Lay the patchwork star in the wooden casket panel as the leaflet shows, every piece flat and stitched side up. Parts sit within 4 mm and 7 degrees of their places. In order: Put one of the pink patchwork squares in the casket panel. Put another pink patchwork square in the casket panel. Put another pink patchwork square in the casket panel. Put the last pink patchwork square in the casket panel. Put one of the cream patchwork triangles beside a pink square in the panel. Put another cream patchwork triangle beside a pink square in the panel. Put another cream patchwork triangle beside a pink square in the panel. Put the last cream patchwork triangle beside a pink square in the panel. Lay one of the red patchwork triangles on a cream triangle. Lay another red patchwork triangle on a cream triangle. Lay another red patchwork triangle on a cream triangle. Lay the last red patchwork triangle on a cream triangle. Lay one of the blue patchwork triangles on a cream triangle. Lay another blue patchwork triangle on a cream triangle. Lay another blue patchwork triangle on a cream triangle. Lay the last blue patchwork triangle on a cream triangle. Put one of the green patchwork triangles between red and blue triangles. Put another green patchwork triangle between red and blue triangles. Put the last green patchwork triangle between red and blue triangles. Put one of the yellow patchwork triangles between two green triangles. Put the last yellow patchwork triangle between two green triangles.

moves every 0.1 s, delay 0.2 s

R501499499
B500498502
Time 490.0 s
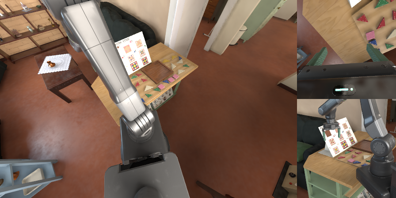C560 R424630380500600500598500521110e459511318

B499491506
B498482512
B497473518
B496464524
B495457530
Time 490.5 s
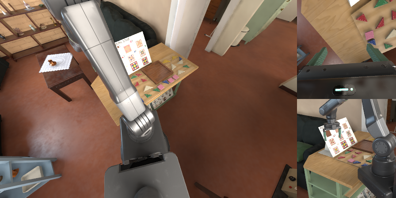C560 R425630380500600500598500521110e458511318

B495450535
B495444539
R501500500 B495438542
B494435544
B494432547
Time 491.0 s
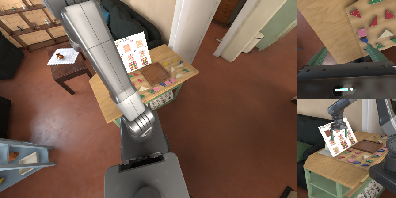C560 R425630380500600500598500521110e456511318

B494430548
B494430548
B494431548
B495433547
B495436544
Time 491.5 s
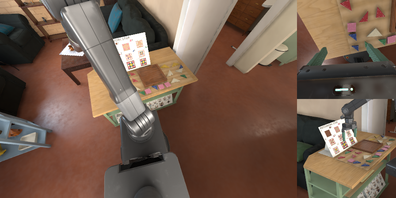C560 R424630380500600500598500521110e455511319

B495440541
B495445537
B495452533
B495459528
B496467523
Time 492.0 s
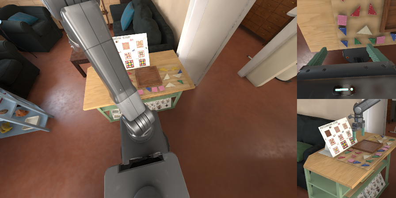C560 R424630380500600500598500521110e456511318

B498475517
B499484511
hold
hold
hold
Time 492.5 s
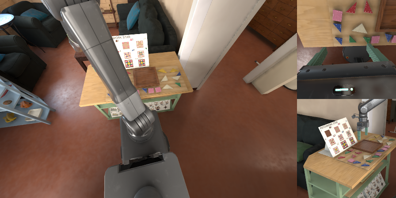C560 R424630380500600500598500521110e458511318

hold
hold
R500500501500502500500
R497502504500504500500
R492508510500506500500
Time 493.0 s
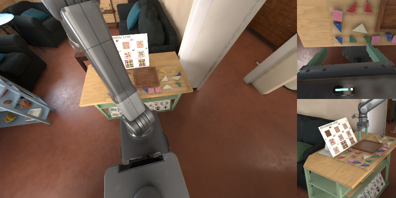C560 R424630380500600500598500521110e459511318

R487516516500508500500
R483528521500508500500
R482536522500508501500
R485537519501508501500
R488531515501508500500
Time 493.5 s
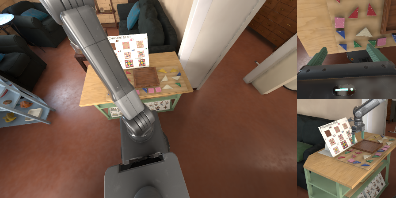C560 R418639388500600499600500508110e451517326

R493520508500507500500
R497510504500504501500
R500503501501502501500
hold
hold
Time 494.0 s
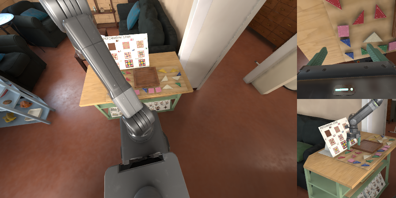C560 R413652394500600499600500497110e443526337

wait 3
R502498499
hold
hold
R501499499
hold
hold
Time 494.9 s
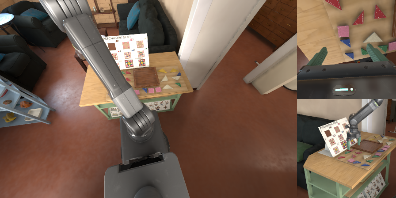C560 R413651394500600500600500496110e443526336

R501502499500500500460
R500508501500500500460
R499520504500501500460
R498531506
R497539508500501500460
R496542508500501500480
R497537506
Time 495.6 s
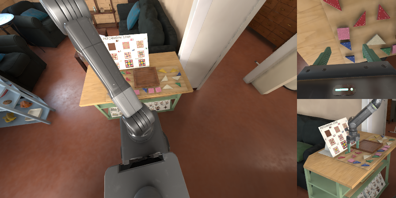C560 R412660395500600500600500496076e439531341

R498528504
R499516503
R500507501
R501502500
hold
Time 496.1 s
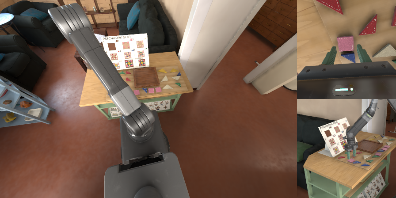C560 R411677399500600499600500495056e432543350

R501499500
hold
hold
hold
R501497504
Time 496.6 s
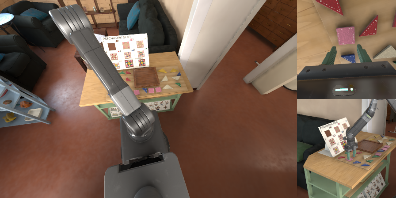C560 R411678399500600500600500495056e432543350

R502496510
R503497518
R503499522500499500500
R503501519
R502502510501499500500
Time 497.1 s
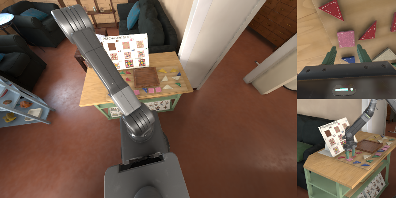C560 R411677403500600500600500495056e433544352

R501501504
hold
hold
hold
R501502499
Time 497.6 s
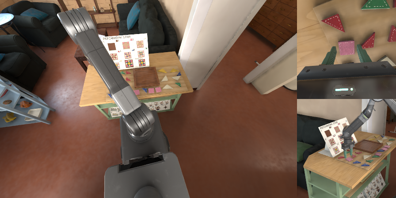C560 R412678409500600500600500496056e433547355

R501506499
R501509499
R501509499
R501506499
R501504499
hold
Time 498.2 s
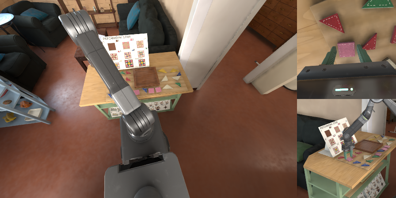C560 R412681409500600500600500496056e432549356

hold
R501499500500500501491
hold
hold
hold
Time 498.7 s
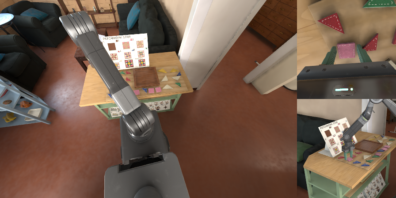C560 R412683409500600500600500496056e432550357

hold
R501500499
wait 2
R501495499
R501490499
R501484500500501500500
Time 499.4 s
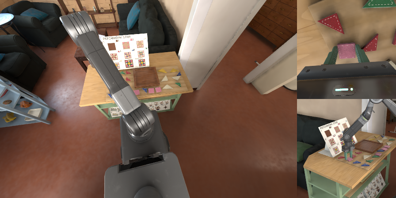C560 R412683409500600500600500496049e432550357

R503481501500504500500
R511480504500512500500
R522482507500520500500
R533487513500523500500
R542493517499524500500
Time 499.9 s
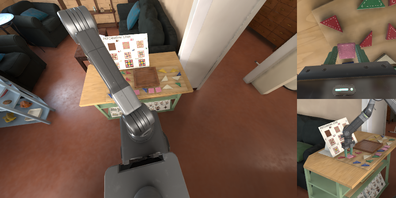C560 R414675410500600500599500488049e435545355

R547498519499524500500
R549500520500524500500
R549500519501525500500
R548498518500525499500
R548498518500524499500
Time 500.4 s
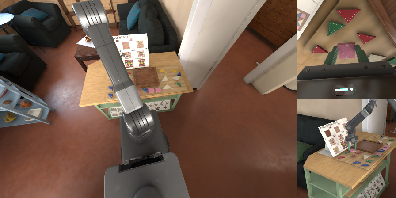C560 R435672419500600499584500446049e448542360

R548500519500524500500
R547502519500524500500
R543504517500524500500
R535506514501524499500
R526507510501523499500
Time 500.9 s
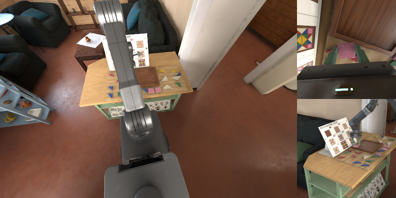C560 R461672429499600499551500414049e463544368

R516505505500518500500
R508503502500512500500
hold
R500500500
R500499499500500500500
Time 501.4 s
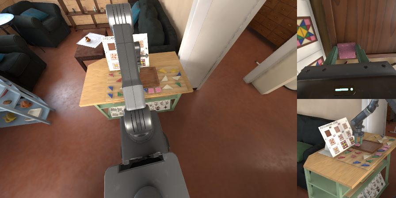C560 R473675434500600499517500401049e469547372

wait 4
R499500499
hold
hold
hold
R500499500501502500500
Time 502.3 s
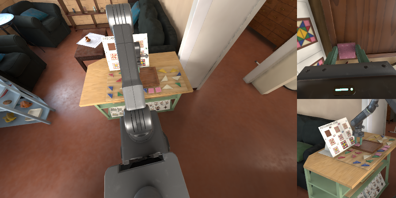C560 R473676434500600500516500401049e469548372

R501499501
R501500501500501500500
R500502501
R500503500
R500504499
R500504499
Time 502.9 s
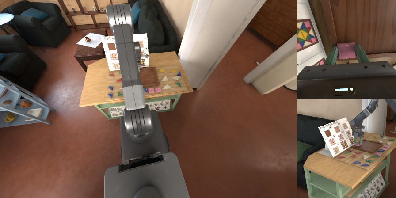C560 R473676435500600500514500401049e469548373

R500504499
R499502500
R499501500
R498500501
R497500502
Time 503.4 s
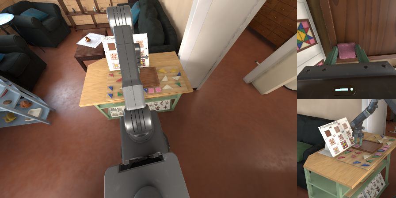C560 R473678435500600500514500401049e469550374

hold
R499499501501501500507
hold
hold
hold
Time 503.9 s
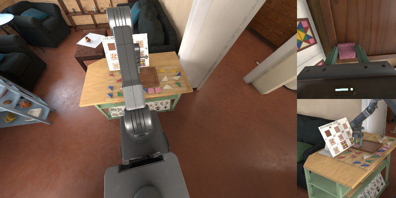C560 R473679435500600499514499401049e468550374

hold
hold
R500497499
R500494498
R500491493500499500500
R500490486
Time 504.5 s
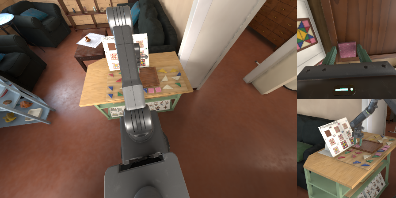C560 R472678435500600500513500401056e469550374

R499489473
R498490461
R498493453500499500500
R499497449
R499499448
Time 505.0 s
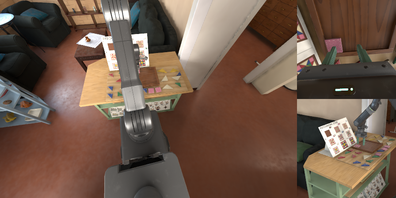C560 R472673422500600500515500401056e468542367

R499499448500499500500
R499499447
R499500447499499500500
R499503450
R499505454
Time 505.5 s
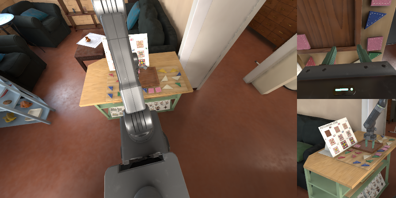C560 R471673394500600501516501401056e466531356

R499507462500499500500
R499507470
R500506482
R500504491
R500502497
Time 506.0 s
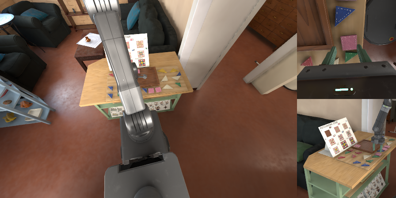C560 R471676374500600500518500402056e462528352

hold
R501500499
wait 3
R501503499500499500500
R503508500
R503510500500499500500
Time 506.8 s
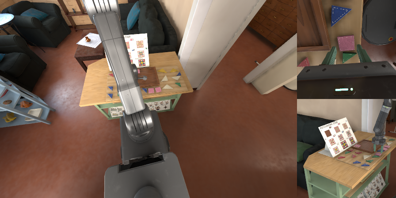C560 R471677373500600500518500402056e461529352

R502510500
R501508500
R501506500
hold
R500501499
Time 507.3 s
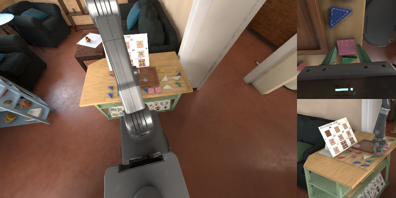C560 R472682373500600500519500402056e460533357

R500500499500500500491
hold
hold
hold
hold
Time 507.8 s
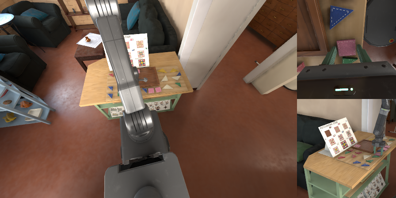C560 R472683373500600500519500402056e460534358

hold
R500495499
R500490499
R500484500
R501480503
R503479513
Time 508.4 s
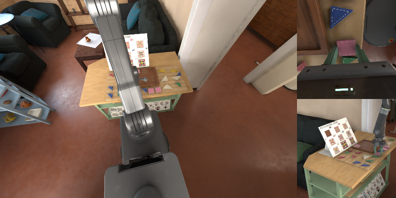C560 R472681373500600500519500402049e461532356

R504482525500502500500
R506490536
R507498543500502500500
R507504540500502500500
R505506532500502500500
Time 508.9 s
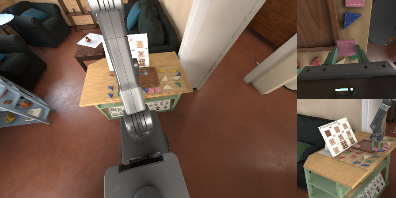C560 R473672384500600500517500402049e466527352

R503506520501502500500
R502504510
hold
hold
hold
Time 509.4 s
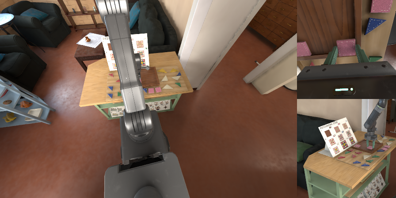C560 R476675398500600500514500401049e469533359

R500501499
R500503499
R500505499
R500506499
R500506499
R500506499
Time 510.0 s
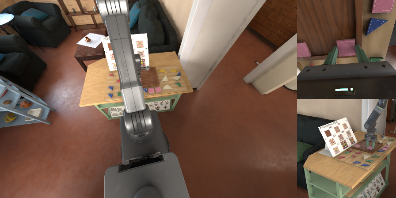C560 R476676398500600500514500401049e468534360

R500504498
R499502498
R499500497
R499499497
R499499497
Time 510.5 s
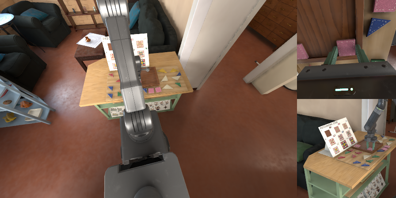C560 R475679398500600500514500401049e468535362

R499499498500500500507
hold
hold
hold
hold
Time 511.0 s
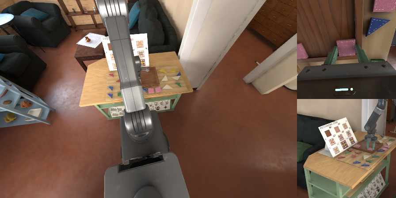C560 R475679397500600501514501401049e467535361

hold
hold
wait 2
R501497499
R502495498
R506492495500501500500
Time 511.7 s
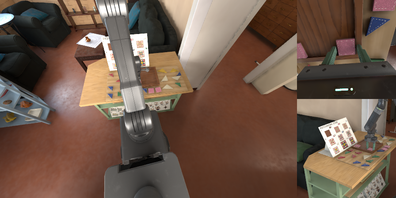C560 R475679397500600500514500401056e467535361

R512489491
R525489482500502500500
R537491475500502500500
R544497470500502500500
R543502471500502500500
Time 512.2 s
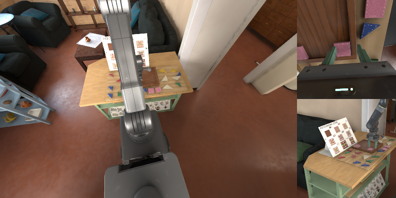C560 R481675393500600500512500401056e472531358

R536506475500503500500
R527508480
R517508487500502499500
R508505493
R503502497
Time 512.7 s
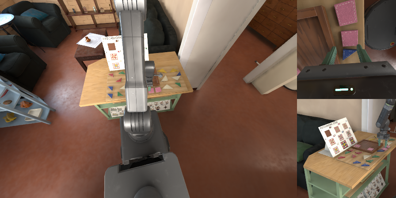C560 R501676380499600500508501400056e485529357

hold
hold
hold
R501503499
R503507499
R503509499
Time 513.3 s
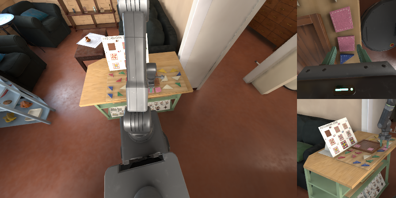C560 R503678378500600500507500400056e487530359

R502508499
R500506499
R500504499
R500502499
R500501500
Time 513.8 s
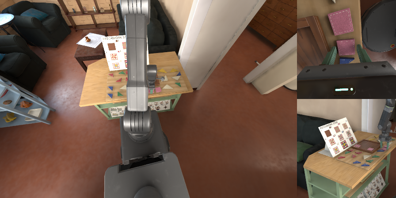C560 R504682378500600500507500400056e488534362

hold
R500500499500500500491
hold
hold
hold
hold
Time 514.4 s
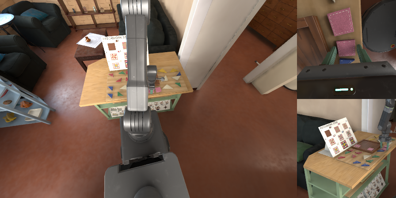C560 R505683378500600500507500400056e488534363

hold
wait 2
R499495499
R500489499
R500484500500499500500
R501481503
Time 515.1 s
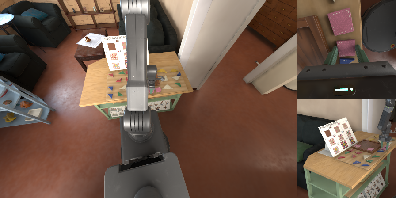C560 R504682378500600500507500400049e488534363

R505481513500499500500
R509483525500498500500
R512490536500498500500
R513497542500497500500
R511503539500497500500
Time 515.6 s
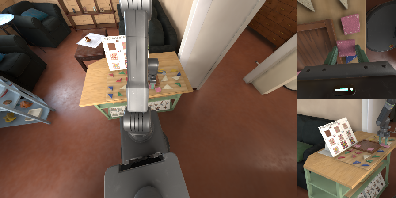C560 R507673386500600500510500400049e489528356

R509506531500498500500
R506506520500498500500
R503505510
R500502503
hold
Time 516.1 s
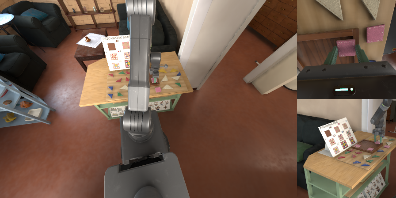C560 R512675402500600499514499401049e492534363

hold
hold
R500501500
R500502500
R500504500
R499505500
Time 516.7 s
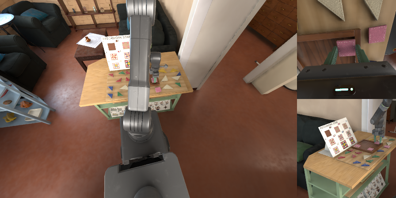C560 R512676403500600500514500401049e493535364

R499506499
R500505499
R501503498
R501501498
R501500498
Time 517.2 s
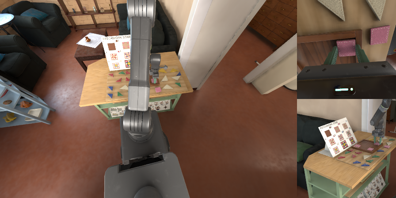C560 R512679403500600500514500401049e493538366

R501499498
R501499498
R500499498500500500507
hold
hold
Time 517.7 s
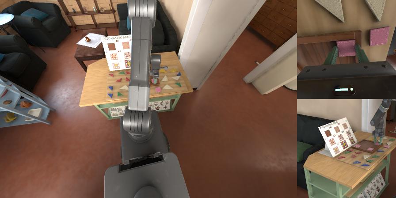C560 R513679403500600500514500401049e493538366

hold
R500499499
hold
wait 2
R500496499
R500493498
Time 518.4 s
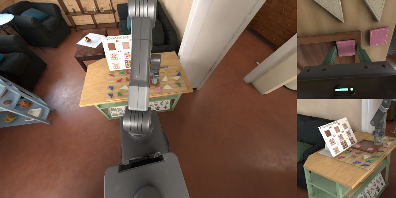C560 R513679403500600500514500401056e493538366

R502490491501499500500
R505488482500498500500
R510490469500497500500
R513494460500496500500
R512501460500496500500
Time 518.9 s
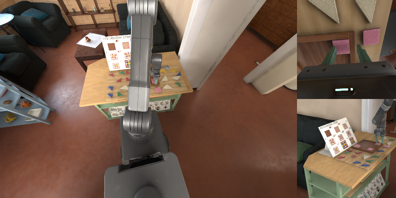C560 R514675398500600500516500401056e494534362

R510507466500496500500
R507509477500497500500
R504507487500498500500
R501504495
hold
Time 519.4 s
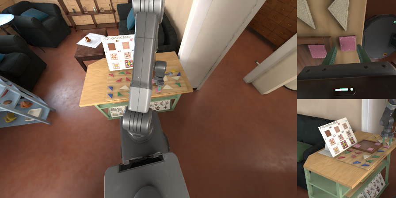C560 R520677381499600500522501403056e499531358

hold
hold
R500503499
R501506500500501499500
R501509500
R500509499
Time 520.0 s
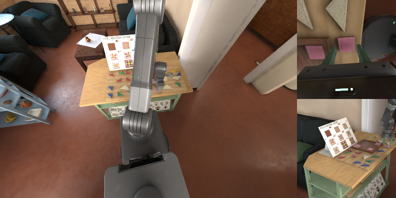C560 R520678381499600500523500403056e500532359

R500507499
R500504499
R500502499
hold
hold
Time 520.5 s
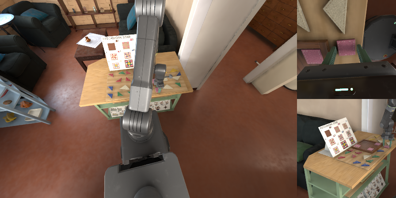C560 R521683381500600500522500402056e500535363

R500499499500500500491
hold
hold
hold
hold
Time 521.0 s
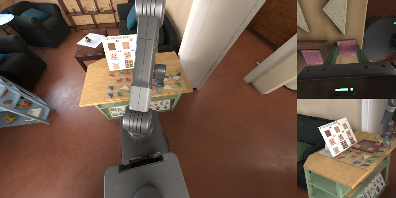C560 R521683381500600500522500402049e501535363

hold
R499495499
R499490500
R499484500
R499481503
R497480511500501500500
R494482523500502500500
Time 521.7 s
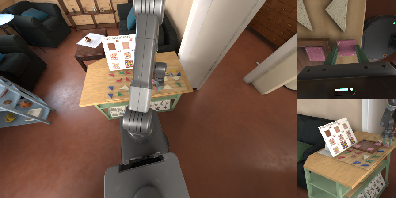C560 R521678381500600500522500402049e500533360

R491488537
R489494547500501500500
R487498552500502500500
R486499554
R487500554500502500500
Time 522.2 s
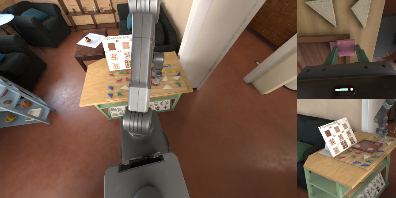C560 R516672399500600500519500402049e496531359

R487500554
R488502552501501501500
R489505549501502501500
R491507539501502500500
R492506529
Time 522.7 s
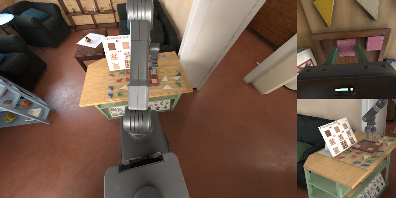C560 R510673428500600499516499401049e491542370

R495504517501501500500
R498503508
R499501502
hold
R500499499
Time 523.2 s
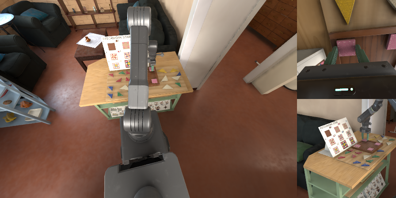C560 R507676439500600500514500401049e489551376

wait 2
R499500499
R499502499
R500504499500499500500
R500505499
R500505499
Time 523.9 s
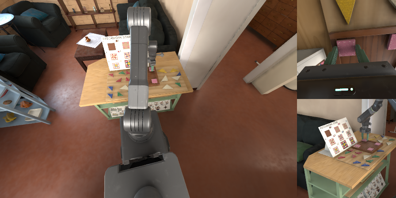C560 R507676440500600500514500401049e489551377

R499505499
R500503500
R501501501
R501500501
R501499501
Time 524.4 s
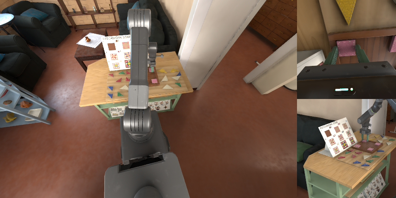C560 R507679440500600500515500401049e489553378

hold
R500499500500500500507
hold
hold
hold
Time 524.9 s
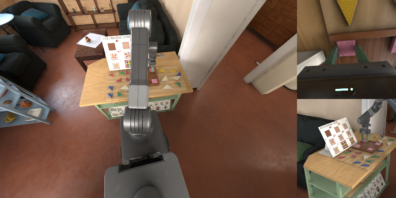C560 R507679440499600500515500401049e489554378

R500499499
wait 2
R500497499
R501494499
R505491497
R512490493500499500500
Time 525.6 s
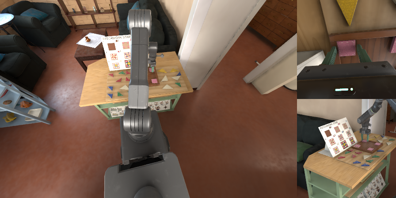C560 R507679440500600500515500401056e489554378

R524489487
R535490483500498500500
R543493480
R547496479500498500500
R548497479500498499500
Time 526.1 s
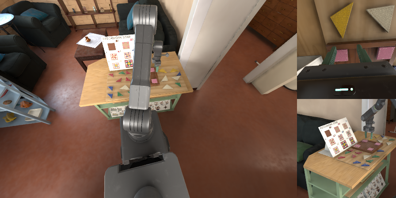C560 R520674435499600500518500402056e495549375

R548499478500498499500
R548500477
R548500478500498500500
R546503479
R543506480500498499500
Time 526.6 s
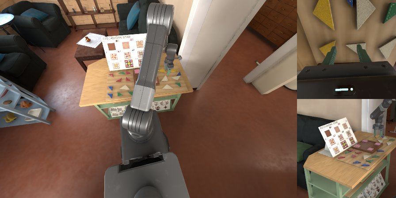C560 R546673424500600500520500402056e511547370

R536507484500498499500
R527507488
R516506492500499500500
R507504495
R502501498
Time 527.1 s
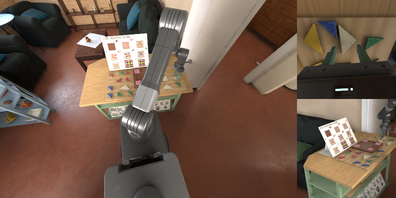C560 R565677415500600500524500403056e524550367

hold
hold
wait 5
R499502499
R499506498
R499508498500501500500
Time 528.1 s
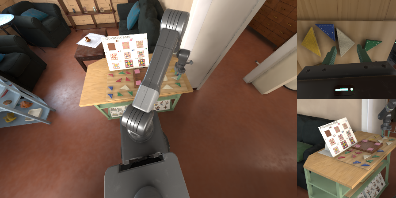C560 R566678415500600500524500403056e525551367

R500508498
R500506499
R500504499
R499502499
hold
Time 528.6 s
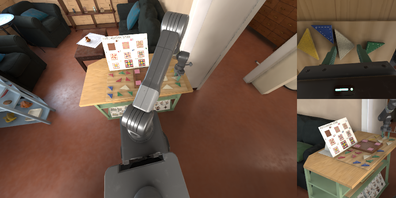C560 R566682415500600500523500403056e526553369

hold
R500499499500500500491
hold
hold
R499499500
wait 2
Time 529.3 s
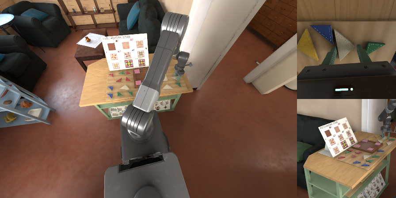C560 R566683414500600500523500403056e526554369

hold
hold
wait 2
R499494499
R499489499
R498484499
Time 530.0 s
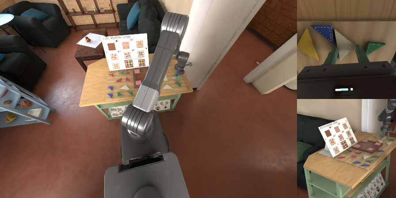C560 R566683415500600500523500403049e526554369

R496481500
R488479503
R477481506500501500500
R463487509500502500500
R453493512
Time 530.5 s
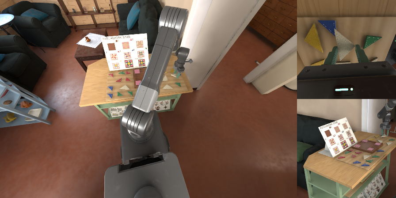C560 R563674416500600500523500403049e523548367

R449497513500501500500
R448499514500502500500
R447500514
R446499513500501500500
R446499513500501500500
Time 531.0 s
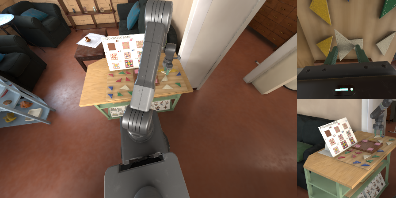C560 R537671423500600500520500402049e509544368

R446499513501502500500
R447500513
R448500513500501501500
R450502514500502501500
R453504513
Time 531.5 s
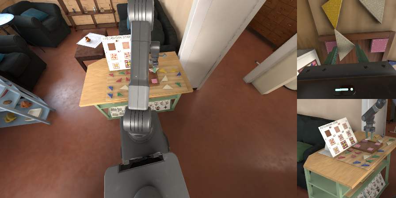C560 R509672430500600500518500402049e491544371

R461506510500501500500
R470506507500501500500
R482505504
R491503502
R498501500501501501500
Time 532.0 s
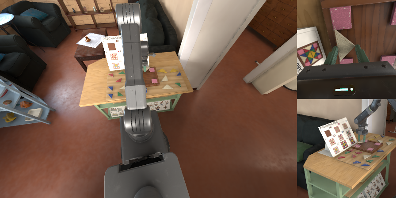C560 R488675436500600499515499401049e478548374

hold
hold
hold
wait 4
R501501500
R501502500
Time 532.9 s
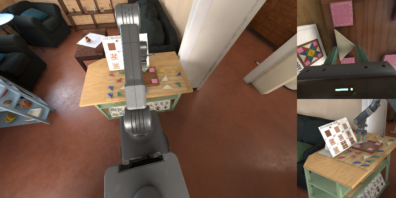C560 R487675436500600500514500401049e477548374

R500504499
R500505499
R500506499
R500505499
R500503499
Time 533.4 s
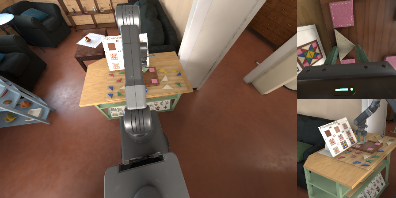C560 R487678437500600500514500401049e477550375

R500501500
R500500501
R500499501
hold
R500499500500500500507
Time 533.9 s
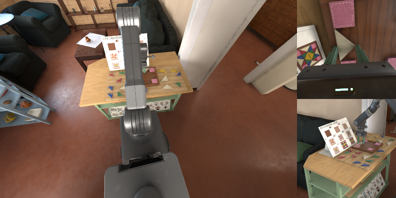C560 R487679437500600500514500401049e477551376

hold
hold
hold
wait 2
R500497499
R499494498
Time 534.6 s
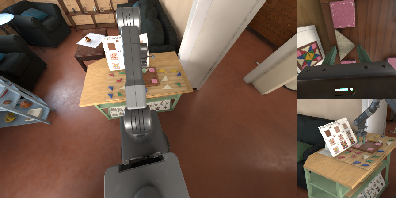C560 R487679437500600500514500401056e477551376

R496491494500501500500
R490489489500502499500
R481489478500503499500
R473490468500504500500
R468494462500504500500
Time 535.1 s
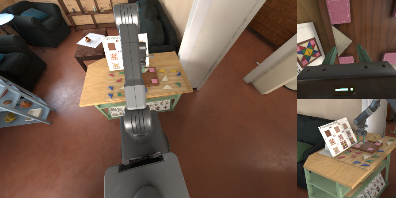C560 R484675434500600500512500401056e476548374

R466497460500503500500
R465498459500503500500
R465498459500504501500
R465500458500504501500
R465501458499503500500
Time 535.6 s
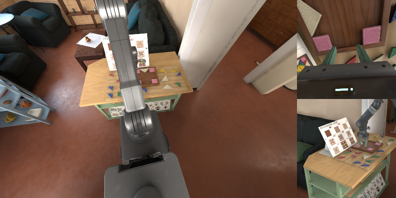C560 R467673414500600500506500400056e466538363

R466503460499503500500
R469506463500504500500
R475507470500504501500
R481507477500503501500
R488506486500502500500
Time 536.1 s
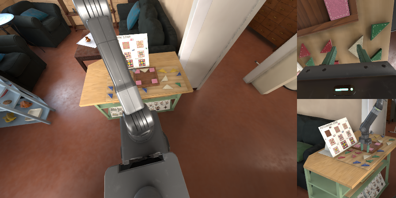C560 R449675393501600500499500400056e453533354

R494504492
R498501497500501501500
R500500499
hold
hold
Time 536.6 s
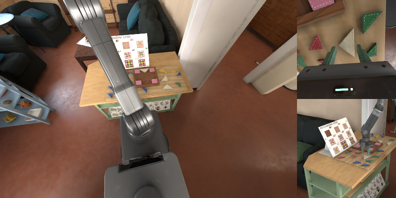C560 R444678388500600500495500400056e447534351

R501503500
R502507500
R501509500
R501509500500500500500
R501507499
R501505499
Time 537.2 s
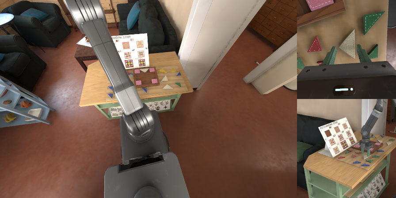C560 R445680388500600500495500400056e447536353

R500503499
hold
hold
R501499500500500500491
hold
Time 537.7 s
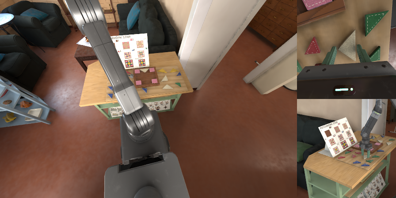C560 R445683388500600500496500400056e446538355

hold
hold
hold
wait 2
R500495499
R501490499
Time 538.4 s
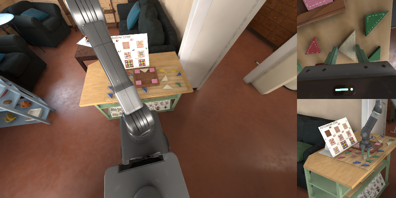C560 R445683388500600500496500400048e446538355

R502484499
R503480500500499500500
R510479502500498500500
R521482504500497500500
R532488508500496500500
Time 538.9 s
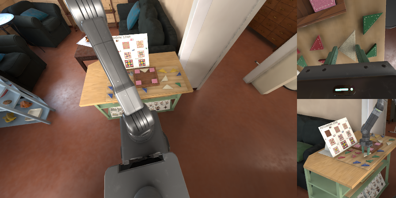C560 R446676388500600500497500400048e448533351

R540494510500496500500
R545498511500496500500
R547499511500496500500
R547500511500496499500
R546501511500496499500
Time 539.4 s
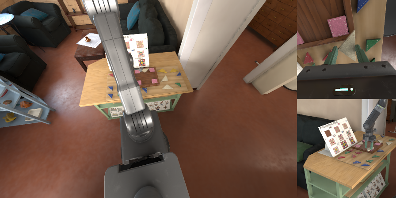C560 R465672393499600500504500400048e461529353

R544503511500497500500
R541505510500497500500
R534506507501496499500
R526505505501496499500
R515504502500497499500
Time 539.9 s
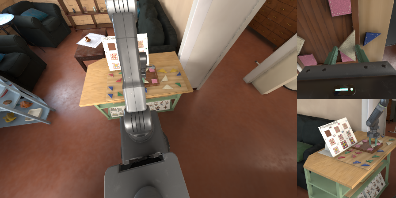C560 R488673399499600500510500401048e476531359

R507503501500498500500
R502502500
hold
hold
R500499499
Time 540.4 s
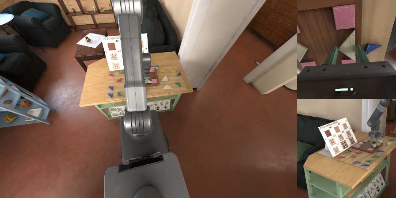C560 R494676401500600500515500401048e481534362

hold
R500501499
R500503499
R500504499
R500505500
R500505500
R500504499
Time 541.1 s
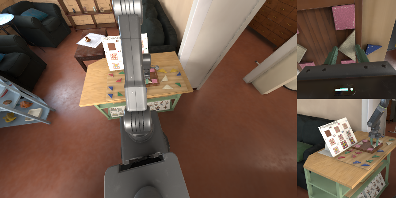C560 R494677401500600500514500401048e481535363

R500503499
R500501498
R500500497
hold
hold
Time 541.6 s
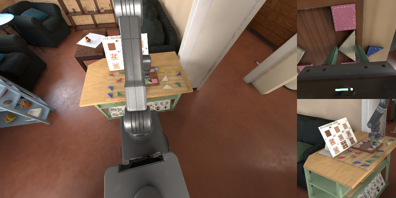C560 R494679401500600500514500401048e481536364

R500499499500500500507
hold
hold
hold
hold
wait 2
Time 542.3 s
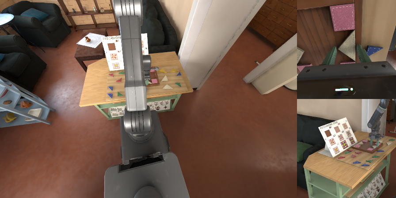C560 R494679400500600500514500401055e481536364

hold
R500498499
R501495499
R505491498500501500500
R512489497
R524489494500502500500
R535491491500502500500
R542493489500502500500
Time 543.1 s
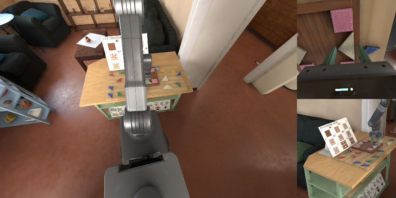C560 R497676400500600500514500401055e483534362

R545497489500502499500
R547500489500502499500
R547501489500503500500
R545503489
R542505490500502499500
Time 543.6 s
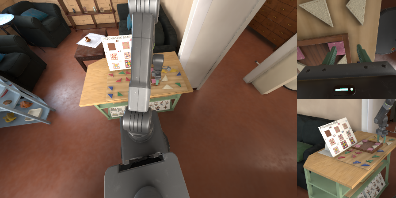C560 R519674395500600500510500400055e497532360

R534507492500502499500
R525507493500502499500
R515506495500502499500
R507503498
R502501499
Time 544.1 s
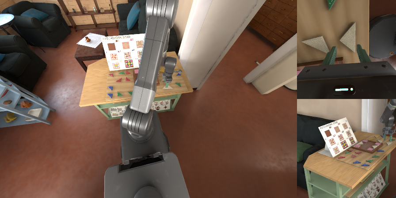C560 R539677390500600500506500400055e511535360

hold
hold
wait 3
R498499499
hold
hold
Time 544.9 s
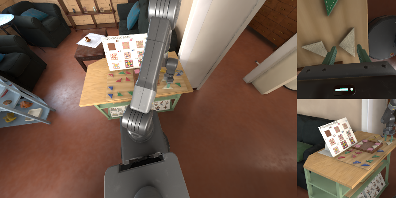C560 R541678390500600500504500400055e513536360

hold
R501499498
R502500498
R502503499
R501506499500501500500
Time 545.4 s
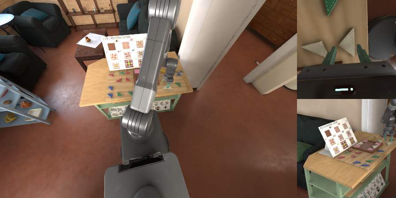C560 R541678390500600500505500400055e513536360

R501507499
R501508500
R500506500
R499504499
R499502499
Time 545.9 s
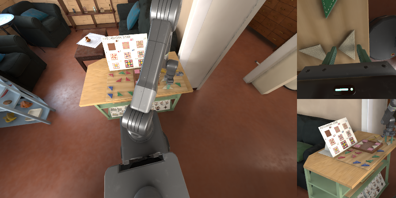C560 R542682390500600500504500400055e514539362

R499501499
hold
R499499499500500500491
hold
hold
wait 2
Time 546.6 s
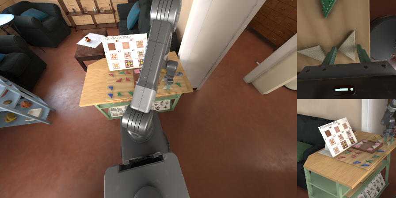C560 R542683390500600499504499400055e514540363

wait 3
R499495499
R499490499
R499484499501498500500
R498480501501494500500
R493480506500483500500
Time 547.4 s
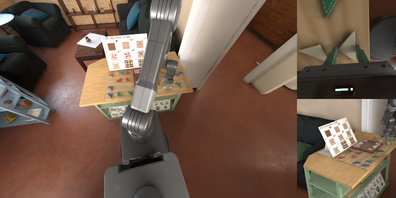C560 R542681390500600500504500400048e514538362

R486482512500473500500
R479488519500467500500
R473494525500466500500
R470498528500466500500
R469499529500465500500
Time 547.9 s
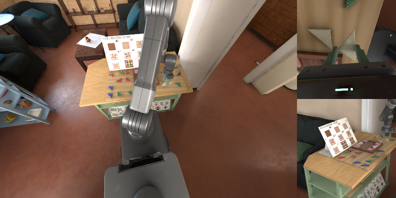C560 R536672395500600500539500408048e508533359

R469500528500465500500
R470500528500466500500
R471502527500466500500
R472504525500466500500
R477506520500466501500
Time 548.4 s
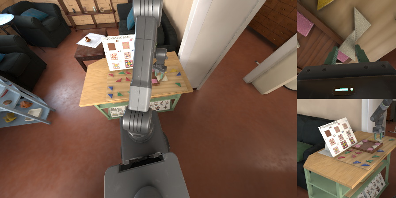C560 R520672411500600500587500450048e497536364

R482506515501467501500
R489505509501475500500
R495502504501484500500
R498501501500492500500
R499500500500497500500
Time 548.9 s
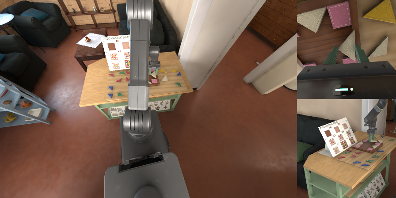C560 R510675421500600500600500507048e491541369

hold
hold
R500500499
R500502500
R500504500
R500505500
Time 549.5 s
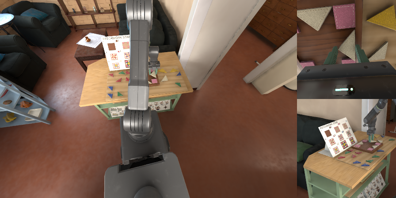C560 R509676421500600500599500515048e490542370

R500505499
R500505499
R500503499
R501501499
hold
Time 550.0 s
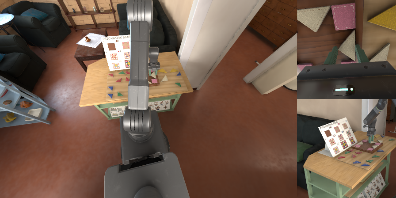C560 R509679422500600500599500514048e491544371

R501499499
R501499500
R500499500500500500507
hold
hold
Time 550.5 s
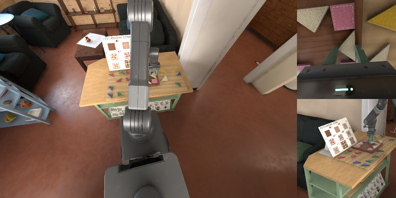C560 R510679422500600500599500514048e491544372

hold
hold
hold
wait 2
R500497499
R501495499500501500500
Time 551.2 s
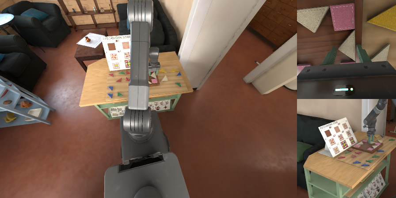C560 R510679422500600500599500514055e491544372

R504492497500506500500
R510489496500511500500
R520488493500515500500
R529490490500518500500
R535494487500519500500
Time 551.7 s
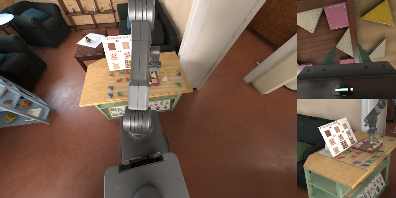C560 R513675421500600500600500503055e492542370

R537498487500518500500
R537502488500518500500
R535505488500518499500
R528507490500518499500
R521507492500518500500
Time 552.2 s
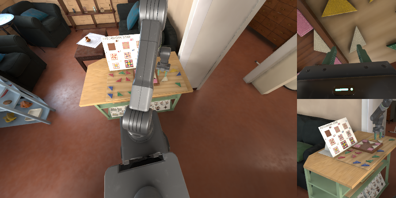C560 R532674415499600500595500469055e503541367

R512506495500514500500
R506504497500509499500
hold
R500499499501501500500
hold
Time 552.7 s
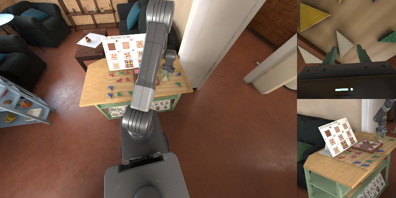C560 R540678412500600499584500447055e510543368

hold
R499503499
R499507499
R499509500
R499509500
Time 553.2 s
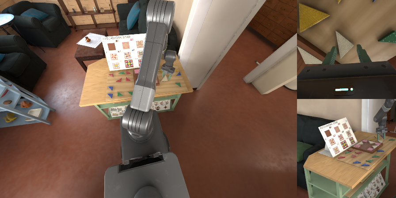C560 R540679412500600500584500446055e510544368

R499507499
R500504499
R500502499
hold
R499500499
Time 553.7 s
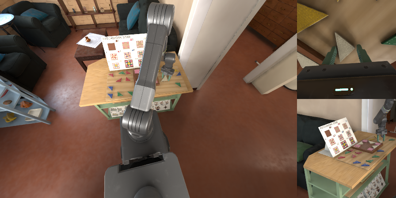C560 R540683412500600500584500446055e511547370

R499499499500500500491
hold
hold
hold
hold
hold
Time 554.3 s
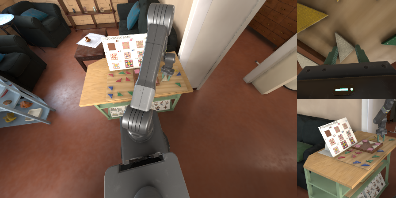C560 R540683412500600500584500446048e511547370

R499495499
R499490499
R499483499500499500500
R497480499500498500500
R488479500500494500500
R477482501500490500500
R463488502500488500500
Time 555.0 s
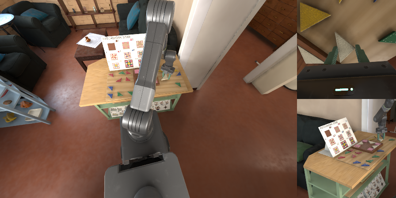C560 R540677412500600500585500448048e510543367

R453493502500487500500
R449497502500487500500
R448499502500488500500
R447499502500488500500
R447499501500487500500
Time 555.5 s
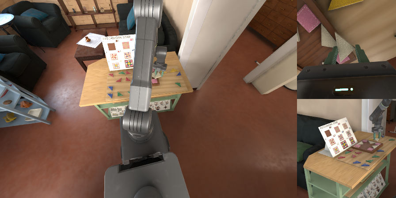C560 R520672413500600500594500467048e497537365

R448499502500487500500
R449500502500487501500
R450503502500488501500
R453505502500488500500
R461506502500487500500
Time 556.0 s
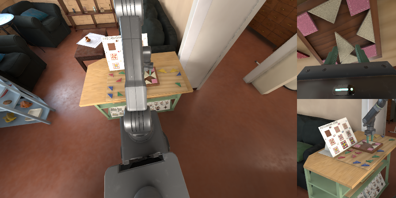C560 R492672415500600500600500490048e480536364

R471505501500488501500
R483504500501491501500
R492503500501494501500
R498502499500497500500
hold
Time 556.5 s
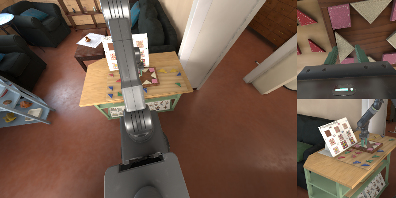C560 R474675416500600500599500512048e469539365

hold
hold
R500499500
hold
R500501500
R500502499
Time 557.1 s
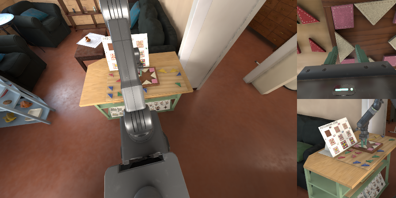C560 R473675416500600500599500514048e468539365

R500504499
R500505500
R500505500
R500504500
R500503499
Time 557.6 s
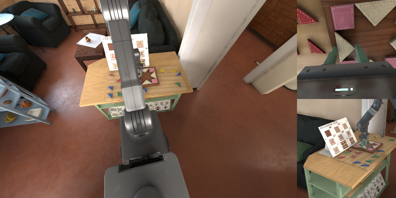C560 R473678416500600500599500514048e468541366

R499502499
R498501499
R498500499
hold
R499499499500500500507
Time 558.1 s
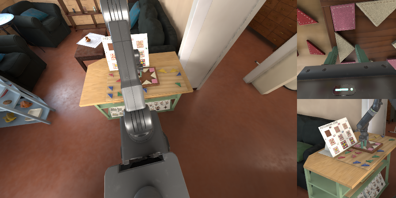C560 R472679416500600500599500515048e467542367

hold
hold
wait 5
R501499499
hold
R501500499
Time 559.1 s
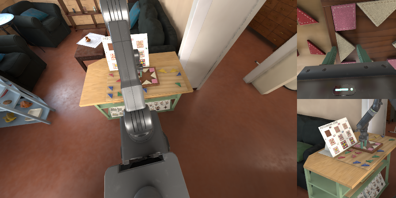C560 R472679416500600500599500515055e467542367

hold
hold
hold
R500497499
R499494499500502500500
R494491498500508500500
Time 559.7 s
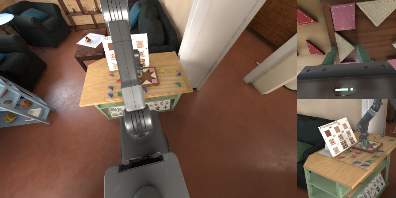C560 R473679416500600500599500515055e467542367

R486490497500514500486
R472489494500520500500
R459490491500523500500
R450493490501524500500
R447498489501524501500
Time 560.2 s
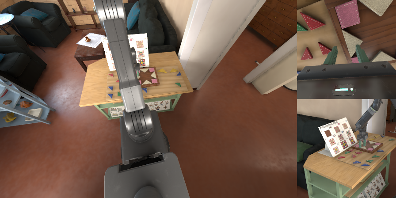C560 R464674414500600500600500491041e464539364

R448502489500524501500
R451505490500524500500
R460507491500524500500
R470508493500523501500
R483506496500518501500
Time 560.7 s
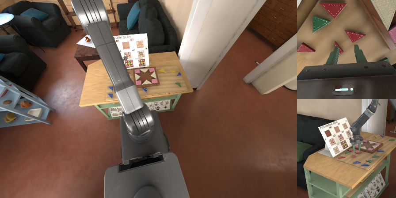C560 R437675409501600500586499448041e448539358

R492504498500512501500
hold
R500500499
R501499499500500500500
hold
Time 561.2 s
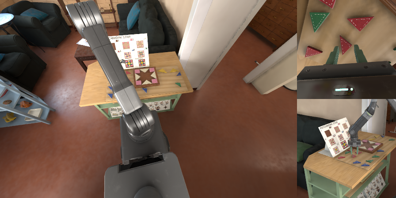C560 R430678408500600500571500430041e442542357

hold
R500503499
R500507499
R500509499
R501508499
R501506499500501500500
R501504499
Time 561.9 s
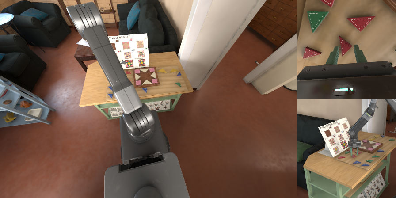C560 R430680407500600500571500430041e442544358

R501502500
R501501500
hold
R500499499500500500491
hold
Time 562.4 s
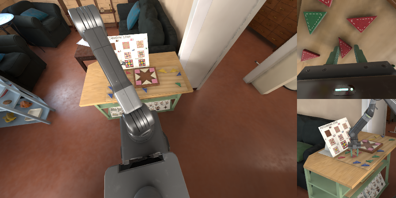C560 R430683407500600500570500429041e441546359

hold
hold
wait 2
R501495499
R501490499
R501484500
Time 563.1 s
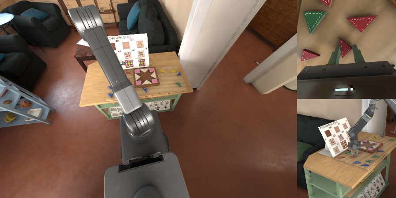C560 R430683407500600500570499429034e441546359

R504481500500499500500
R513480500500498500500
R525482499500497500500
R539488499500497500500
R550494500500497500500
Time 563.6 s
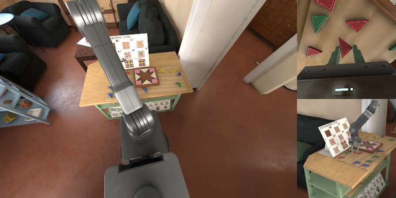C560 R433674408500600500572500430034e444540356

R556498500500496500500
R557500499500496500500
R554502499500497500500
R551504500500497500500
R542506500500496499500
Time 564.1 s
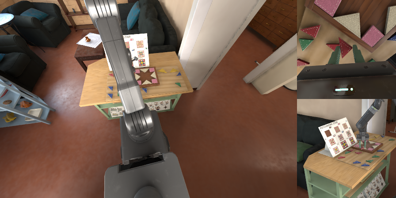C560 R461672408500600500576500435034e459535358

R532506499500496499500
R519505499
R510503499501499500500
R503502499
hold
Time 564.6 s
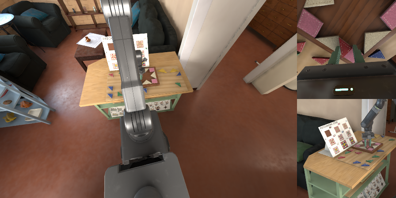C560 R478675408500600500580500440034e470536363

hold
R500499500
hold
R500500499
R500502499
R500504499
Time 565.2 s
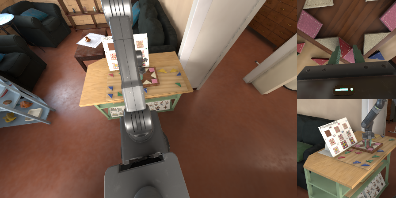C560 R478676408500600500580500440034e471536363

R500504499
R500504499
R500504499
R499503499
R498501498
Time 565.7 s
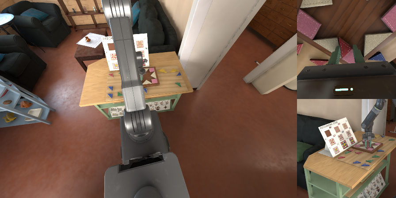C560 R478678408500600500580500440034e471537364

R498500497
R498499496
hold
R499499499500500500507
hold
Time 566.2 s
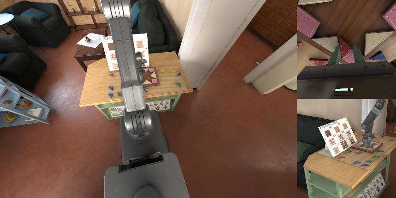C560 R477679407500600500580500440034e470538364

hold
hold
hold
hold
hold
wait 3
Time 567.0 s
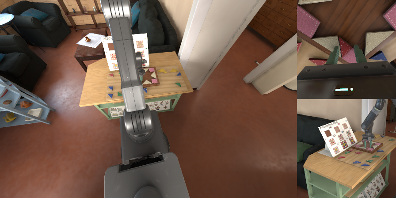C560 R477679407500600500580500440041e470538364

R500498499
R499495500500498500500
R495492501500492500500
R488490503500484500500
R475490506500478500500
R463491509500474500500
R456494511500473500500
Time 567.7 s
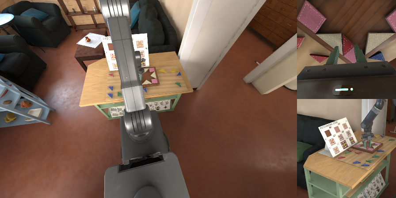C560 R475676408500600500587500450041e469536363

R453497512500473500500
R452498514500473500500
R451498515500474500500
R451499514500474501500
R451501513500473501500
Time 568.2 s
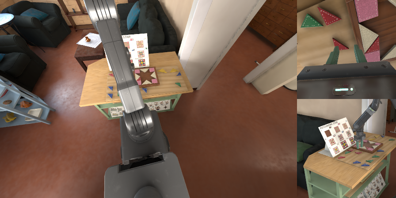C560 R452673414500600500600500498041e456539361

R451501513500473500500
R452501513500473500500
R454502513500474501500
R456504512501474501500
R464506510501473501500
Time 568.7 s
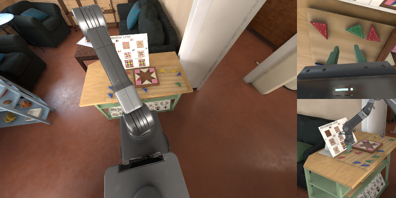C560 R425674422501600500589500546041e442547361

R473507508500474500500
R485506505500481500500
R493504502500488501500
R498502500500494501500
hold
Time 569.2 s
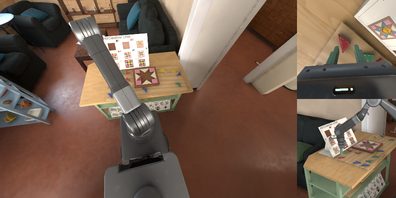C560 R408677427501600500559500581041e433556363

R501499499
hold
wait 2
R501502499
R501506499
R501509499
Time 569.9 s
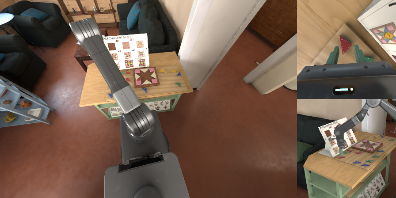C560 R407678427500600500555500584041e433557363

R501509499
R501507499
R501504499
R501502500
hold
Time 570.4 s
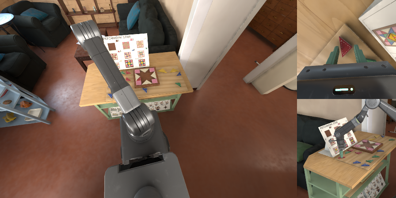C560 R407682427500600500555500584041e432560364

hold
R501499499501500500491
hold
hold
hold
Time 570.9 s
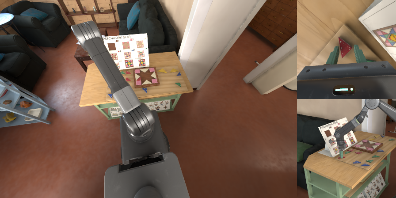C560 R407683427500600500555500584041e432560364

hold
hold
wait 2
R500494499
R501489499
R502484499
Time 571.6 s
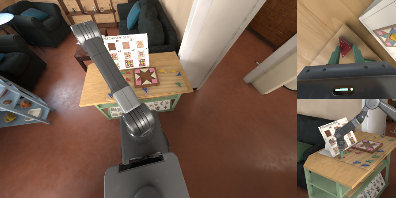C560 R407683427500600500555500584034e432560364

R505481499
R513480497
R524482494
R538488491499501500500
R549493488
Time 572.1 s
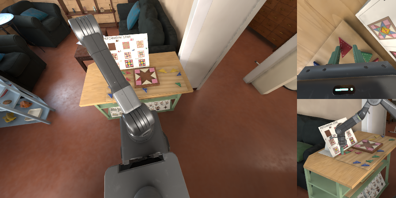C560 R411674426500600501555499584034e435554362

R554497487500501500500
R556499486
R557500487500501500500
R557499487
R556499486500501499500
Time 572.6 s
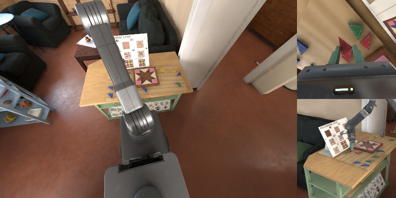C560 R437672420500600500556500583034e448543361

R555499486500501499500
R556500486
R557500487500501500500
R557500487
R556500488500501499500
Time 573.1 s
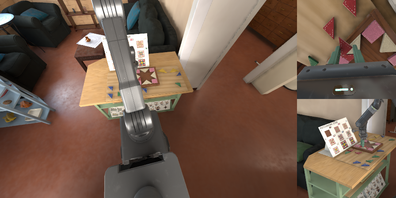C560 R467672413500600500557500582034e464536361

R553502488500501499500
R549504488
R541505490500501500500
R531506492
R518505495500501499500
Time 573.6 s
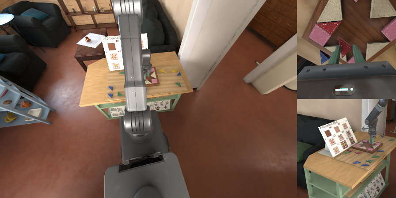C560 R496673407500600500559500581034e481534363

R509504498
hold
hold
hold
hold
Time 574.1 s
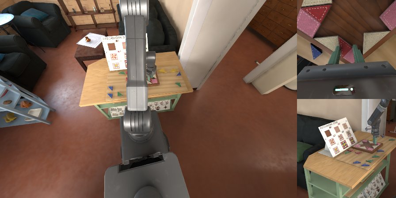C560 R503676406500600500560500580034e487536364

hold
R500500499
R500502498
R500504498
R499504499
R499504499
R500504499
R501503498
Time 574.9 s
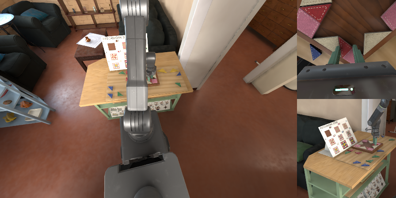C560 R503677405500600500560500580034e486536365

R501501498
R502500497
R502499497
hold
R500499498500500500507
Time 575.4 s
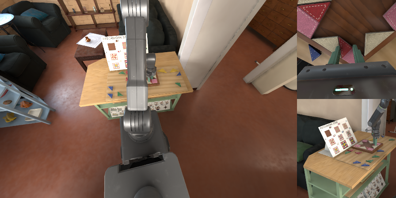C560 R503679405500600500560500580034e487537366

hold
hold
hold
hold
hold
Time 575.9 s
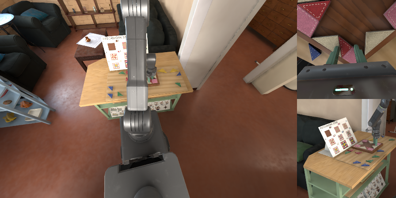C560 R503679404500600500560500580041e487537366

hold
R500497499
R499495500
R494492502500498500500
R487490505500495500500
R476490511500493500500
R465492516500492500500
R457495519500492500500
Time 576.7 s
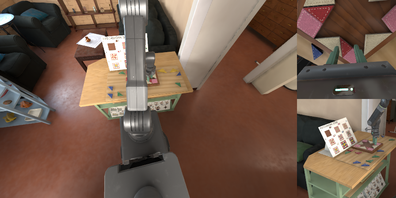C560 R501676405500600500557500582041e485536364

R454497521500492500500
R453498521500491500500
R453499520500491501500
R453499520501492501500
R453500521501492500500
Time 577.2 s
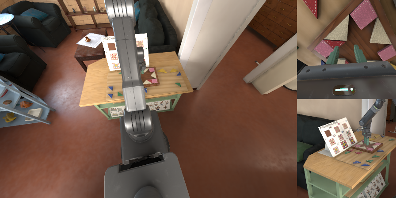C560 R479673416501600500544500590041e472538365

R454503520500492500500
R458505519500492501500
R466507516500492501500
R474507511500492500500
R484506506501493500500
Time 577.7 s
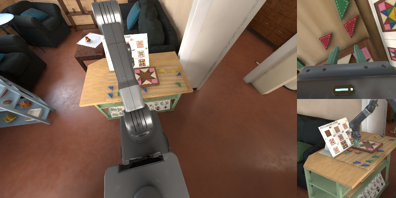C560 R454675427500600500529500596041e458545367

R492504503501496501500
hold
R500500500
R500499499500500500500
hold
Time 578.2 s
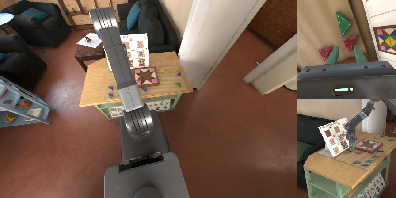C560 R446678431500600500520500598041e453550369

hold
R501499500500503500500
R500498500500508500500
R500497501500513500500
R500496502500516500500
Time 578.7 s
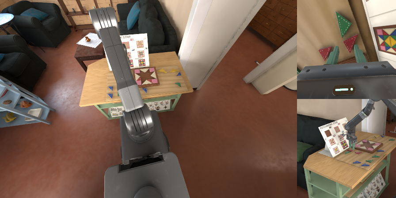C560 R446678431500600500521500598041e453550369

R500498502500518500500
R499501501500518500500
R499502500500514500500
R500502500500509500500
hold
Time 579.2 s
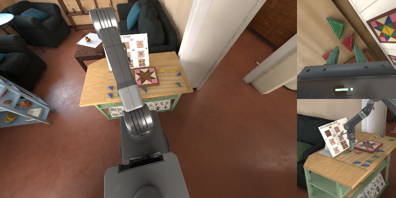C560 R446677432500600500549500587041e453550369

hold
hold
R500503500
R501507500
R501509499
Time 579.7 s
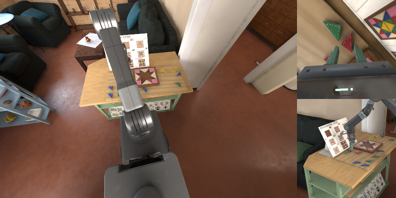C560 R445678432500600500556500583041e453551370

R500508499501501500500
R500507499
R500505499500500500500
R501502500
R501500500
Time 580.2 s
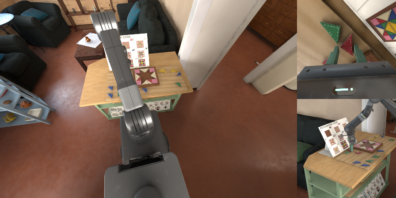C560 R446682432500600500556500583041e452553371

hold
R500500499500500500491
hold
hold
hold
hold
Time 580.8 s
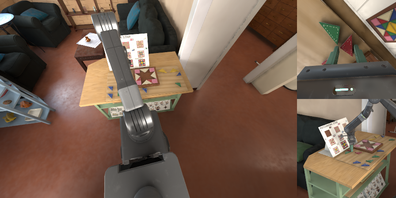C560 R446683432500600500556500583041e452554372

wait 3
R500494500
R501489500
R502484499
R504481498
R512480499
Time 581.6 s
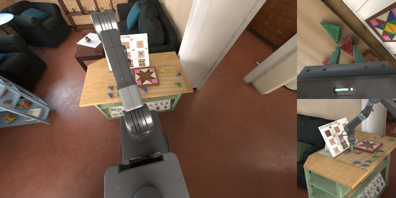C560 R446681432500600500556500583034e453553371

R523482499500501500500
R538489498500502500500
R549494498
R553500498500501500500
R550504498500502500500
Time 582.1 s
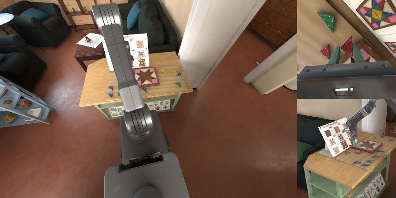C560 R455672432500600500557500582034e460546369

R541506498
R530506499500501500500
R518505499
R509503499
R503501500
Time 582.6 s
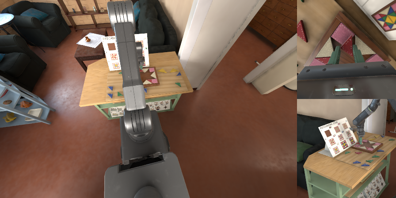C560 R479674431500600500559500581034e472545371

hold
R500499499
hold
hold
R500499499500501500500
R499500500
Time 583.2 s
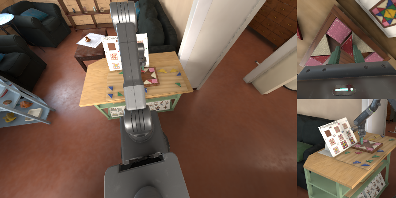C560 R481675431500600500559500581034e474546372

R499501500
R499503500
R500504499
R500505499
R500504499
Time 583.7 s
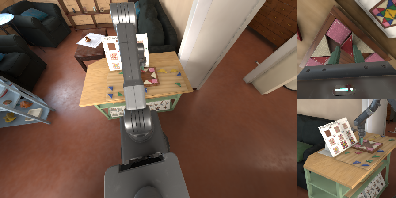C560 R481677432500600500560500580034e474547372

R499503500
R499502500
R498500501
R497499501
R498499501
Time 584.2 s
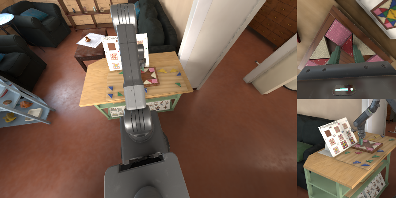C560 R481679432500600500560500580034e473548373

hold
R500499500500500500507
hold
hold
hold
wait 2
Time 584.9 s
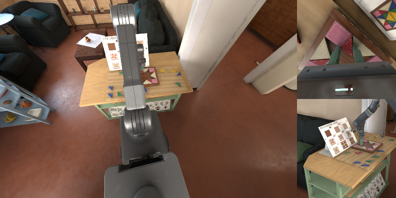C560 R480678432500600499560500580034e473549374

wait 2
R500498499
R499495498
R495492495501501500500
R489490492501503500500
R478490485500504500500
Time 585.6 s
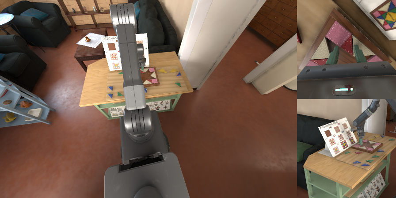C560 R480677432500600500560500580041e473548373

R467492479500504500500
R461494474500504500500
R459498472500504500500
R459502472500504500500
R462505474500504500500
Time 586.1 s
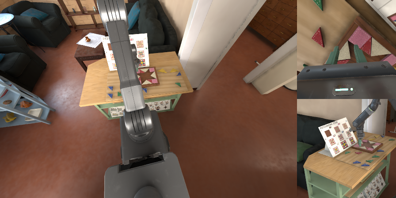C560 R464673422500600500566500576041e465542367

R469507479500504501500
R477508484499503501500
R486506490499502500500
R493504494500502500500
hold
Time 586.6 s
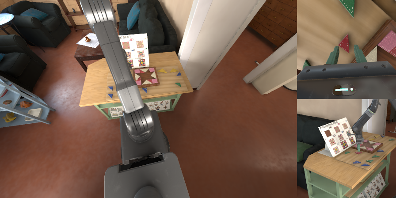C560 R448677411500600500570500571041e453540361

hold
hold
hold
R501503500
R501507499
R501509499
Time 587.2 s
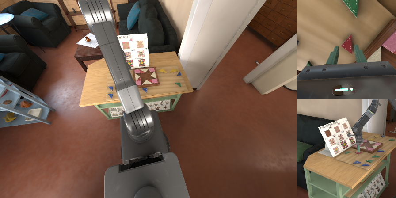C560 R447678411500600500571500570041e452541361

R501509499
R501507499
R500504499
R500502499
hold
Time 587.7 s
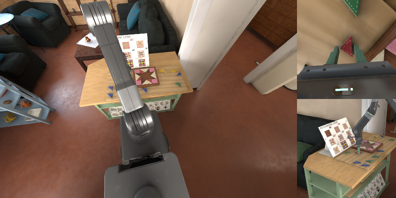C560 R447682410500600500571500570041e451544363

hold
R501499499500500500491
hold
hold
hold
R500500500
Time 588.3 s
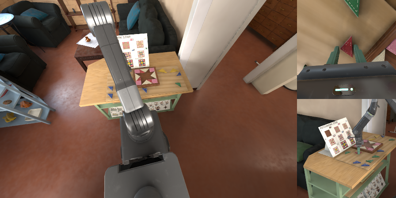C560 R447683410500600500571500570034e451544364

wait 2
R500495499
R501490499
R501484500500502500500
R504481501500505500500
R512480503500514500500
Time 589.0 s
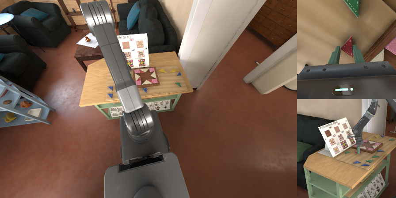C560 R447681410500600500571500570034e451543363

R524482506500523500500
R537488512500528500500
R547494516500529500500
R552497517500529500500
R554498517500529500500
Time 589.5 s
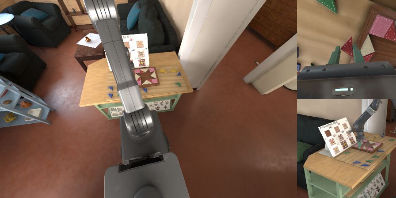C560 R456672414500600500589500545034e459537361

R554499517500529500500
R554501517500529500500
R552503517501529499500
R548505516500528499500
R539505513500528500500
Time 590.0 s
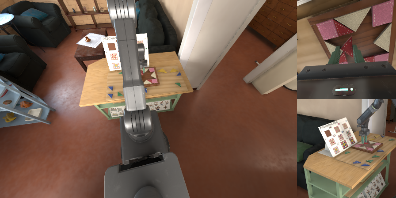C560 R485672423499600500600501492034e476540367

R530506509500528500500
R519504505501521499500
R509503502501514499500
R502501500
R500500500500502500500
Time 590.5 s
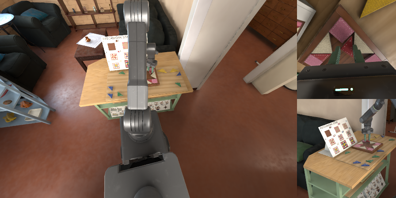C560 R504675430500600500584500445034e487545372

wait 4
R499499499
hold
R499499499
hold
hold
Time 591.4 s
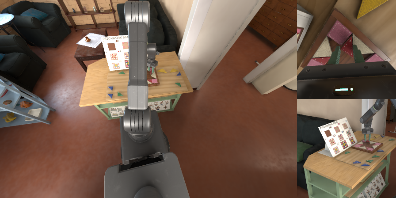C560 R504675430500600500580500440034e488546373

R499500499
R499501499
R500503499
R500505499
R500505499
R500504499
R500502499
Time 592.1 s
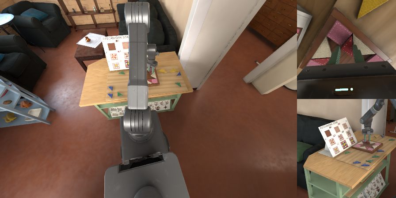C560 R504677430500600500580500440034e487547373

R501501500
R502500501
R502499502
R501499501
R500499500500501500507
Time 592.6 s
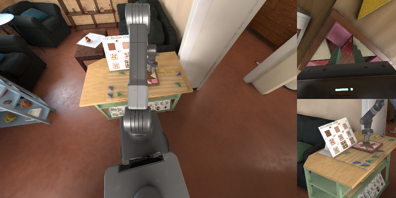C560 R505679431500600500580500440034e488548374

hold
hold
hold
hold
hold
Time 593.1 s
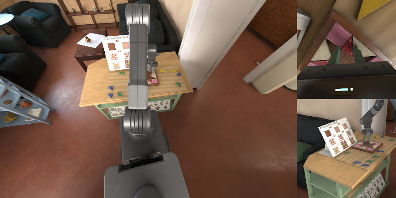C560 R505679431500600500580500440041e488548375

hold
R500499499
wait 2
R500497499
R499495498500498500500
R498492493500490500500
R496490486500482500500
R493490474501476500500
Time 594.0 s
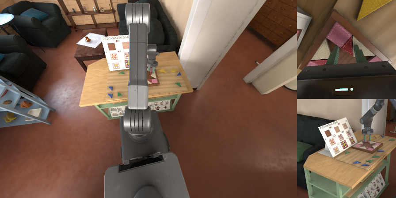C560 R505677430500600500581500442041e488547374

R489491463501472500500
R487494454500470500500
R487497450500470500500
R487499448500470500500
R486500449499471499500
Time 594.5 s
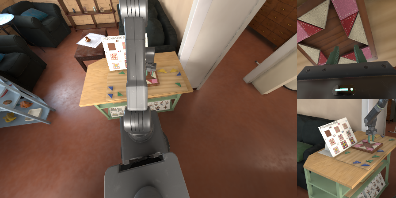C560 R500673413500600500599500487041e486538366

R487502451499471499500
R487505454500470500500
R490507462500470501500
R493507472500472500500
R496506483500479500500
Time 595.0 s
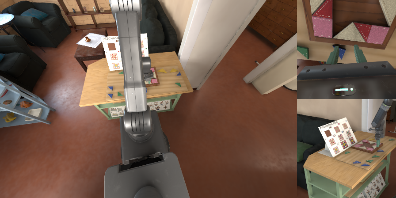C560 R493675387500600501591500542041e480530358

R498504491499486500500
R499502496499493500500
hold
hold
hold
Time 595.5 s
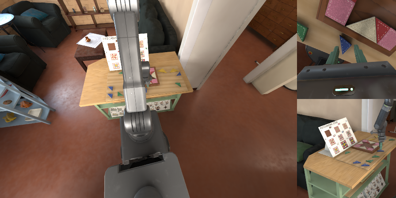C560 R492678381500600500575500566041e478530358

R500503499
R500507499
R500509499
R501509500
R501507500
R500505499
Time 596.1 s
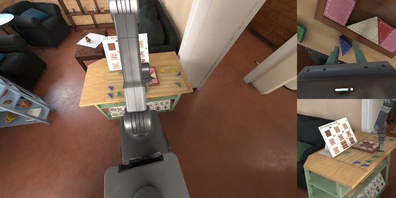C560 R492681381500600500575500566041e478532360

hold
R500501499
hold
R500500499500500500491
hold
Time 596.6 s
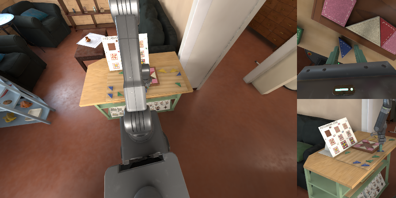C560 R492683381500600500575500566041e478534363

hold
hold
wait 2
R500495500
R500490500
R499484500
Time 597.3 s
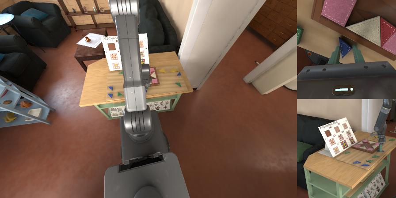C560 R492683381500600500575500566034e478535363

R498481502500499500500
R496480511501497500500
R492482522500496500500
R487488534500495500500
R483495544500495500500
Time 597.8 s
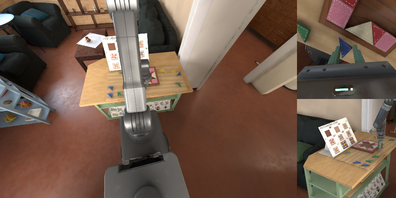C560 R491674385500600500573500568034e478529356

R481499549500495500500
R481500551500495500500
R482502549500495500500
R483504546501495500500
R485505538501495500500
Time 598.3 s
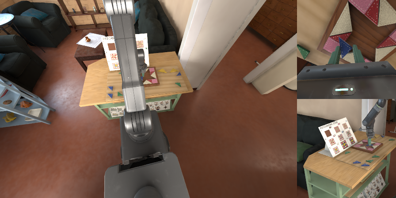C560 R481672409500600500567500575034e474533361

R489505528501495500500
R493505517500496501500
R497503508500497501500
R499501502
R500500500501500500500
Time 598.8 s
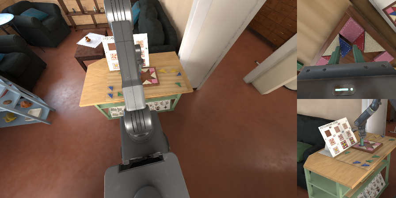C560 R475675425500600499560501580034e470543369

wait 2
R500499499
hold
R500500499
R500501499
R500503499
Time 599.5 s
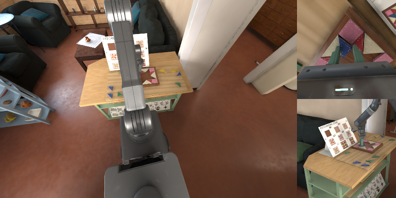C560 R475675426500600500560500580034e470543369

R500504499
R500504499
R500504499
R500504499
R499502500
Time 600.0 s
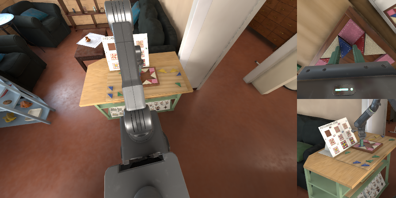C560 R475677426500600500560500580034e470544370

R498500501
R497499501
hold
R498499500
R499500500500500500507
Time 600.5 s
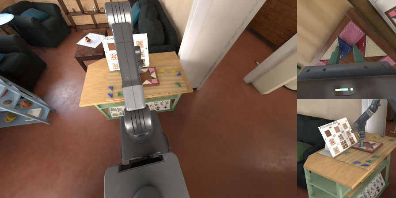C560 R474679426500600500560500580034e469545371

hold
hold
hold
hold
hold
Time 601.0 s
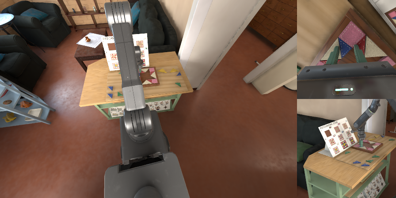C560 R474679426500600500560500580041e469546371

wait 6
R500497499
R499494499
R495491496
R489490492500501500500
R479490485500502500500
R469491479500502500500
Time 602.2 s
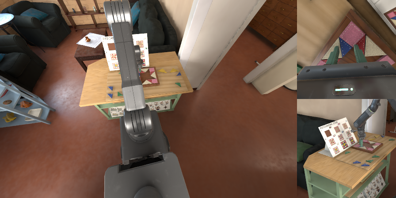C560 R473677426500600500560500580041e469544370

R461494475500502500500
R459497473500502500500
R458498472
R458499471500502500500
R457500471
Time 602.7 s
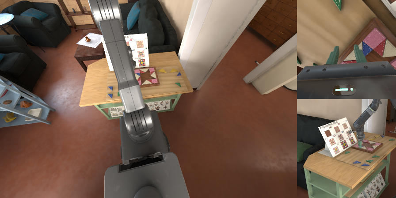C560 R456673415500600500563500578041e459538362

R457500472500502501500
R458500472
R459501471500502500500
R460503472
R462505474500502501500
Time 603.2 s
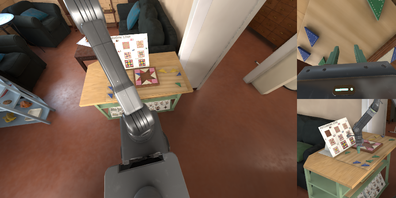C560 R433673400500600500565500576041e445536352

R470507479
R478508484499501500500
R487506490499501500500
R494504495500501501500
R499501498
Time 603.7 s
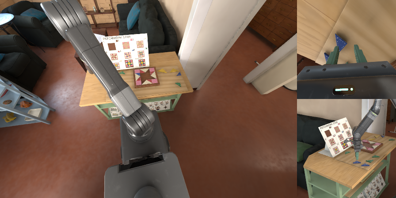C560 R415677388501600500567499574041e433538345

hold
R501499499500500500500
hold
R501500499
R501503499
R501506499
R501508499
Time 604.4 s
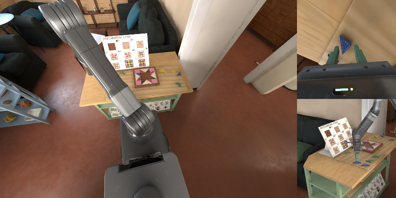C560 R414678386500600500568500573041e431538344

R500509499
R500507499
R501504499
R501502499
hold
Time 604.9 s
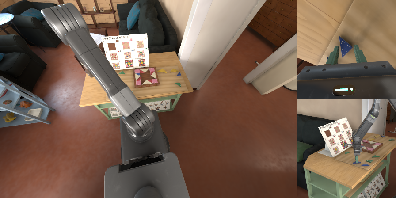C560 R413682386500600500568500573041e430541346

hold
R501499500500501500491
hold
hold
hold
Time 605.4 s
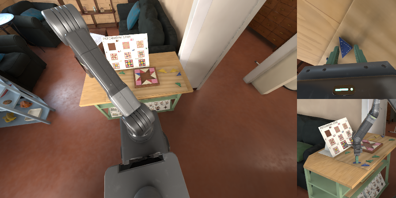C560 R413683386500600500568500573038e429542347

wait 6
R502495500
R502490500500499500500
R502484499500498500500
R504480499500495500500
R513479502500485500500
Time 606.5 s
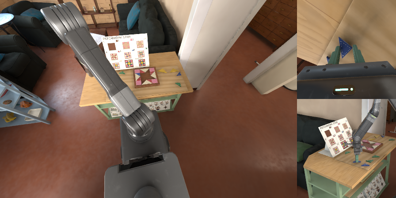C560 R414680386500600500568500573034e430541346

R525482505500476500500
R538488508500472500500
R548494510500471500500
R554498512500470500500
R556499512500470500500
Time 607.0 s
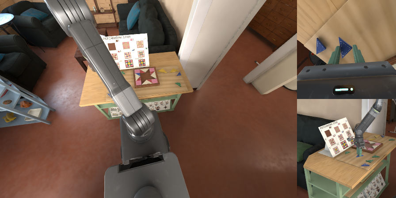C560 R426672389500600500537500593034e439533345

R556499512500470500500
R556499511500469500500
R556500511501469500500
R556501511501470499500
R555502512500470499500
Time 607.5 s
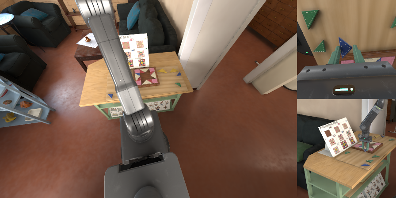C560 R456672396499600500482500598034e456531352

R550504512500470499500
R541506509501470500500
R530506506501471500500
R518504504500477499500
R509503502500485499500
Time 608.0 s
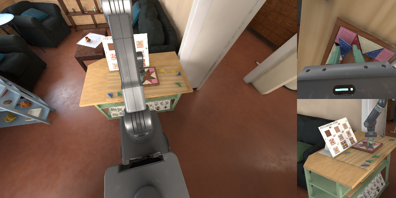C560 R481674401499600500433499574034e472533360

R503502500500493500500
hold
hold
hold
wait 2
R499499499
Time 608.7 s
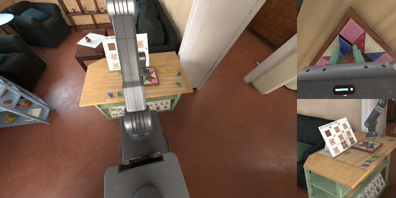C560 R485675402500600500420500560034e475534362

hold
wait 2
R500501499
R500502499
R500504499
R500505500
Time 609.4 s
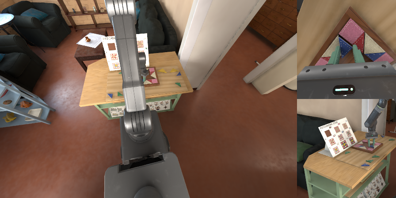C560 R484676402500600500420500560034e475534362

R500504500
R500503499
R499502498
R499502498
R499500498
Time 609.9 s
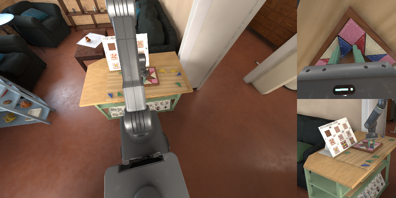C560 R484678402500600500420500560034e474536364

R498500497
hold
R499500498500500500507
hold
hold
hold
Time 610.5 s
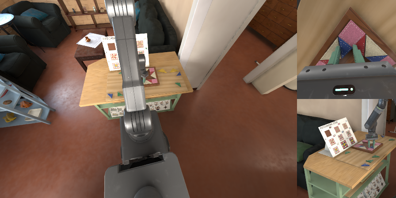C560 R484679402500600500420500559034e474536364

R500499499
hold
hold
hold
R500497500
R498495499501502500500
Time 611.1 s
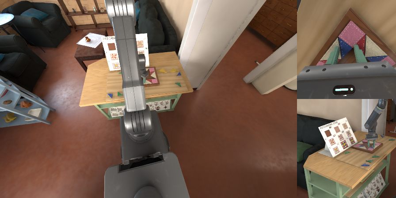C560 R484679402500600500420500560041e474536364

R494492496501509500500
R488490493500517500500
R476490486500523500500
R465492479500527500500
R458494476500528500500
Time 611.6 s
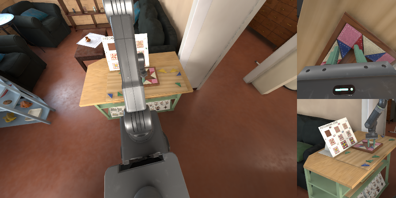C560 R481676400500600500428500570041e472534361

R455497475499528500500
R453498474500528500500
R453498474500529500500
R453499473500529501500
R453500475500528501500
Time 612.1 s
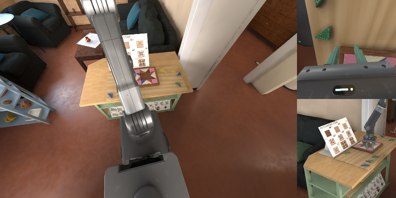C560 R459673388500600500472500596041e458529351

R453500475500528501500
R453501475500528501500
R455503476499529501500
R458505478499529501500
R466507481500528500500
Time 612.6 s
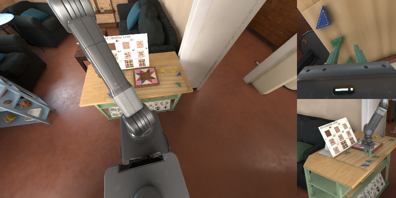C560 R434673375500600501524499597041e441529340

R474507485500527500500
R484506491500521501500
R493504496500514501500
R499502499500507501500
hold
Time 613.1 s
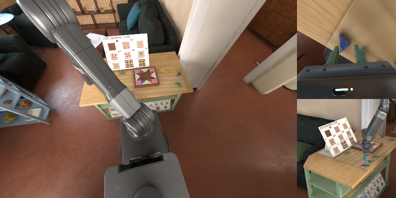C560 R417677366501600500567499575041e430532334

hold
R501499499
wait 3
R502499500
hold
hold
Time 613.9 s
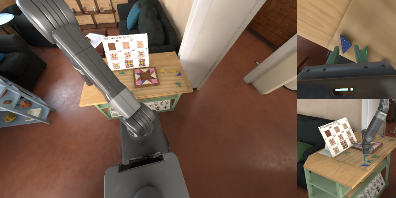C560 R417678366500600500571500570041e429533334

hold
R501503500
R500507500
R500509500
R500509500
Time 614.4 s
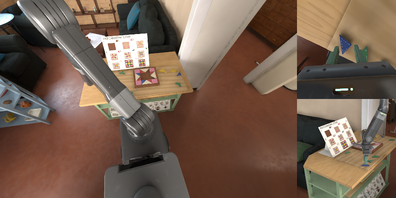C560 R417679366500600500571500570041e429533335

R501507500
R501505500
hold
R501501500
R501500500500500500491
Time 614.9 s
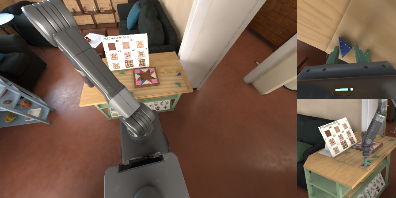C560 R417683366500600500571500570041e427536337

hold
hold
hold
hold
hold
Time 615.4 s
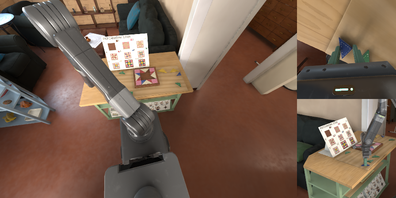C560 R417683366500600500571500570034e426537337

R501495499
R501490499
R502484500500501500500
R504480502500503500500
R510480508500509500500
R519482514500514500500
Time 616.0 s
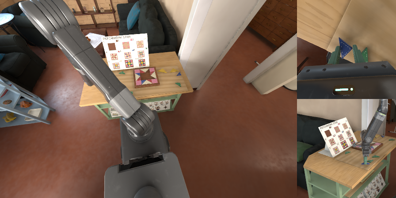C560 R417678367500600500572500570034e429534335

R530488523500517500500
R538494530500518500500
R542498534500518500500
R543499535500518500500
R542499535500518500500
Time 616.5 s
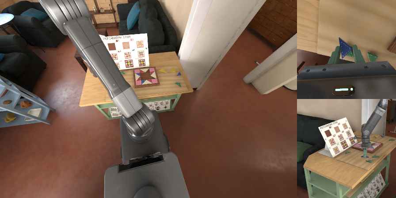C560 R431672378500600500588500547034e440529339

R542500534501518500500
R542500534501518499500
R543499534500518499500
R543499535500518500500
R543499535501518500500
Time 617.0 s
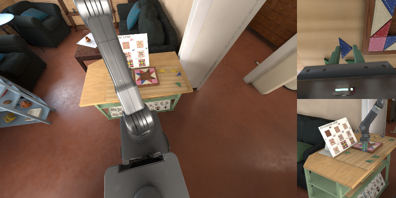C560 R453672397500600500599500515034e454531352

R542499534501518499500
R542500533500518499500
R541501534500518500500
R541500534501518500500
R541502533501517500500
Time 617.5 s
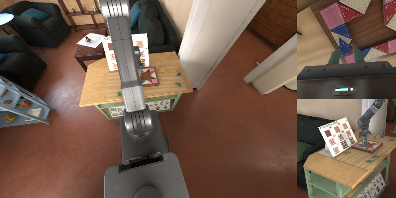C560 R476672416500600500598500481034e469536363

R539504531500517499500
R532505526500518499500
R523505519501517500500
R513505510501513500500
R506503505500509500500
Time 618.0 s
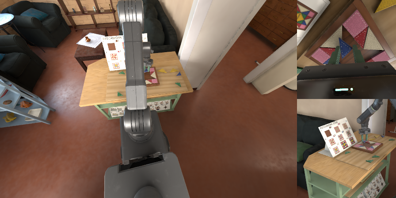C560 R495674432500600500587500450034e481545372

hold
hold
R500499499501500499500
hold
R499500499500500500500
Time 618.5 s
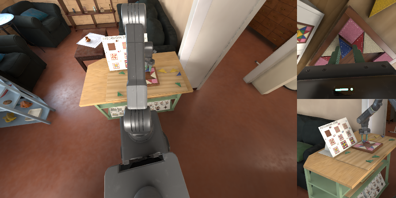C560 R498675435500600500581500441034e484548374

hold
R500500499
R501501499
R500503499
R500505500
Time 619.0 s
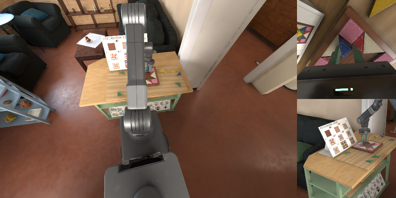C560 R498676435500600500580500441034e484548374

R500505500
R500504499
R500502500
R501501501
R502500502
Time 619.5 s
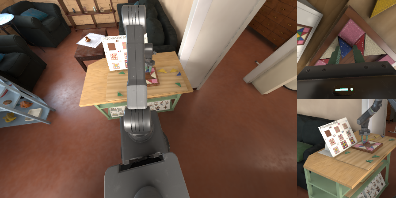C560 R498678435500600500580500441034e484549375

R502499503
hold
R501499501500500500507
hold
hold
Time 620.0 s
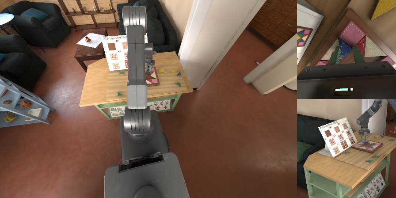C560 R499679436500600500581500441034e484550376

hold
hold
hold
R499499499
hold
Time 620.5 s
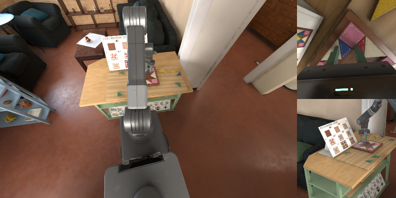C560 R499679436500600500580500441041e484551376

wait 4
R499499499
hold
R499499499
hold
hold
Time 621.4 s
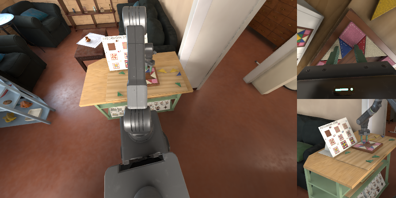C560 R499679436500600500580500441041e484551376

R500497499
R501495499
R506492498
R514490498
R527490496
R539491495
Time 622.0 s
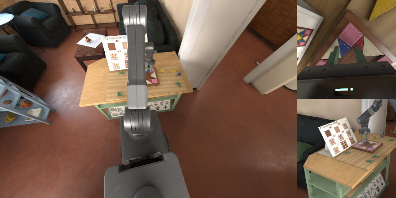C560 R500676436500600500581500441041e485549375

R549494493
R553497493
R554499493
R554499494
R554499494
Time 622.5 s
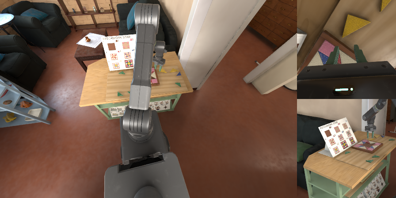C560 R524673433500600500581500441041e497548374

R553499493
R553500493
R553500493
R552503493501499499500
R548506493
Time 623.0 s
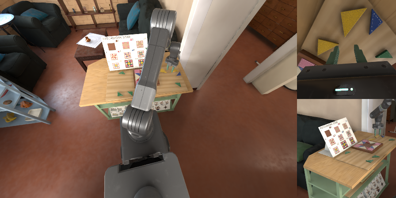C560 R553674430499600500581500441041e514552373

R539507494
R529507496
R518505498
R508503499
R503501499500500500500
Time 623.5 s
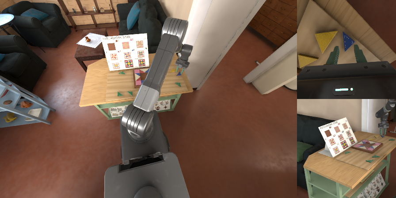C560 R574677428500600500581500441041e528559372

hold
hold
hold
R500502500
R501506501500501500500
R501508500
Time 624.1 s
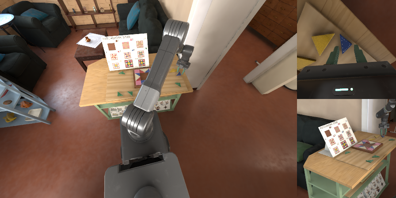C560 R576678428500600500581500441041e530561372

R500508500
R500505500
R499504499
hold
hold
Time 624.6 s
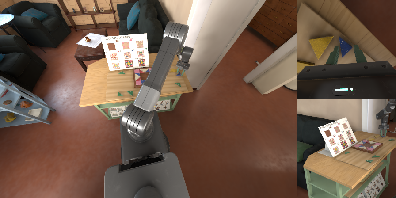C560 R576682428500600500581500441041e530564373

R500499499
R500499499500500500491
hold
hold
hold
hold
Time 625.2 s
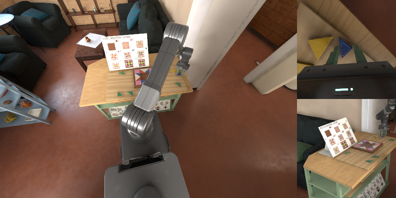C560 R576683428500600500581500441035e531565374

hold
R499495499
R499490499
R499484499500502499500
R497480499500505499500
R487479497500514500500
R476482493500522500500
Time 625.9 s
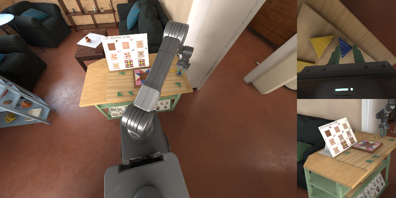C560 R576679428500600500580500440034e530562373

R463487491500526500500
R453493489500528500500
R448498488500528500500
R446499487500528500500
R446499487500528500500
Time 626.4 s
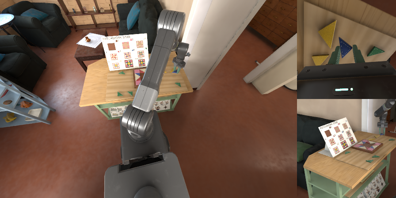C560 R561672425500600500551500414034e521551370

R446499487500528500500
R446499486501528501500
R446499486501528501500
R448501486500528500500
R451504488500528500500
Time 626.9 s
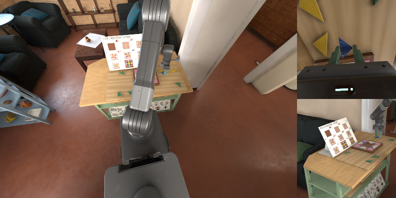C560 R533672418500600500501500400034e504541367

R459506490500528501500
R469506492500527501500
R482505495500521500500
R491503497500514500500
R497501499500507501500
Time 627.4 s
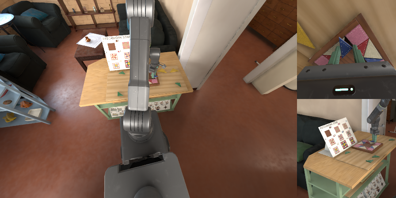C560 R510674412500600500451500413034e491538366

R499500499
hold
hold
R500500500
R500502500
R500504499
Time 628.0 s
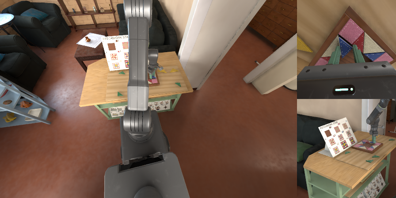C560 R507675412499600500440499420034e490538366

R500505499
R500504499
R500503499
R500502499
R500501498
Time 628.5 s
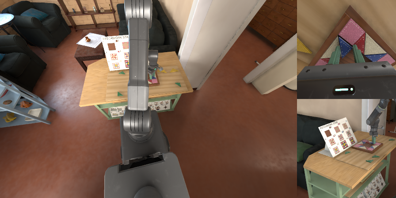C560 R507678412499600500440499420034e490540368

R501500497
R502499497
hold
R500499499500500499507
R500500499
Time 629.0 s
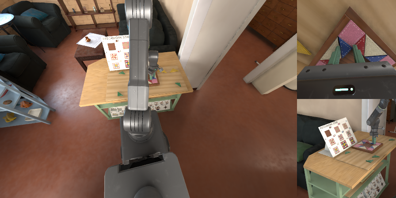C560 R508679411499600500441500420034e490540368

hold
hold
R500499499
hold
hold
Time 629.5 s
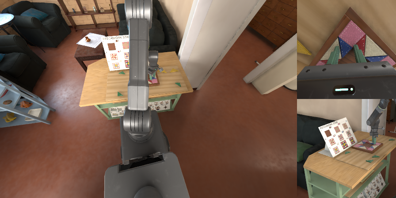C560 R508679411500600500441500420041e490540368

hold
R500497499
R499495500500499500500
R494492501500497500500
R485490503500495500500
R472490507500493500500
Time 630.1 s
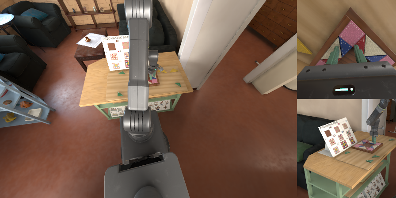C560 R508677412500600500441500419041e490539368

R460491512500491500500
R451494514500491500500
R447497515500491500500
R446499515501491500500
R446499515500491501500
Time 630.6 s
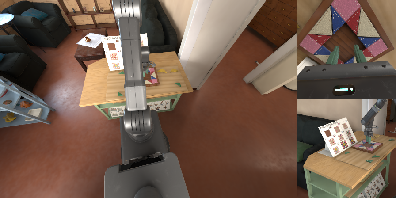C560 R489673417500600500454500411041e479538366

R446499515500492501500
R446499516500492500500
R446500515500491500500
R446501515500491501500
R448503514501491501500
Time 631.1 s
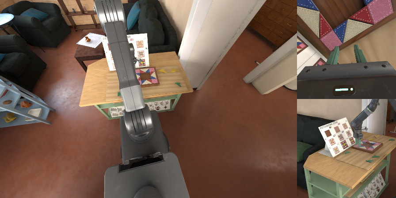C560 R459673426501600500469500405041e463543367

R452505513501491501500
R462507511500491500500
R472508508500492500500
R483506504500494501500
R492504502500496501500
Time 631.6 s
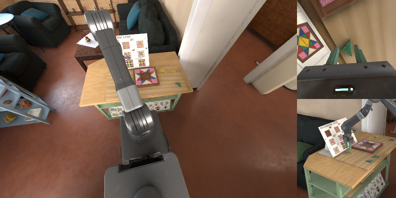C560 R435676433501600500485500401041e449551368

R497501501
hold
hold
hold
hold
hold
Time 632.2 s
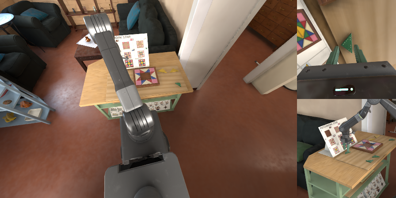C560 R431678434500600500490500401041e446555369

R502499499
hold
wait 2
R501503500
R501506500
R501509500
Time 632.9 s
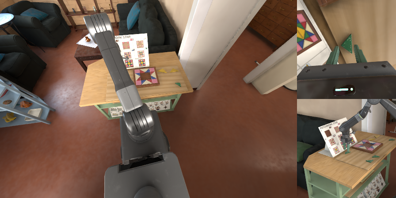C560 R431678434500600500490500401041e446555369

R501509499
R501507499
R501503499
R501501499
R501501499501500500491
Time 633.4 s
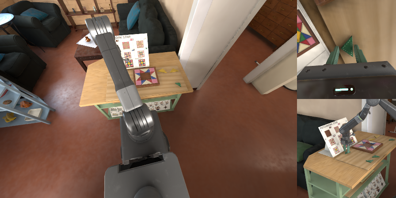C560 R432682434500600500490500401041e445557371

hold
hold
hold
hold
hold
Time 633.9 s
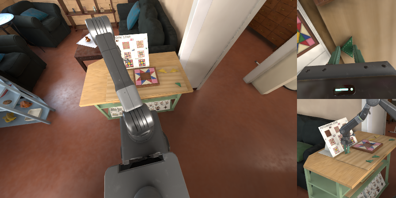C560 R432683434500600500490500401034e445558371

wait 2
R501495499
R501490499
R501484499500499500500
R503480499500496500500
R509480498500491500500
R517482497500486500500
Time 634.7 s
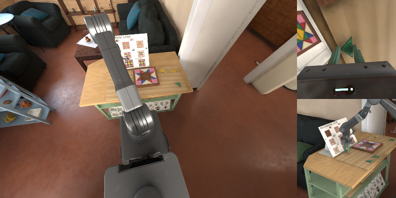C560 R432678434500600500491500400034e446555369

R527488495499483500500
R534493494499482500500
R538498493500481500500
R538499493500481500500
R538500493500482500500
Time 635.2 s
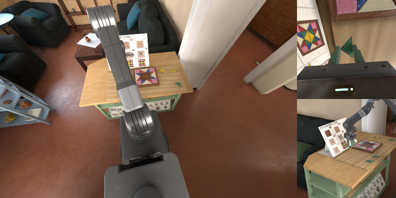C560 R445672432500600500520500402034e453548367

R538499493500482500500
R539499493500482500500
R538500493500482500500
R537502494500482499500
R534504494500482499500
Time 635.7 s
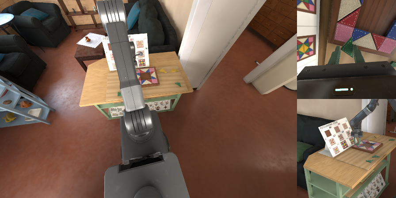C560 R465672429500600500552500414034e464543368

R528506495500482500500
R521506496500482500500
R513505498500486500500
R506503498500491499500
R503501499
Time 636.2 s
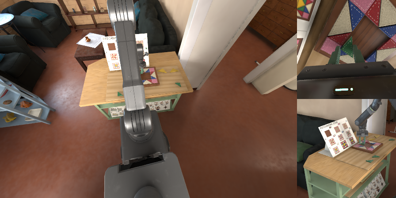C560 R480675427500600500577500436034e473543370

hold
hold
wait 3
R499499499
hold
hold
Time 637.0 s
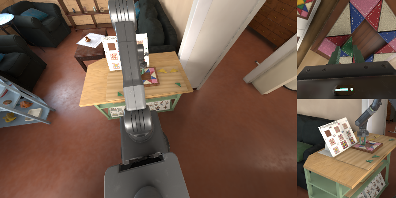C560 R481675427501600500580499440034e473544370

R500500499
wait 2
R500500499
R500501499
R501503500
R501505500
R500505499
R499504499
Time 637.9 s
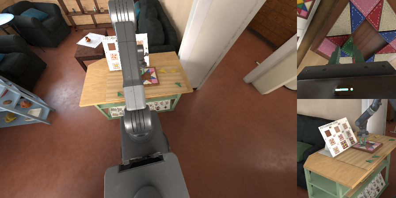C560 R481676427501600500580499440034e473544371

R499502500
hold
R499500500
R498499501
hold
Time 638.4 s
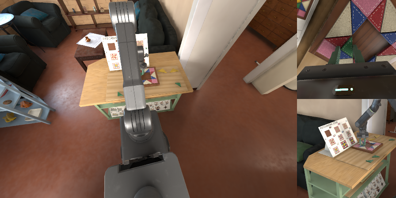C560 R481679427501600500580499440034e473546372

R500499499500500501507
hold
hold
hold
hold
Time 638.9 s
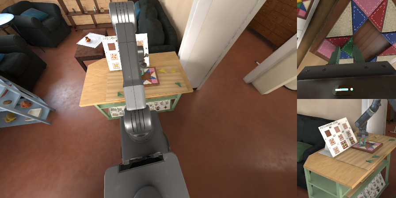C560 R480679427500600500580500440034e473546372

hold
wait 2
R499497499
R499495499501498500500
R496492495501492500500
R492490488500485500500
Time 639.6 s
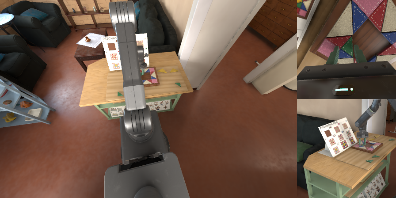C560 R480678427500600500580500440041e473546372

R483490477500479500500
R475492468500476500500
R469495462500475499500
R467497459500474499500
R467498458500474500500
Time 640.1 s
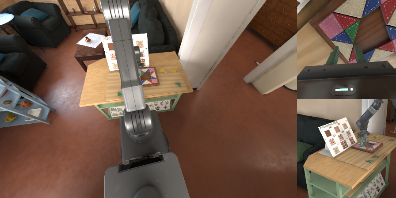C560 R472674416500600500596500471041e469539365

R469498457499475500500
R468498457499475500500
R467499457500475501500
R468500457500475501500
R468501458499475500500
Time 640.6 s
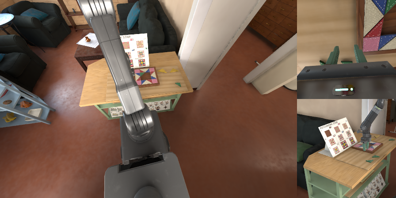C560 R454673394501600500598499518041e457532354

R469504459499475500500
R471506461500475500500
R477507468500475501500
R483507476500476501500
R490506486499482500500
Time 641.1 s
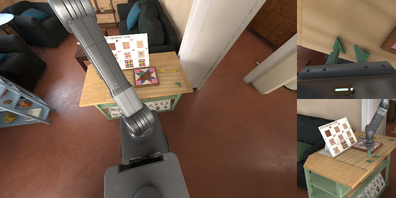C560 R438675373501600501579499561041e443529342

R496504493499488500500
R499502498500494501500
hold
hold
hold
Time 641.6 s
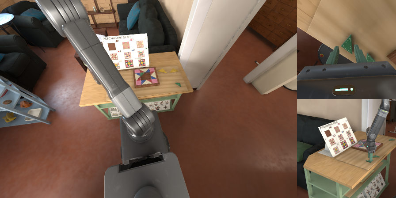C560 R434678367500600500561500579041e437531340

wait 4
R501503499
R502507499
R502509499
R501509499
R500506499
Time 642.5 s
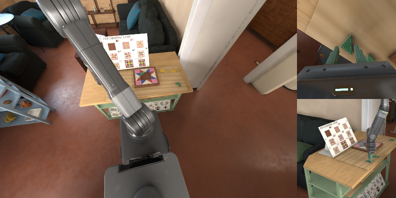C560 R434680367500600500562500579041e437532341

R501504499
R501502499
R501501499
hold
R501500500500500500491
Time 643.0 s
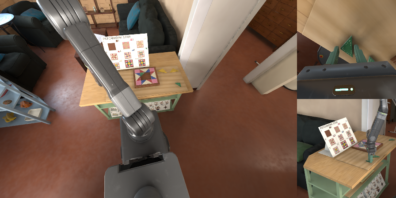C560 R434683367500600500562500579041e435535343

hold
hold
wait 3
R500494499
R500489499
R501484500
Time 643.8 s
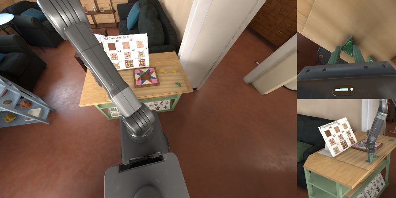C560 R434683367500600500562500579034e434535343

R504482502
R510481507
R517482513500499500500
R527487521
R534494527
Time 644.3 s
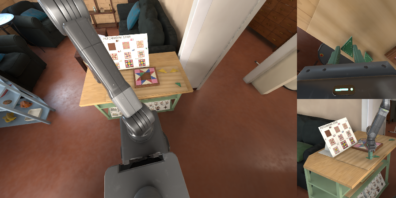C560 R436675369500600500562500579034e440529339

R538498531
R539499531
R540500531
R539500532500499499500
R539500532
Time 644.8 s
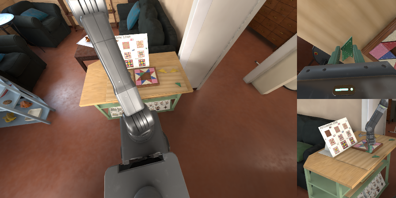C560 R453672383499600500561501579034e454527347

R538500531
R537502530501500500500
R535504529501499500500
R530506523
R522507517
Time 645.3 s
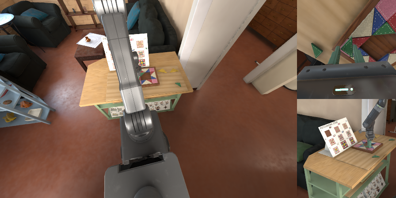C560 R473672400500600500560500580034e468531358

R513505510
R506503505
R502501501
hold
hold
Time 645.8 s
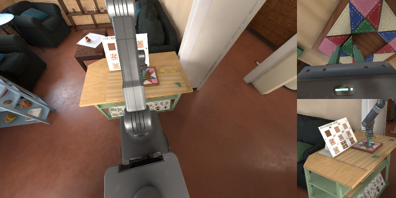C560 R483675409500600500560500580034e474536364

hold
hold
R499499499
hold
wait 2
R500501499
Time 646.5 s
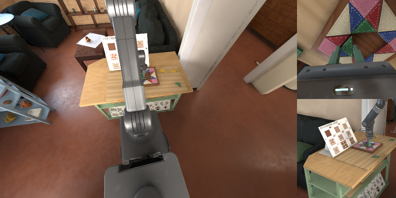C560 R483675409500600500560500580034e474536364

R500502499
R500504499
R500505498
R500505499
R500504499
R500502499
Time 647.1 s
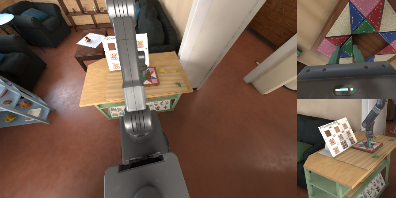C560 R483677409500600500560500580034e474537365

R500501498
R499500497
hold
R499499498
R500499499500500500507
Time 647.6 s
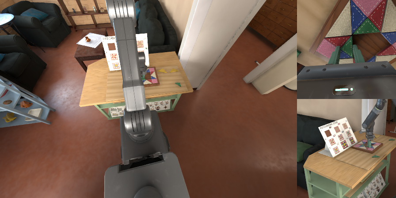C560 R483679408500600500560500580034e474538366

R500499499
hold
hold
hold
hold
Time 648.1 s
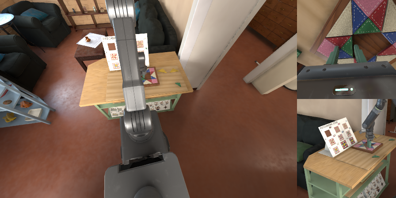C560 R483679408500600500560500580041e474538365

R500497499
R499495498
R497492494500501500500
R492490488500502500500
R485490476500502500500
R478491465500503500500
R473494458500503500500
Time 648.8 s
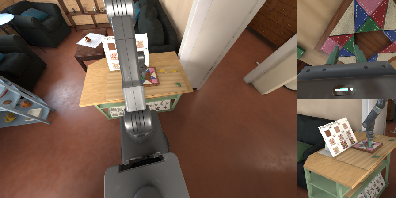C560 R481676405500600500561500579041e473535363

R471498456500503500500
R472502457500503500500
R474505459500503500500
R479507466500503501500
R484507475500502501500
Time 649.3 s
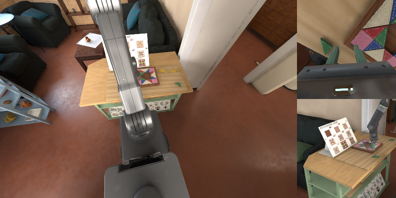C560 R468674385500600500565499576041e462529352

R491506485500502500500
R495505492
R499503496
hold
hold
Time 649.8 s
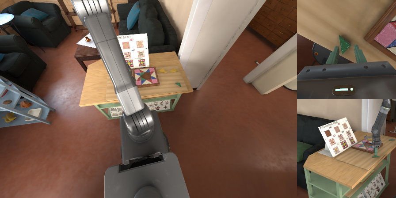C560 R460677373501600501568499573041e454529350

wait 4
R501499500
hold
hold
hold
R501503499
R501507499
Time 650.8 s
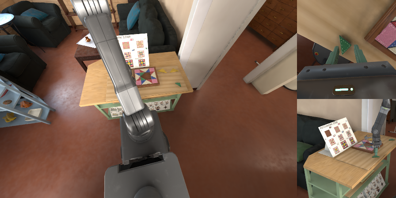C560 R460678373500600500568499573041e454530350

R501509499
R500509500
R500507500
R500505499
R501502499
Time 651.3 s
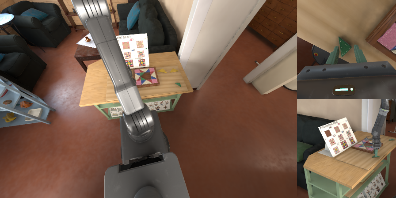C560 R460682373500600500568499573041e452533353

R501501499
hold
hold
R500499499500500500491
hold
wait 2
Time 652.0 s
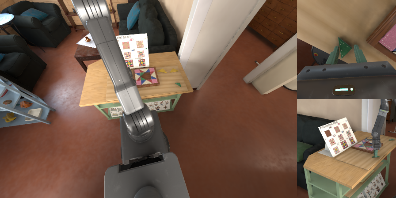C560 R460683373500600500568499573041e452534354

hold
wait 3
R501496500
R501491500
R501484500
R502480501
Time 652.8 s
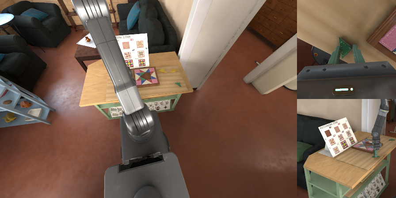C560 R461682373500600500568499573034e452534354

R507480509500499500500
R513483518500498500500
R521488529
R527493538500498500500
R529497542500498500500
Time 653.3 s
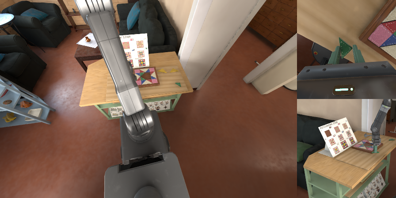C560 R463673377500600500567500574034e458527348

R529499543500498500500
R530500543500498500500
R531500543500498500500
R531500542501498500500
R530501541501498499500
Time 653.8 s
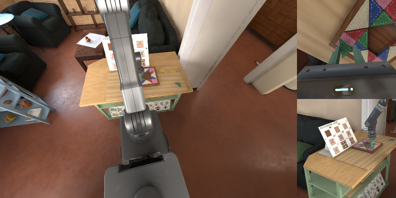C560 R478672399500600500564501577034e471531357

R528503541500498499500
R526504539500498500500
R522506531501498500500
R516506523
R509505514501499500500
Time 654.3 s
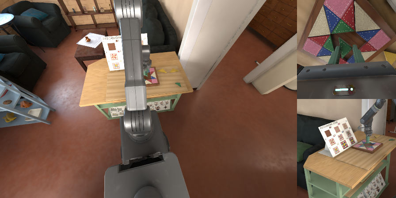C560 R494673422500600499561501579034e481540368

R505503507500499500500
hold
hold
hold
hold
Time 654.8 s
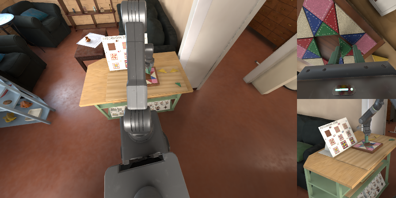C560 R499676429500600499560501580034e484545372

hold
R498499499
hold
hold
hold
R500500499
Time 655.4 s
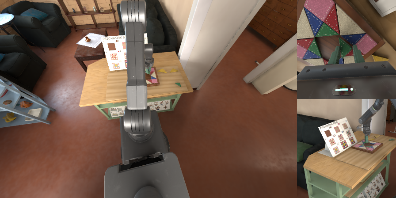C560 R498676429500600500560500580034e484545372

R500501499
R500503499
R500505500
R500505500
R500504499501499500500
R500502499
R500501500
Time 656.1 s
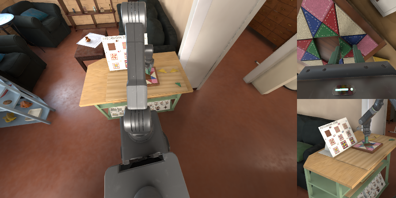C560 R498678429500600500560501580034e484546373

R501500501
R502499501
R501499501
R500499500500500500507
hold
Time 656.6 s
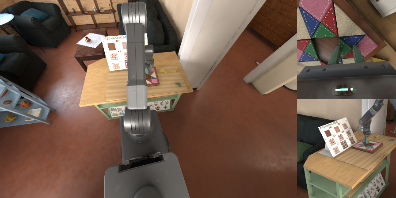C560 R499679430500600500559500581034e484547374

hold
hold
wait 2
R500498499
R500495498
R505492496500501500500
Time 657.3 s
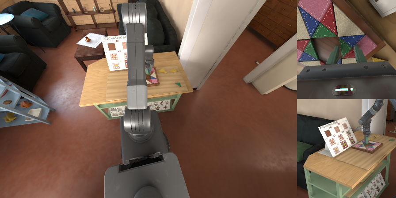C560 R499679430500600500559500581041e484547374

R513490493
R525490488500502500500
R536491482
R545494478500501500500
R549496478500502499500
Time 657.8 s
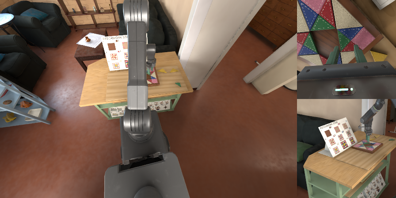C560 R505675427500600500560500580041e488544371

R549498477
R549499477500502500500
R549499477
R549499477500502500500
R549499477
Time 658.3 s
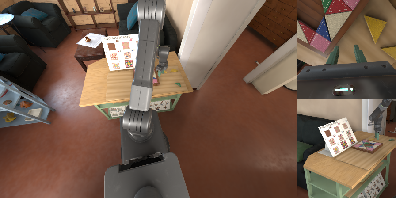C560 R530673416500600500563500578041e504540367

R549500477500501499500
R547503478500502499500
R544506479
R537507482500502499500
R527507486
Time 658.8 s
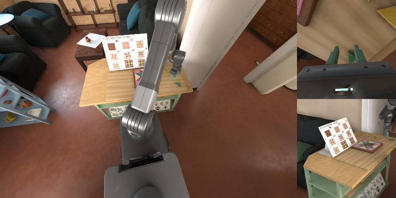C560 R557674404499600500565500576041e520541362

R516506492500501500500
R508504496
hold
hold
hold
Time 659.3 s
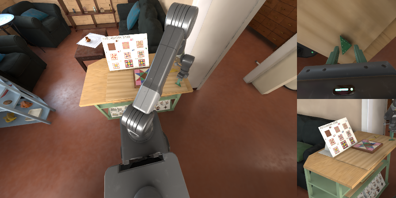C560 R570678398499600500567500574041e529545360

R499503499
R499506499
R500508499
R500508500500501499500
R500507500
R499505499500500500500
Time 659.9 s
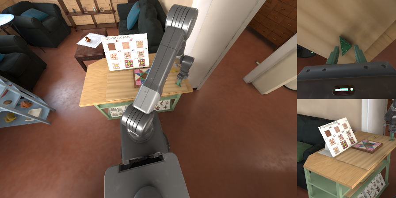C560 R570680398500600500567500574041e530546361

hold
R499500499
R499500499500500500491
hold
R500499499
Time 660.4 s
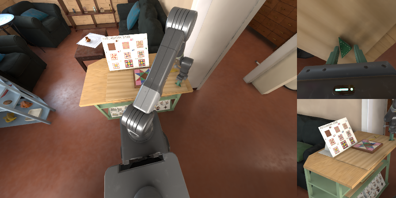C560 R570683398500600500567500574041e530548363

hold
hold
hold
R499494499
R499489499
R498484500500502500500
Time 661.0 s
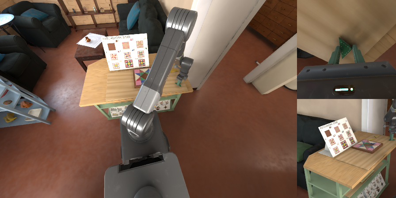C560 R570683398500600500567500574034e531548363

R496481500500505500500
R487480502500512500500
R477482503500520500500
R463488507500525500500
R453494508500526500500
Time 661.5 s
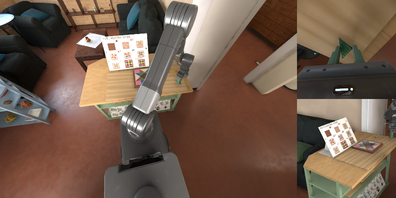C560 R568675399500600500574500568034e527542360

R448497509500526500500
R446499509500526500500
R446499510500526500500
R446499509500527500500
R446499508501527500500
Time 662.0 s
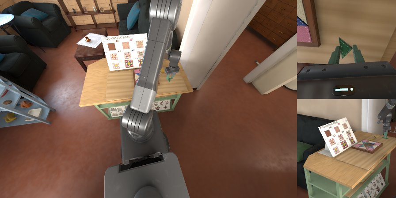C560 R544672403500600500596500526034e512537361

R446500508501526501500
R448502508500526501500
R452504509500526501500
R460505507500526500500
R470505505500525500500
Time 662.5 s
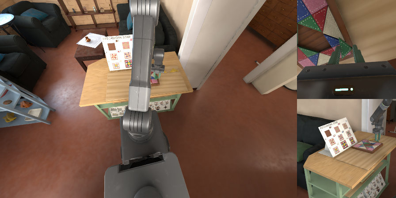C560 R515672408500600500597500477034e494535364

R482505503500520501500
R491504501501513501500
R497502500501506500500
hold
hold
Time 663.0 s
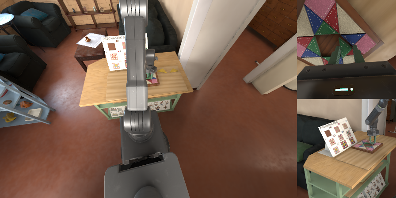C560 R501675411500600500581500442034e486537366

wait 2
R500500500
R501501500
R501503499
R500505499
R500505499
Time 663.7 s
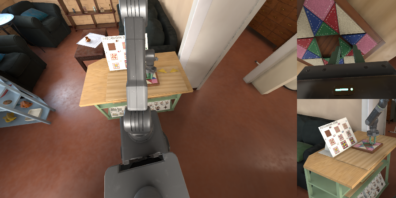C560 R501676411500600500581500441034e485538366

R500504499
R500503499
R501501499
R502500498
R502499498
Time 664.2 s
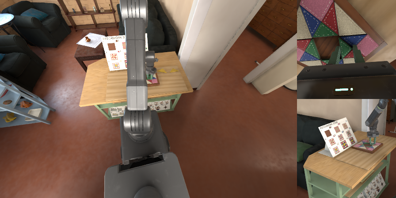C560 R501679411500600500581500441034e486539368

hold
R500499499500500500507
hold
hold
hold
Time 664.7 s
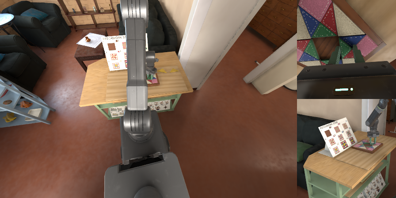C560 R502679411500600500581500441037e486539368

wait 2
R500498499
R501495500500501500500
R506492503500505500500
R513491507500509500515
R525490513500511500500
R536491518500513500500
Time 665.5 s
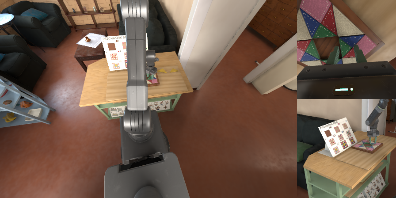C560 R503677412500600500579500438041e487539367

R545494522500514500500
R549497525500513500500
R550498526500513500500
R550499526500514500500
R550499526501514499500
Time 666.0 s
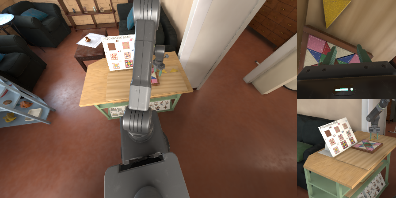C560 R523673422500600500562500422056e499542369

R550500526501513499500
R548503525500513500500
R544505524500514500500
R536507519501514499500
R527507514501513499500
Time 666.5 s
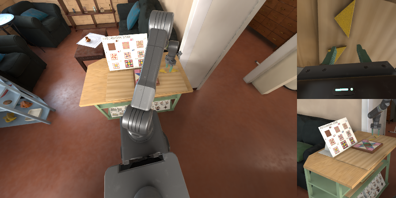C560 R550674436499600499541500409056e514556375

R516506508500510499500
R507504504500506500500
R501501501501503500500
hold
hold
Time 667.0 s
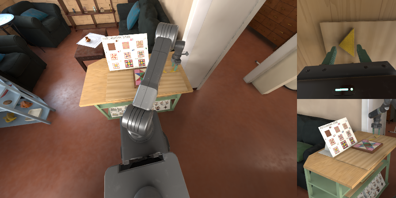C560 R563678443500600499521499402056e521567379

hold
R500502499
R500506499
R500509499
R499508499
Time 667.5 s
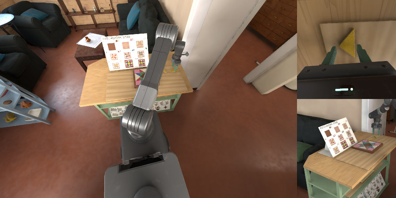C560 R563679444500600500520500402056e521567379

R499506499
R499504499
hold
hold
R500499499500500500491
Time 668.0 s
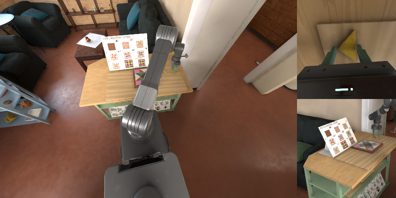C560 R563683443500600500520500402056e522570380

hold
hold
R499499499
hold
hold
hold
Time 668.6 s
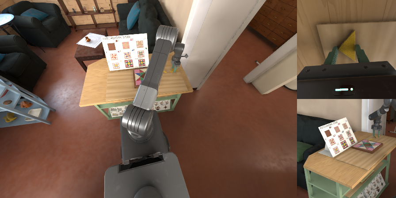C560 R563683443500600500520500402048e522570380

hold
R499495499
R499490499
R499484499500498500500
R498480498500494500500
R492479496500483500500
R485481493500471500500
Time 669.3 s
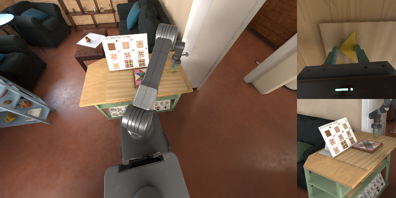C560 R563678443500600500522500403048e521568379

R476487490500466500500
R470494487500465500500
R467498485500464500500
R467498484500464500500
R467498484500464500500
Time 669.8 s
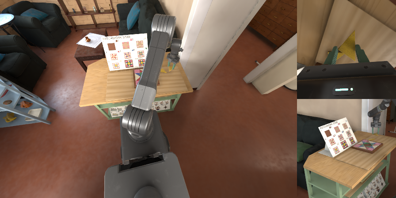C560 R552672439500600500570500429048e515557376

R467499484500464500500
R467499484500465500500
R467499484500465500500
R466499485500464500500
R466499485500464500500
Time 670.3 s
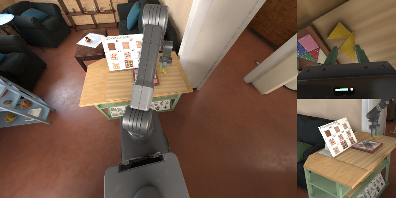C560 R534672431500600500599500488048e506548372

R466499485500464500500
R466499485500464500500
R466498485500465500500
R467499485500465500500
R467499485500464500500
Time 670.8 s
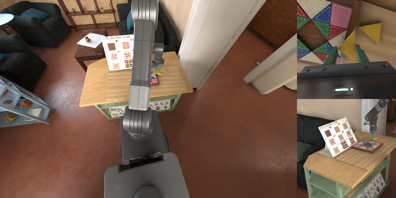C560 R516672423500600500585500553048e495542369

R467500486500464500500
R468502485499464500500
R470504486500464500500
R475506488500465501500
R481506491500467501500
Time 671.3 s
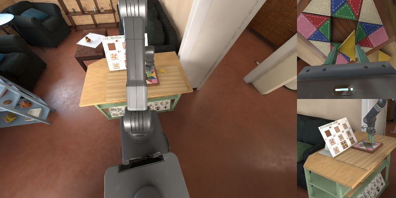C560 R499673416500600500533500594048e485537366

R489505495500474500500
R495503497500482500500
R498501498500491500500
hold
hold
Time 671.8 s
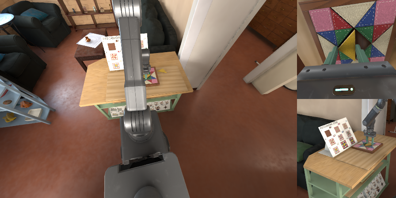C560 R492675412500600500486500599048e480538366

hold
hold
hold
R501500500
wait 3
R500500499
R500502499
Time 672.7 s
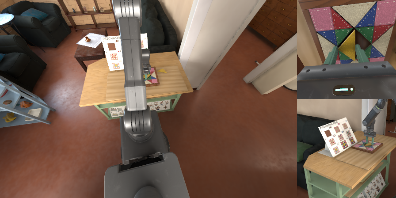C560 R492676413500600500485500599048e480538366

R500504499
R499504499
R499504499
R500504499
hold
R500501499
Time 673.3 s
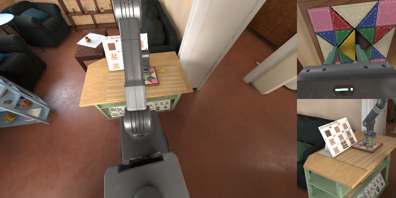C560 R492678413500600500485500599048e479539367

R500500499
R500500498500500500504
hold
R500499499
hold
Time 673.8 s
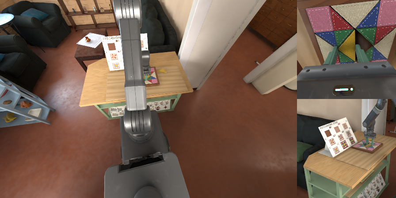C560 R492679412500600500485500599048e480540368

hold
hold
R500497499
R501494500
R505492503500502500500
R511491507500505500503
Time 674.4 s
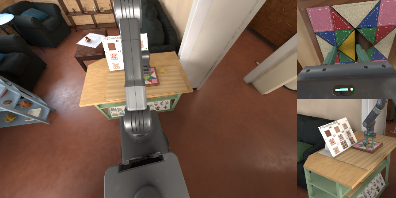C560 R492678412500600500485500599052e480539367

R521490515500507500500
R531491522500508500500
R539494526500508500500
R542497528500508500500
R542499529500509500500
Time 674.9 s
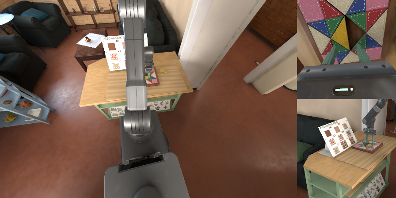C560 R501674419500600500494500600055e485539368

R541500529501509500500
R539503528501508499500
R537506526500508499500
R531508521500508500500
R524507515501508500500
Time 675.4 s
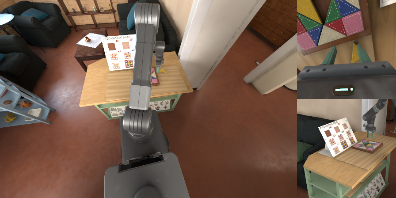C560 R523674435500600500510500599055e498549374

R513505509501506499500
R506503504500504499500
R501501501
hold
R499499499501500500500
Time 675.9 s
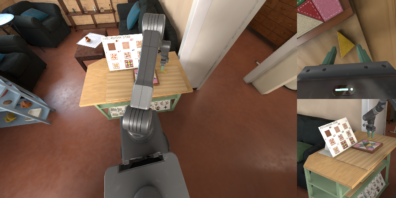C560 R534678442500600500522500597055e505558379

hold
R500499499
R500500499
R500503500500499500500
R500505500
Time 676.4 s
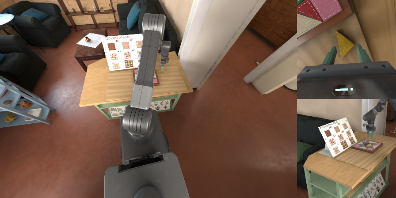C560 R534678442500600500523500597055e505558379

R500508500500499500500
R500508500
R500507500
R500504499
R499502499
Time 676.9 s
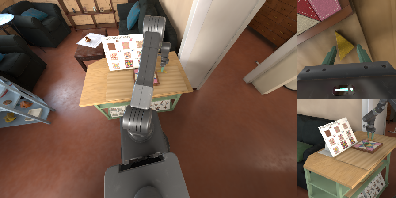C560 R534681443500600500521500598055e505560380

hold
R499500499500500500491
hold
hold
hold
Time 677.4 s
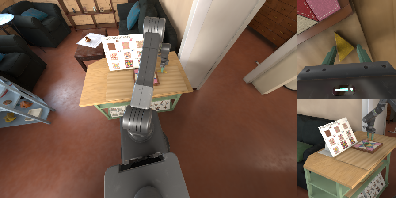C560 R534683443500600500521500598055e505561381

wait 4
R499498499
hold
hold
hold
R499495499
R499490499
R498484499500499500500
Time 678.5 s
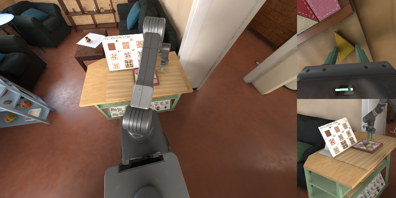C560 R534683443500600500521500598048e505561381

R496480498500498500500
R488479495500496500500
R478481490500493500500
R465487485500491500500
R454494481500491500500
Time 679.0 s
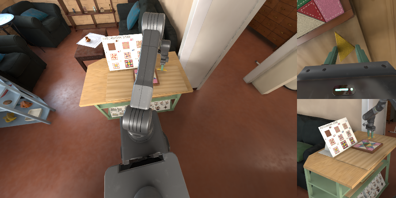C560 R532675442500600500518500598048e503555378

R449498480500491500500
R448499479500492500500
R450501479500492500500
R453504480500491500500
R462506484500491500500
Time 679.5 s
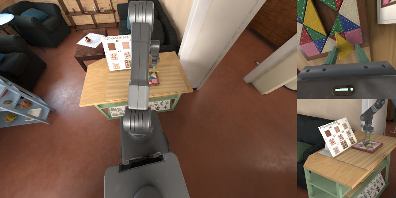C560 R508672433500600500502500600048e490545372

R471506488500492500500
R483504492500494501500
R492503496500495501500
hold
R499500499
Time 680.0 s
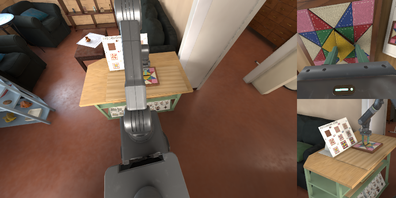C560 R491675425500600500487500599048e479542370

hold
hold
R501501499
R501502499
R501503499
R500504499
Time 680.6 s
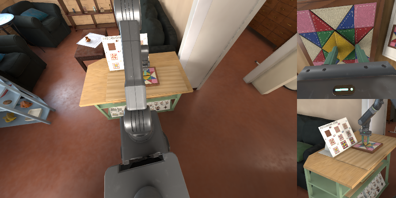C560 R490676425500600500485500599048e479543370

R500505499
R500504499
R500502499
R500501500500500500504
hold
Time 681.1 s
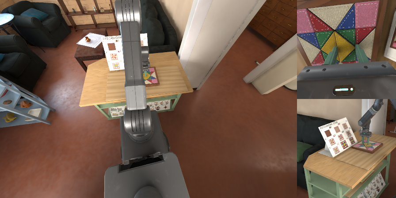C560 R490678425500600500485500599048e479544371

hold
hold
hold
hold
hold
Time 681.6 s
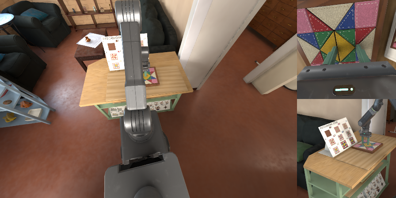C560 R490678425500600500485500599052e479545372

hold
R500496498
R501492497500500500540
R502482496500500500540
R504473494500500500540
R505464493500500500540
R506460492500500500540
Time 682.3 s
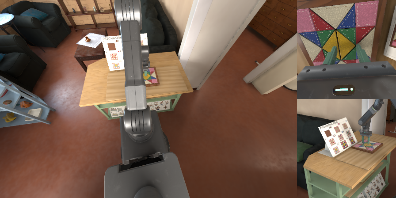C560 R491675424500600500485500599052e479542369

R505459492500500500522
R505461492
R504468493
R504476495
R502485497
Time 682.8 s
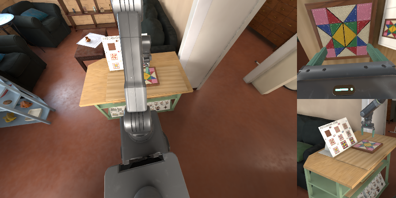C560 R493655421500600500485500599110e482529357

R501492499
R500497499
hold
hold
hold
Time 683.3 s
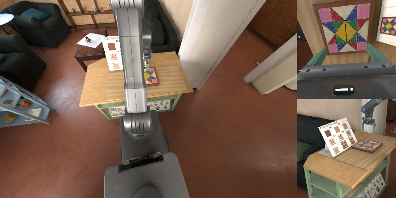C560 R494647420500600500485500599110e483525353

hold
hold
hold
hold
hold
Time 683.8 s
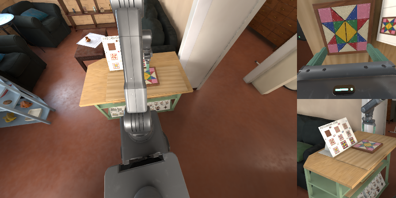C560 R494647419500600500485500599110e483525353

hold
hold
hold
hold
hold
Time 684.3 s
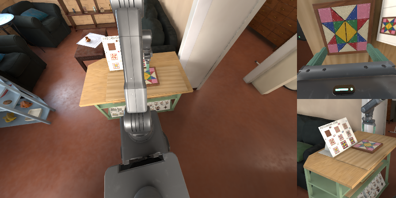C560 R494647419500600500485500599110e483525353

done
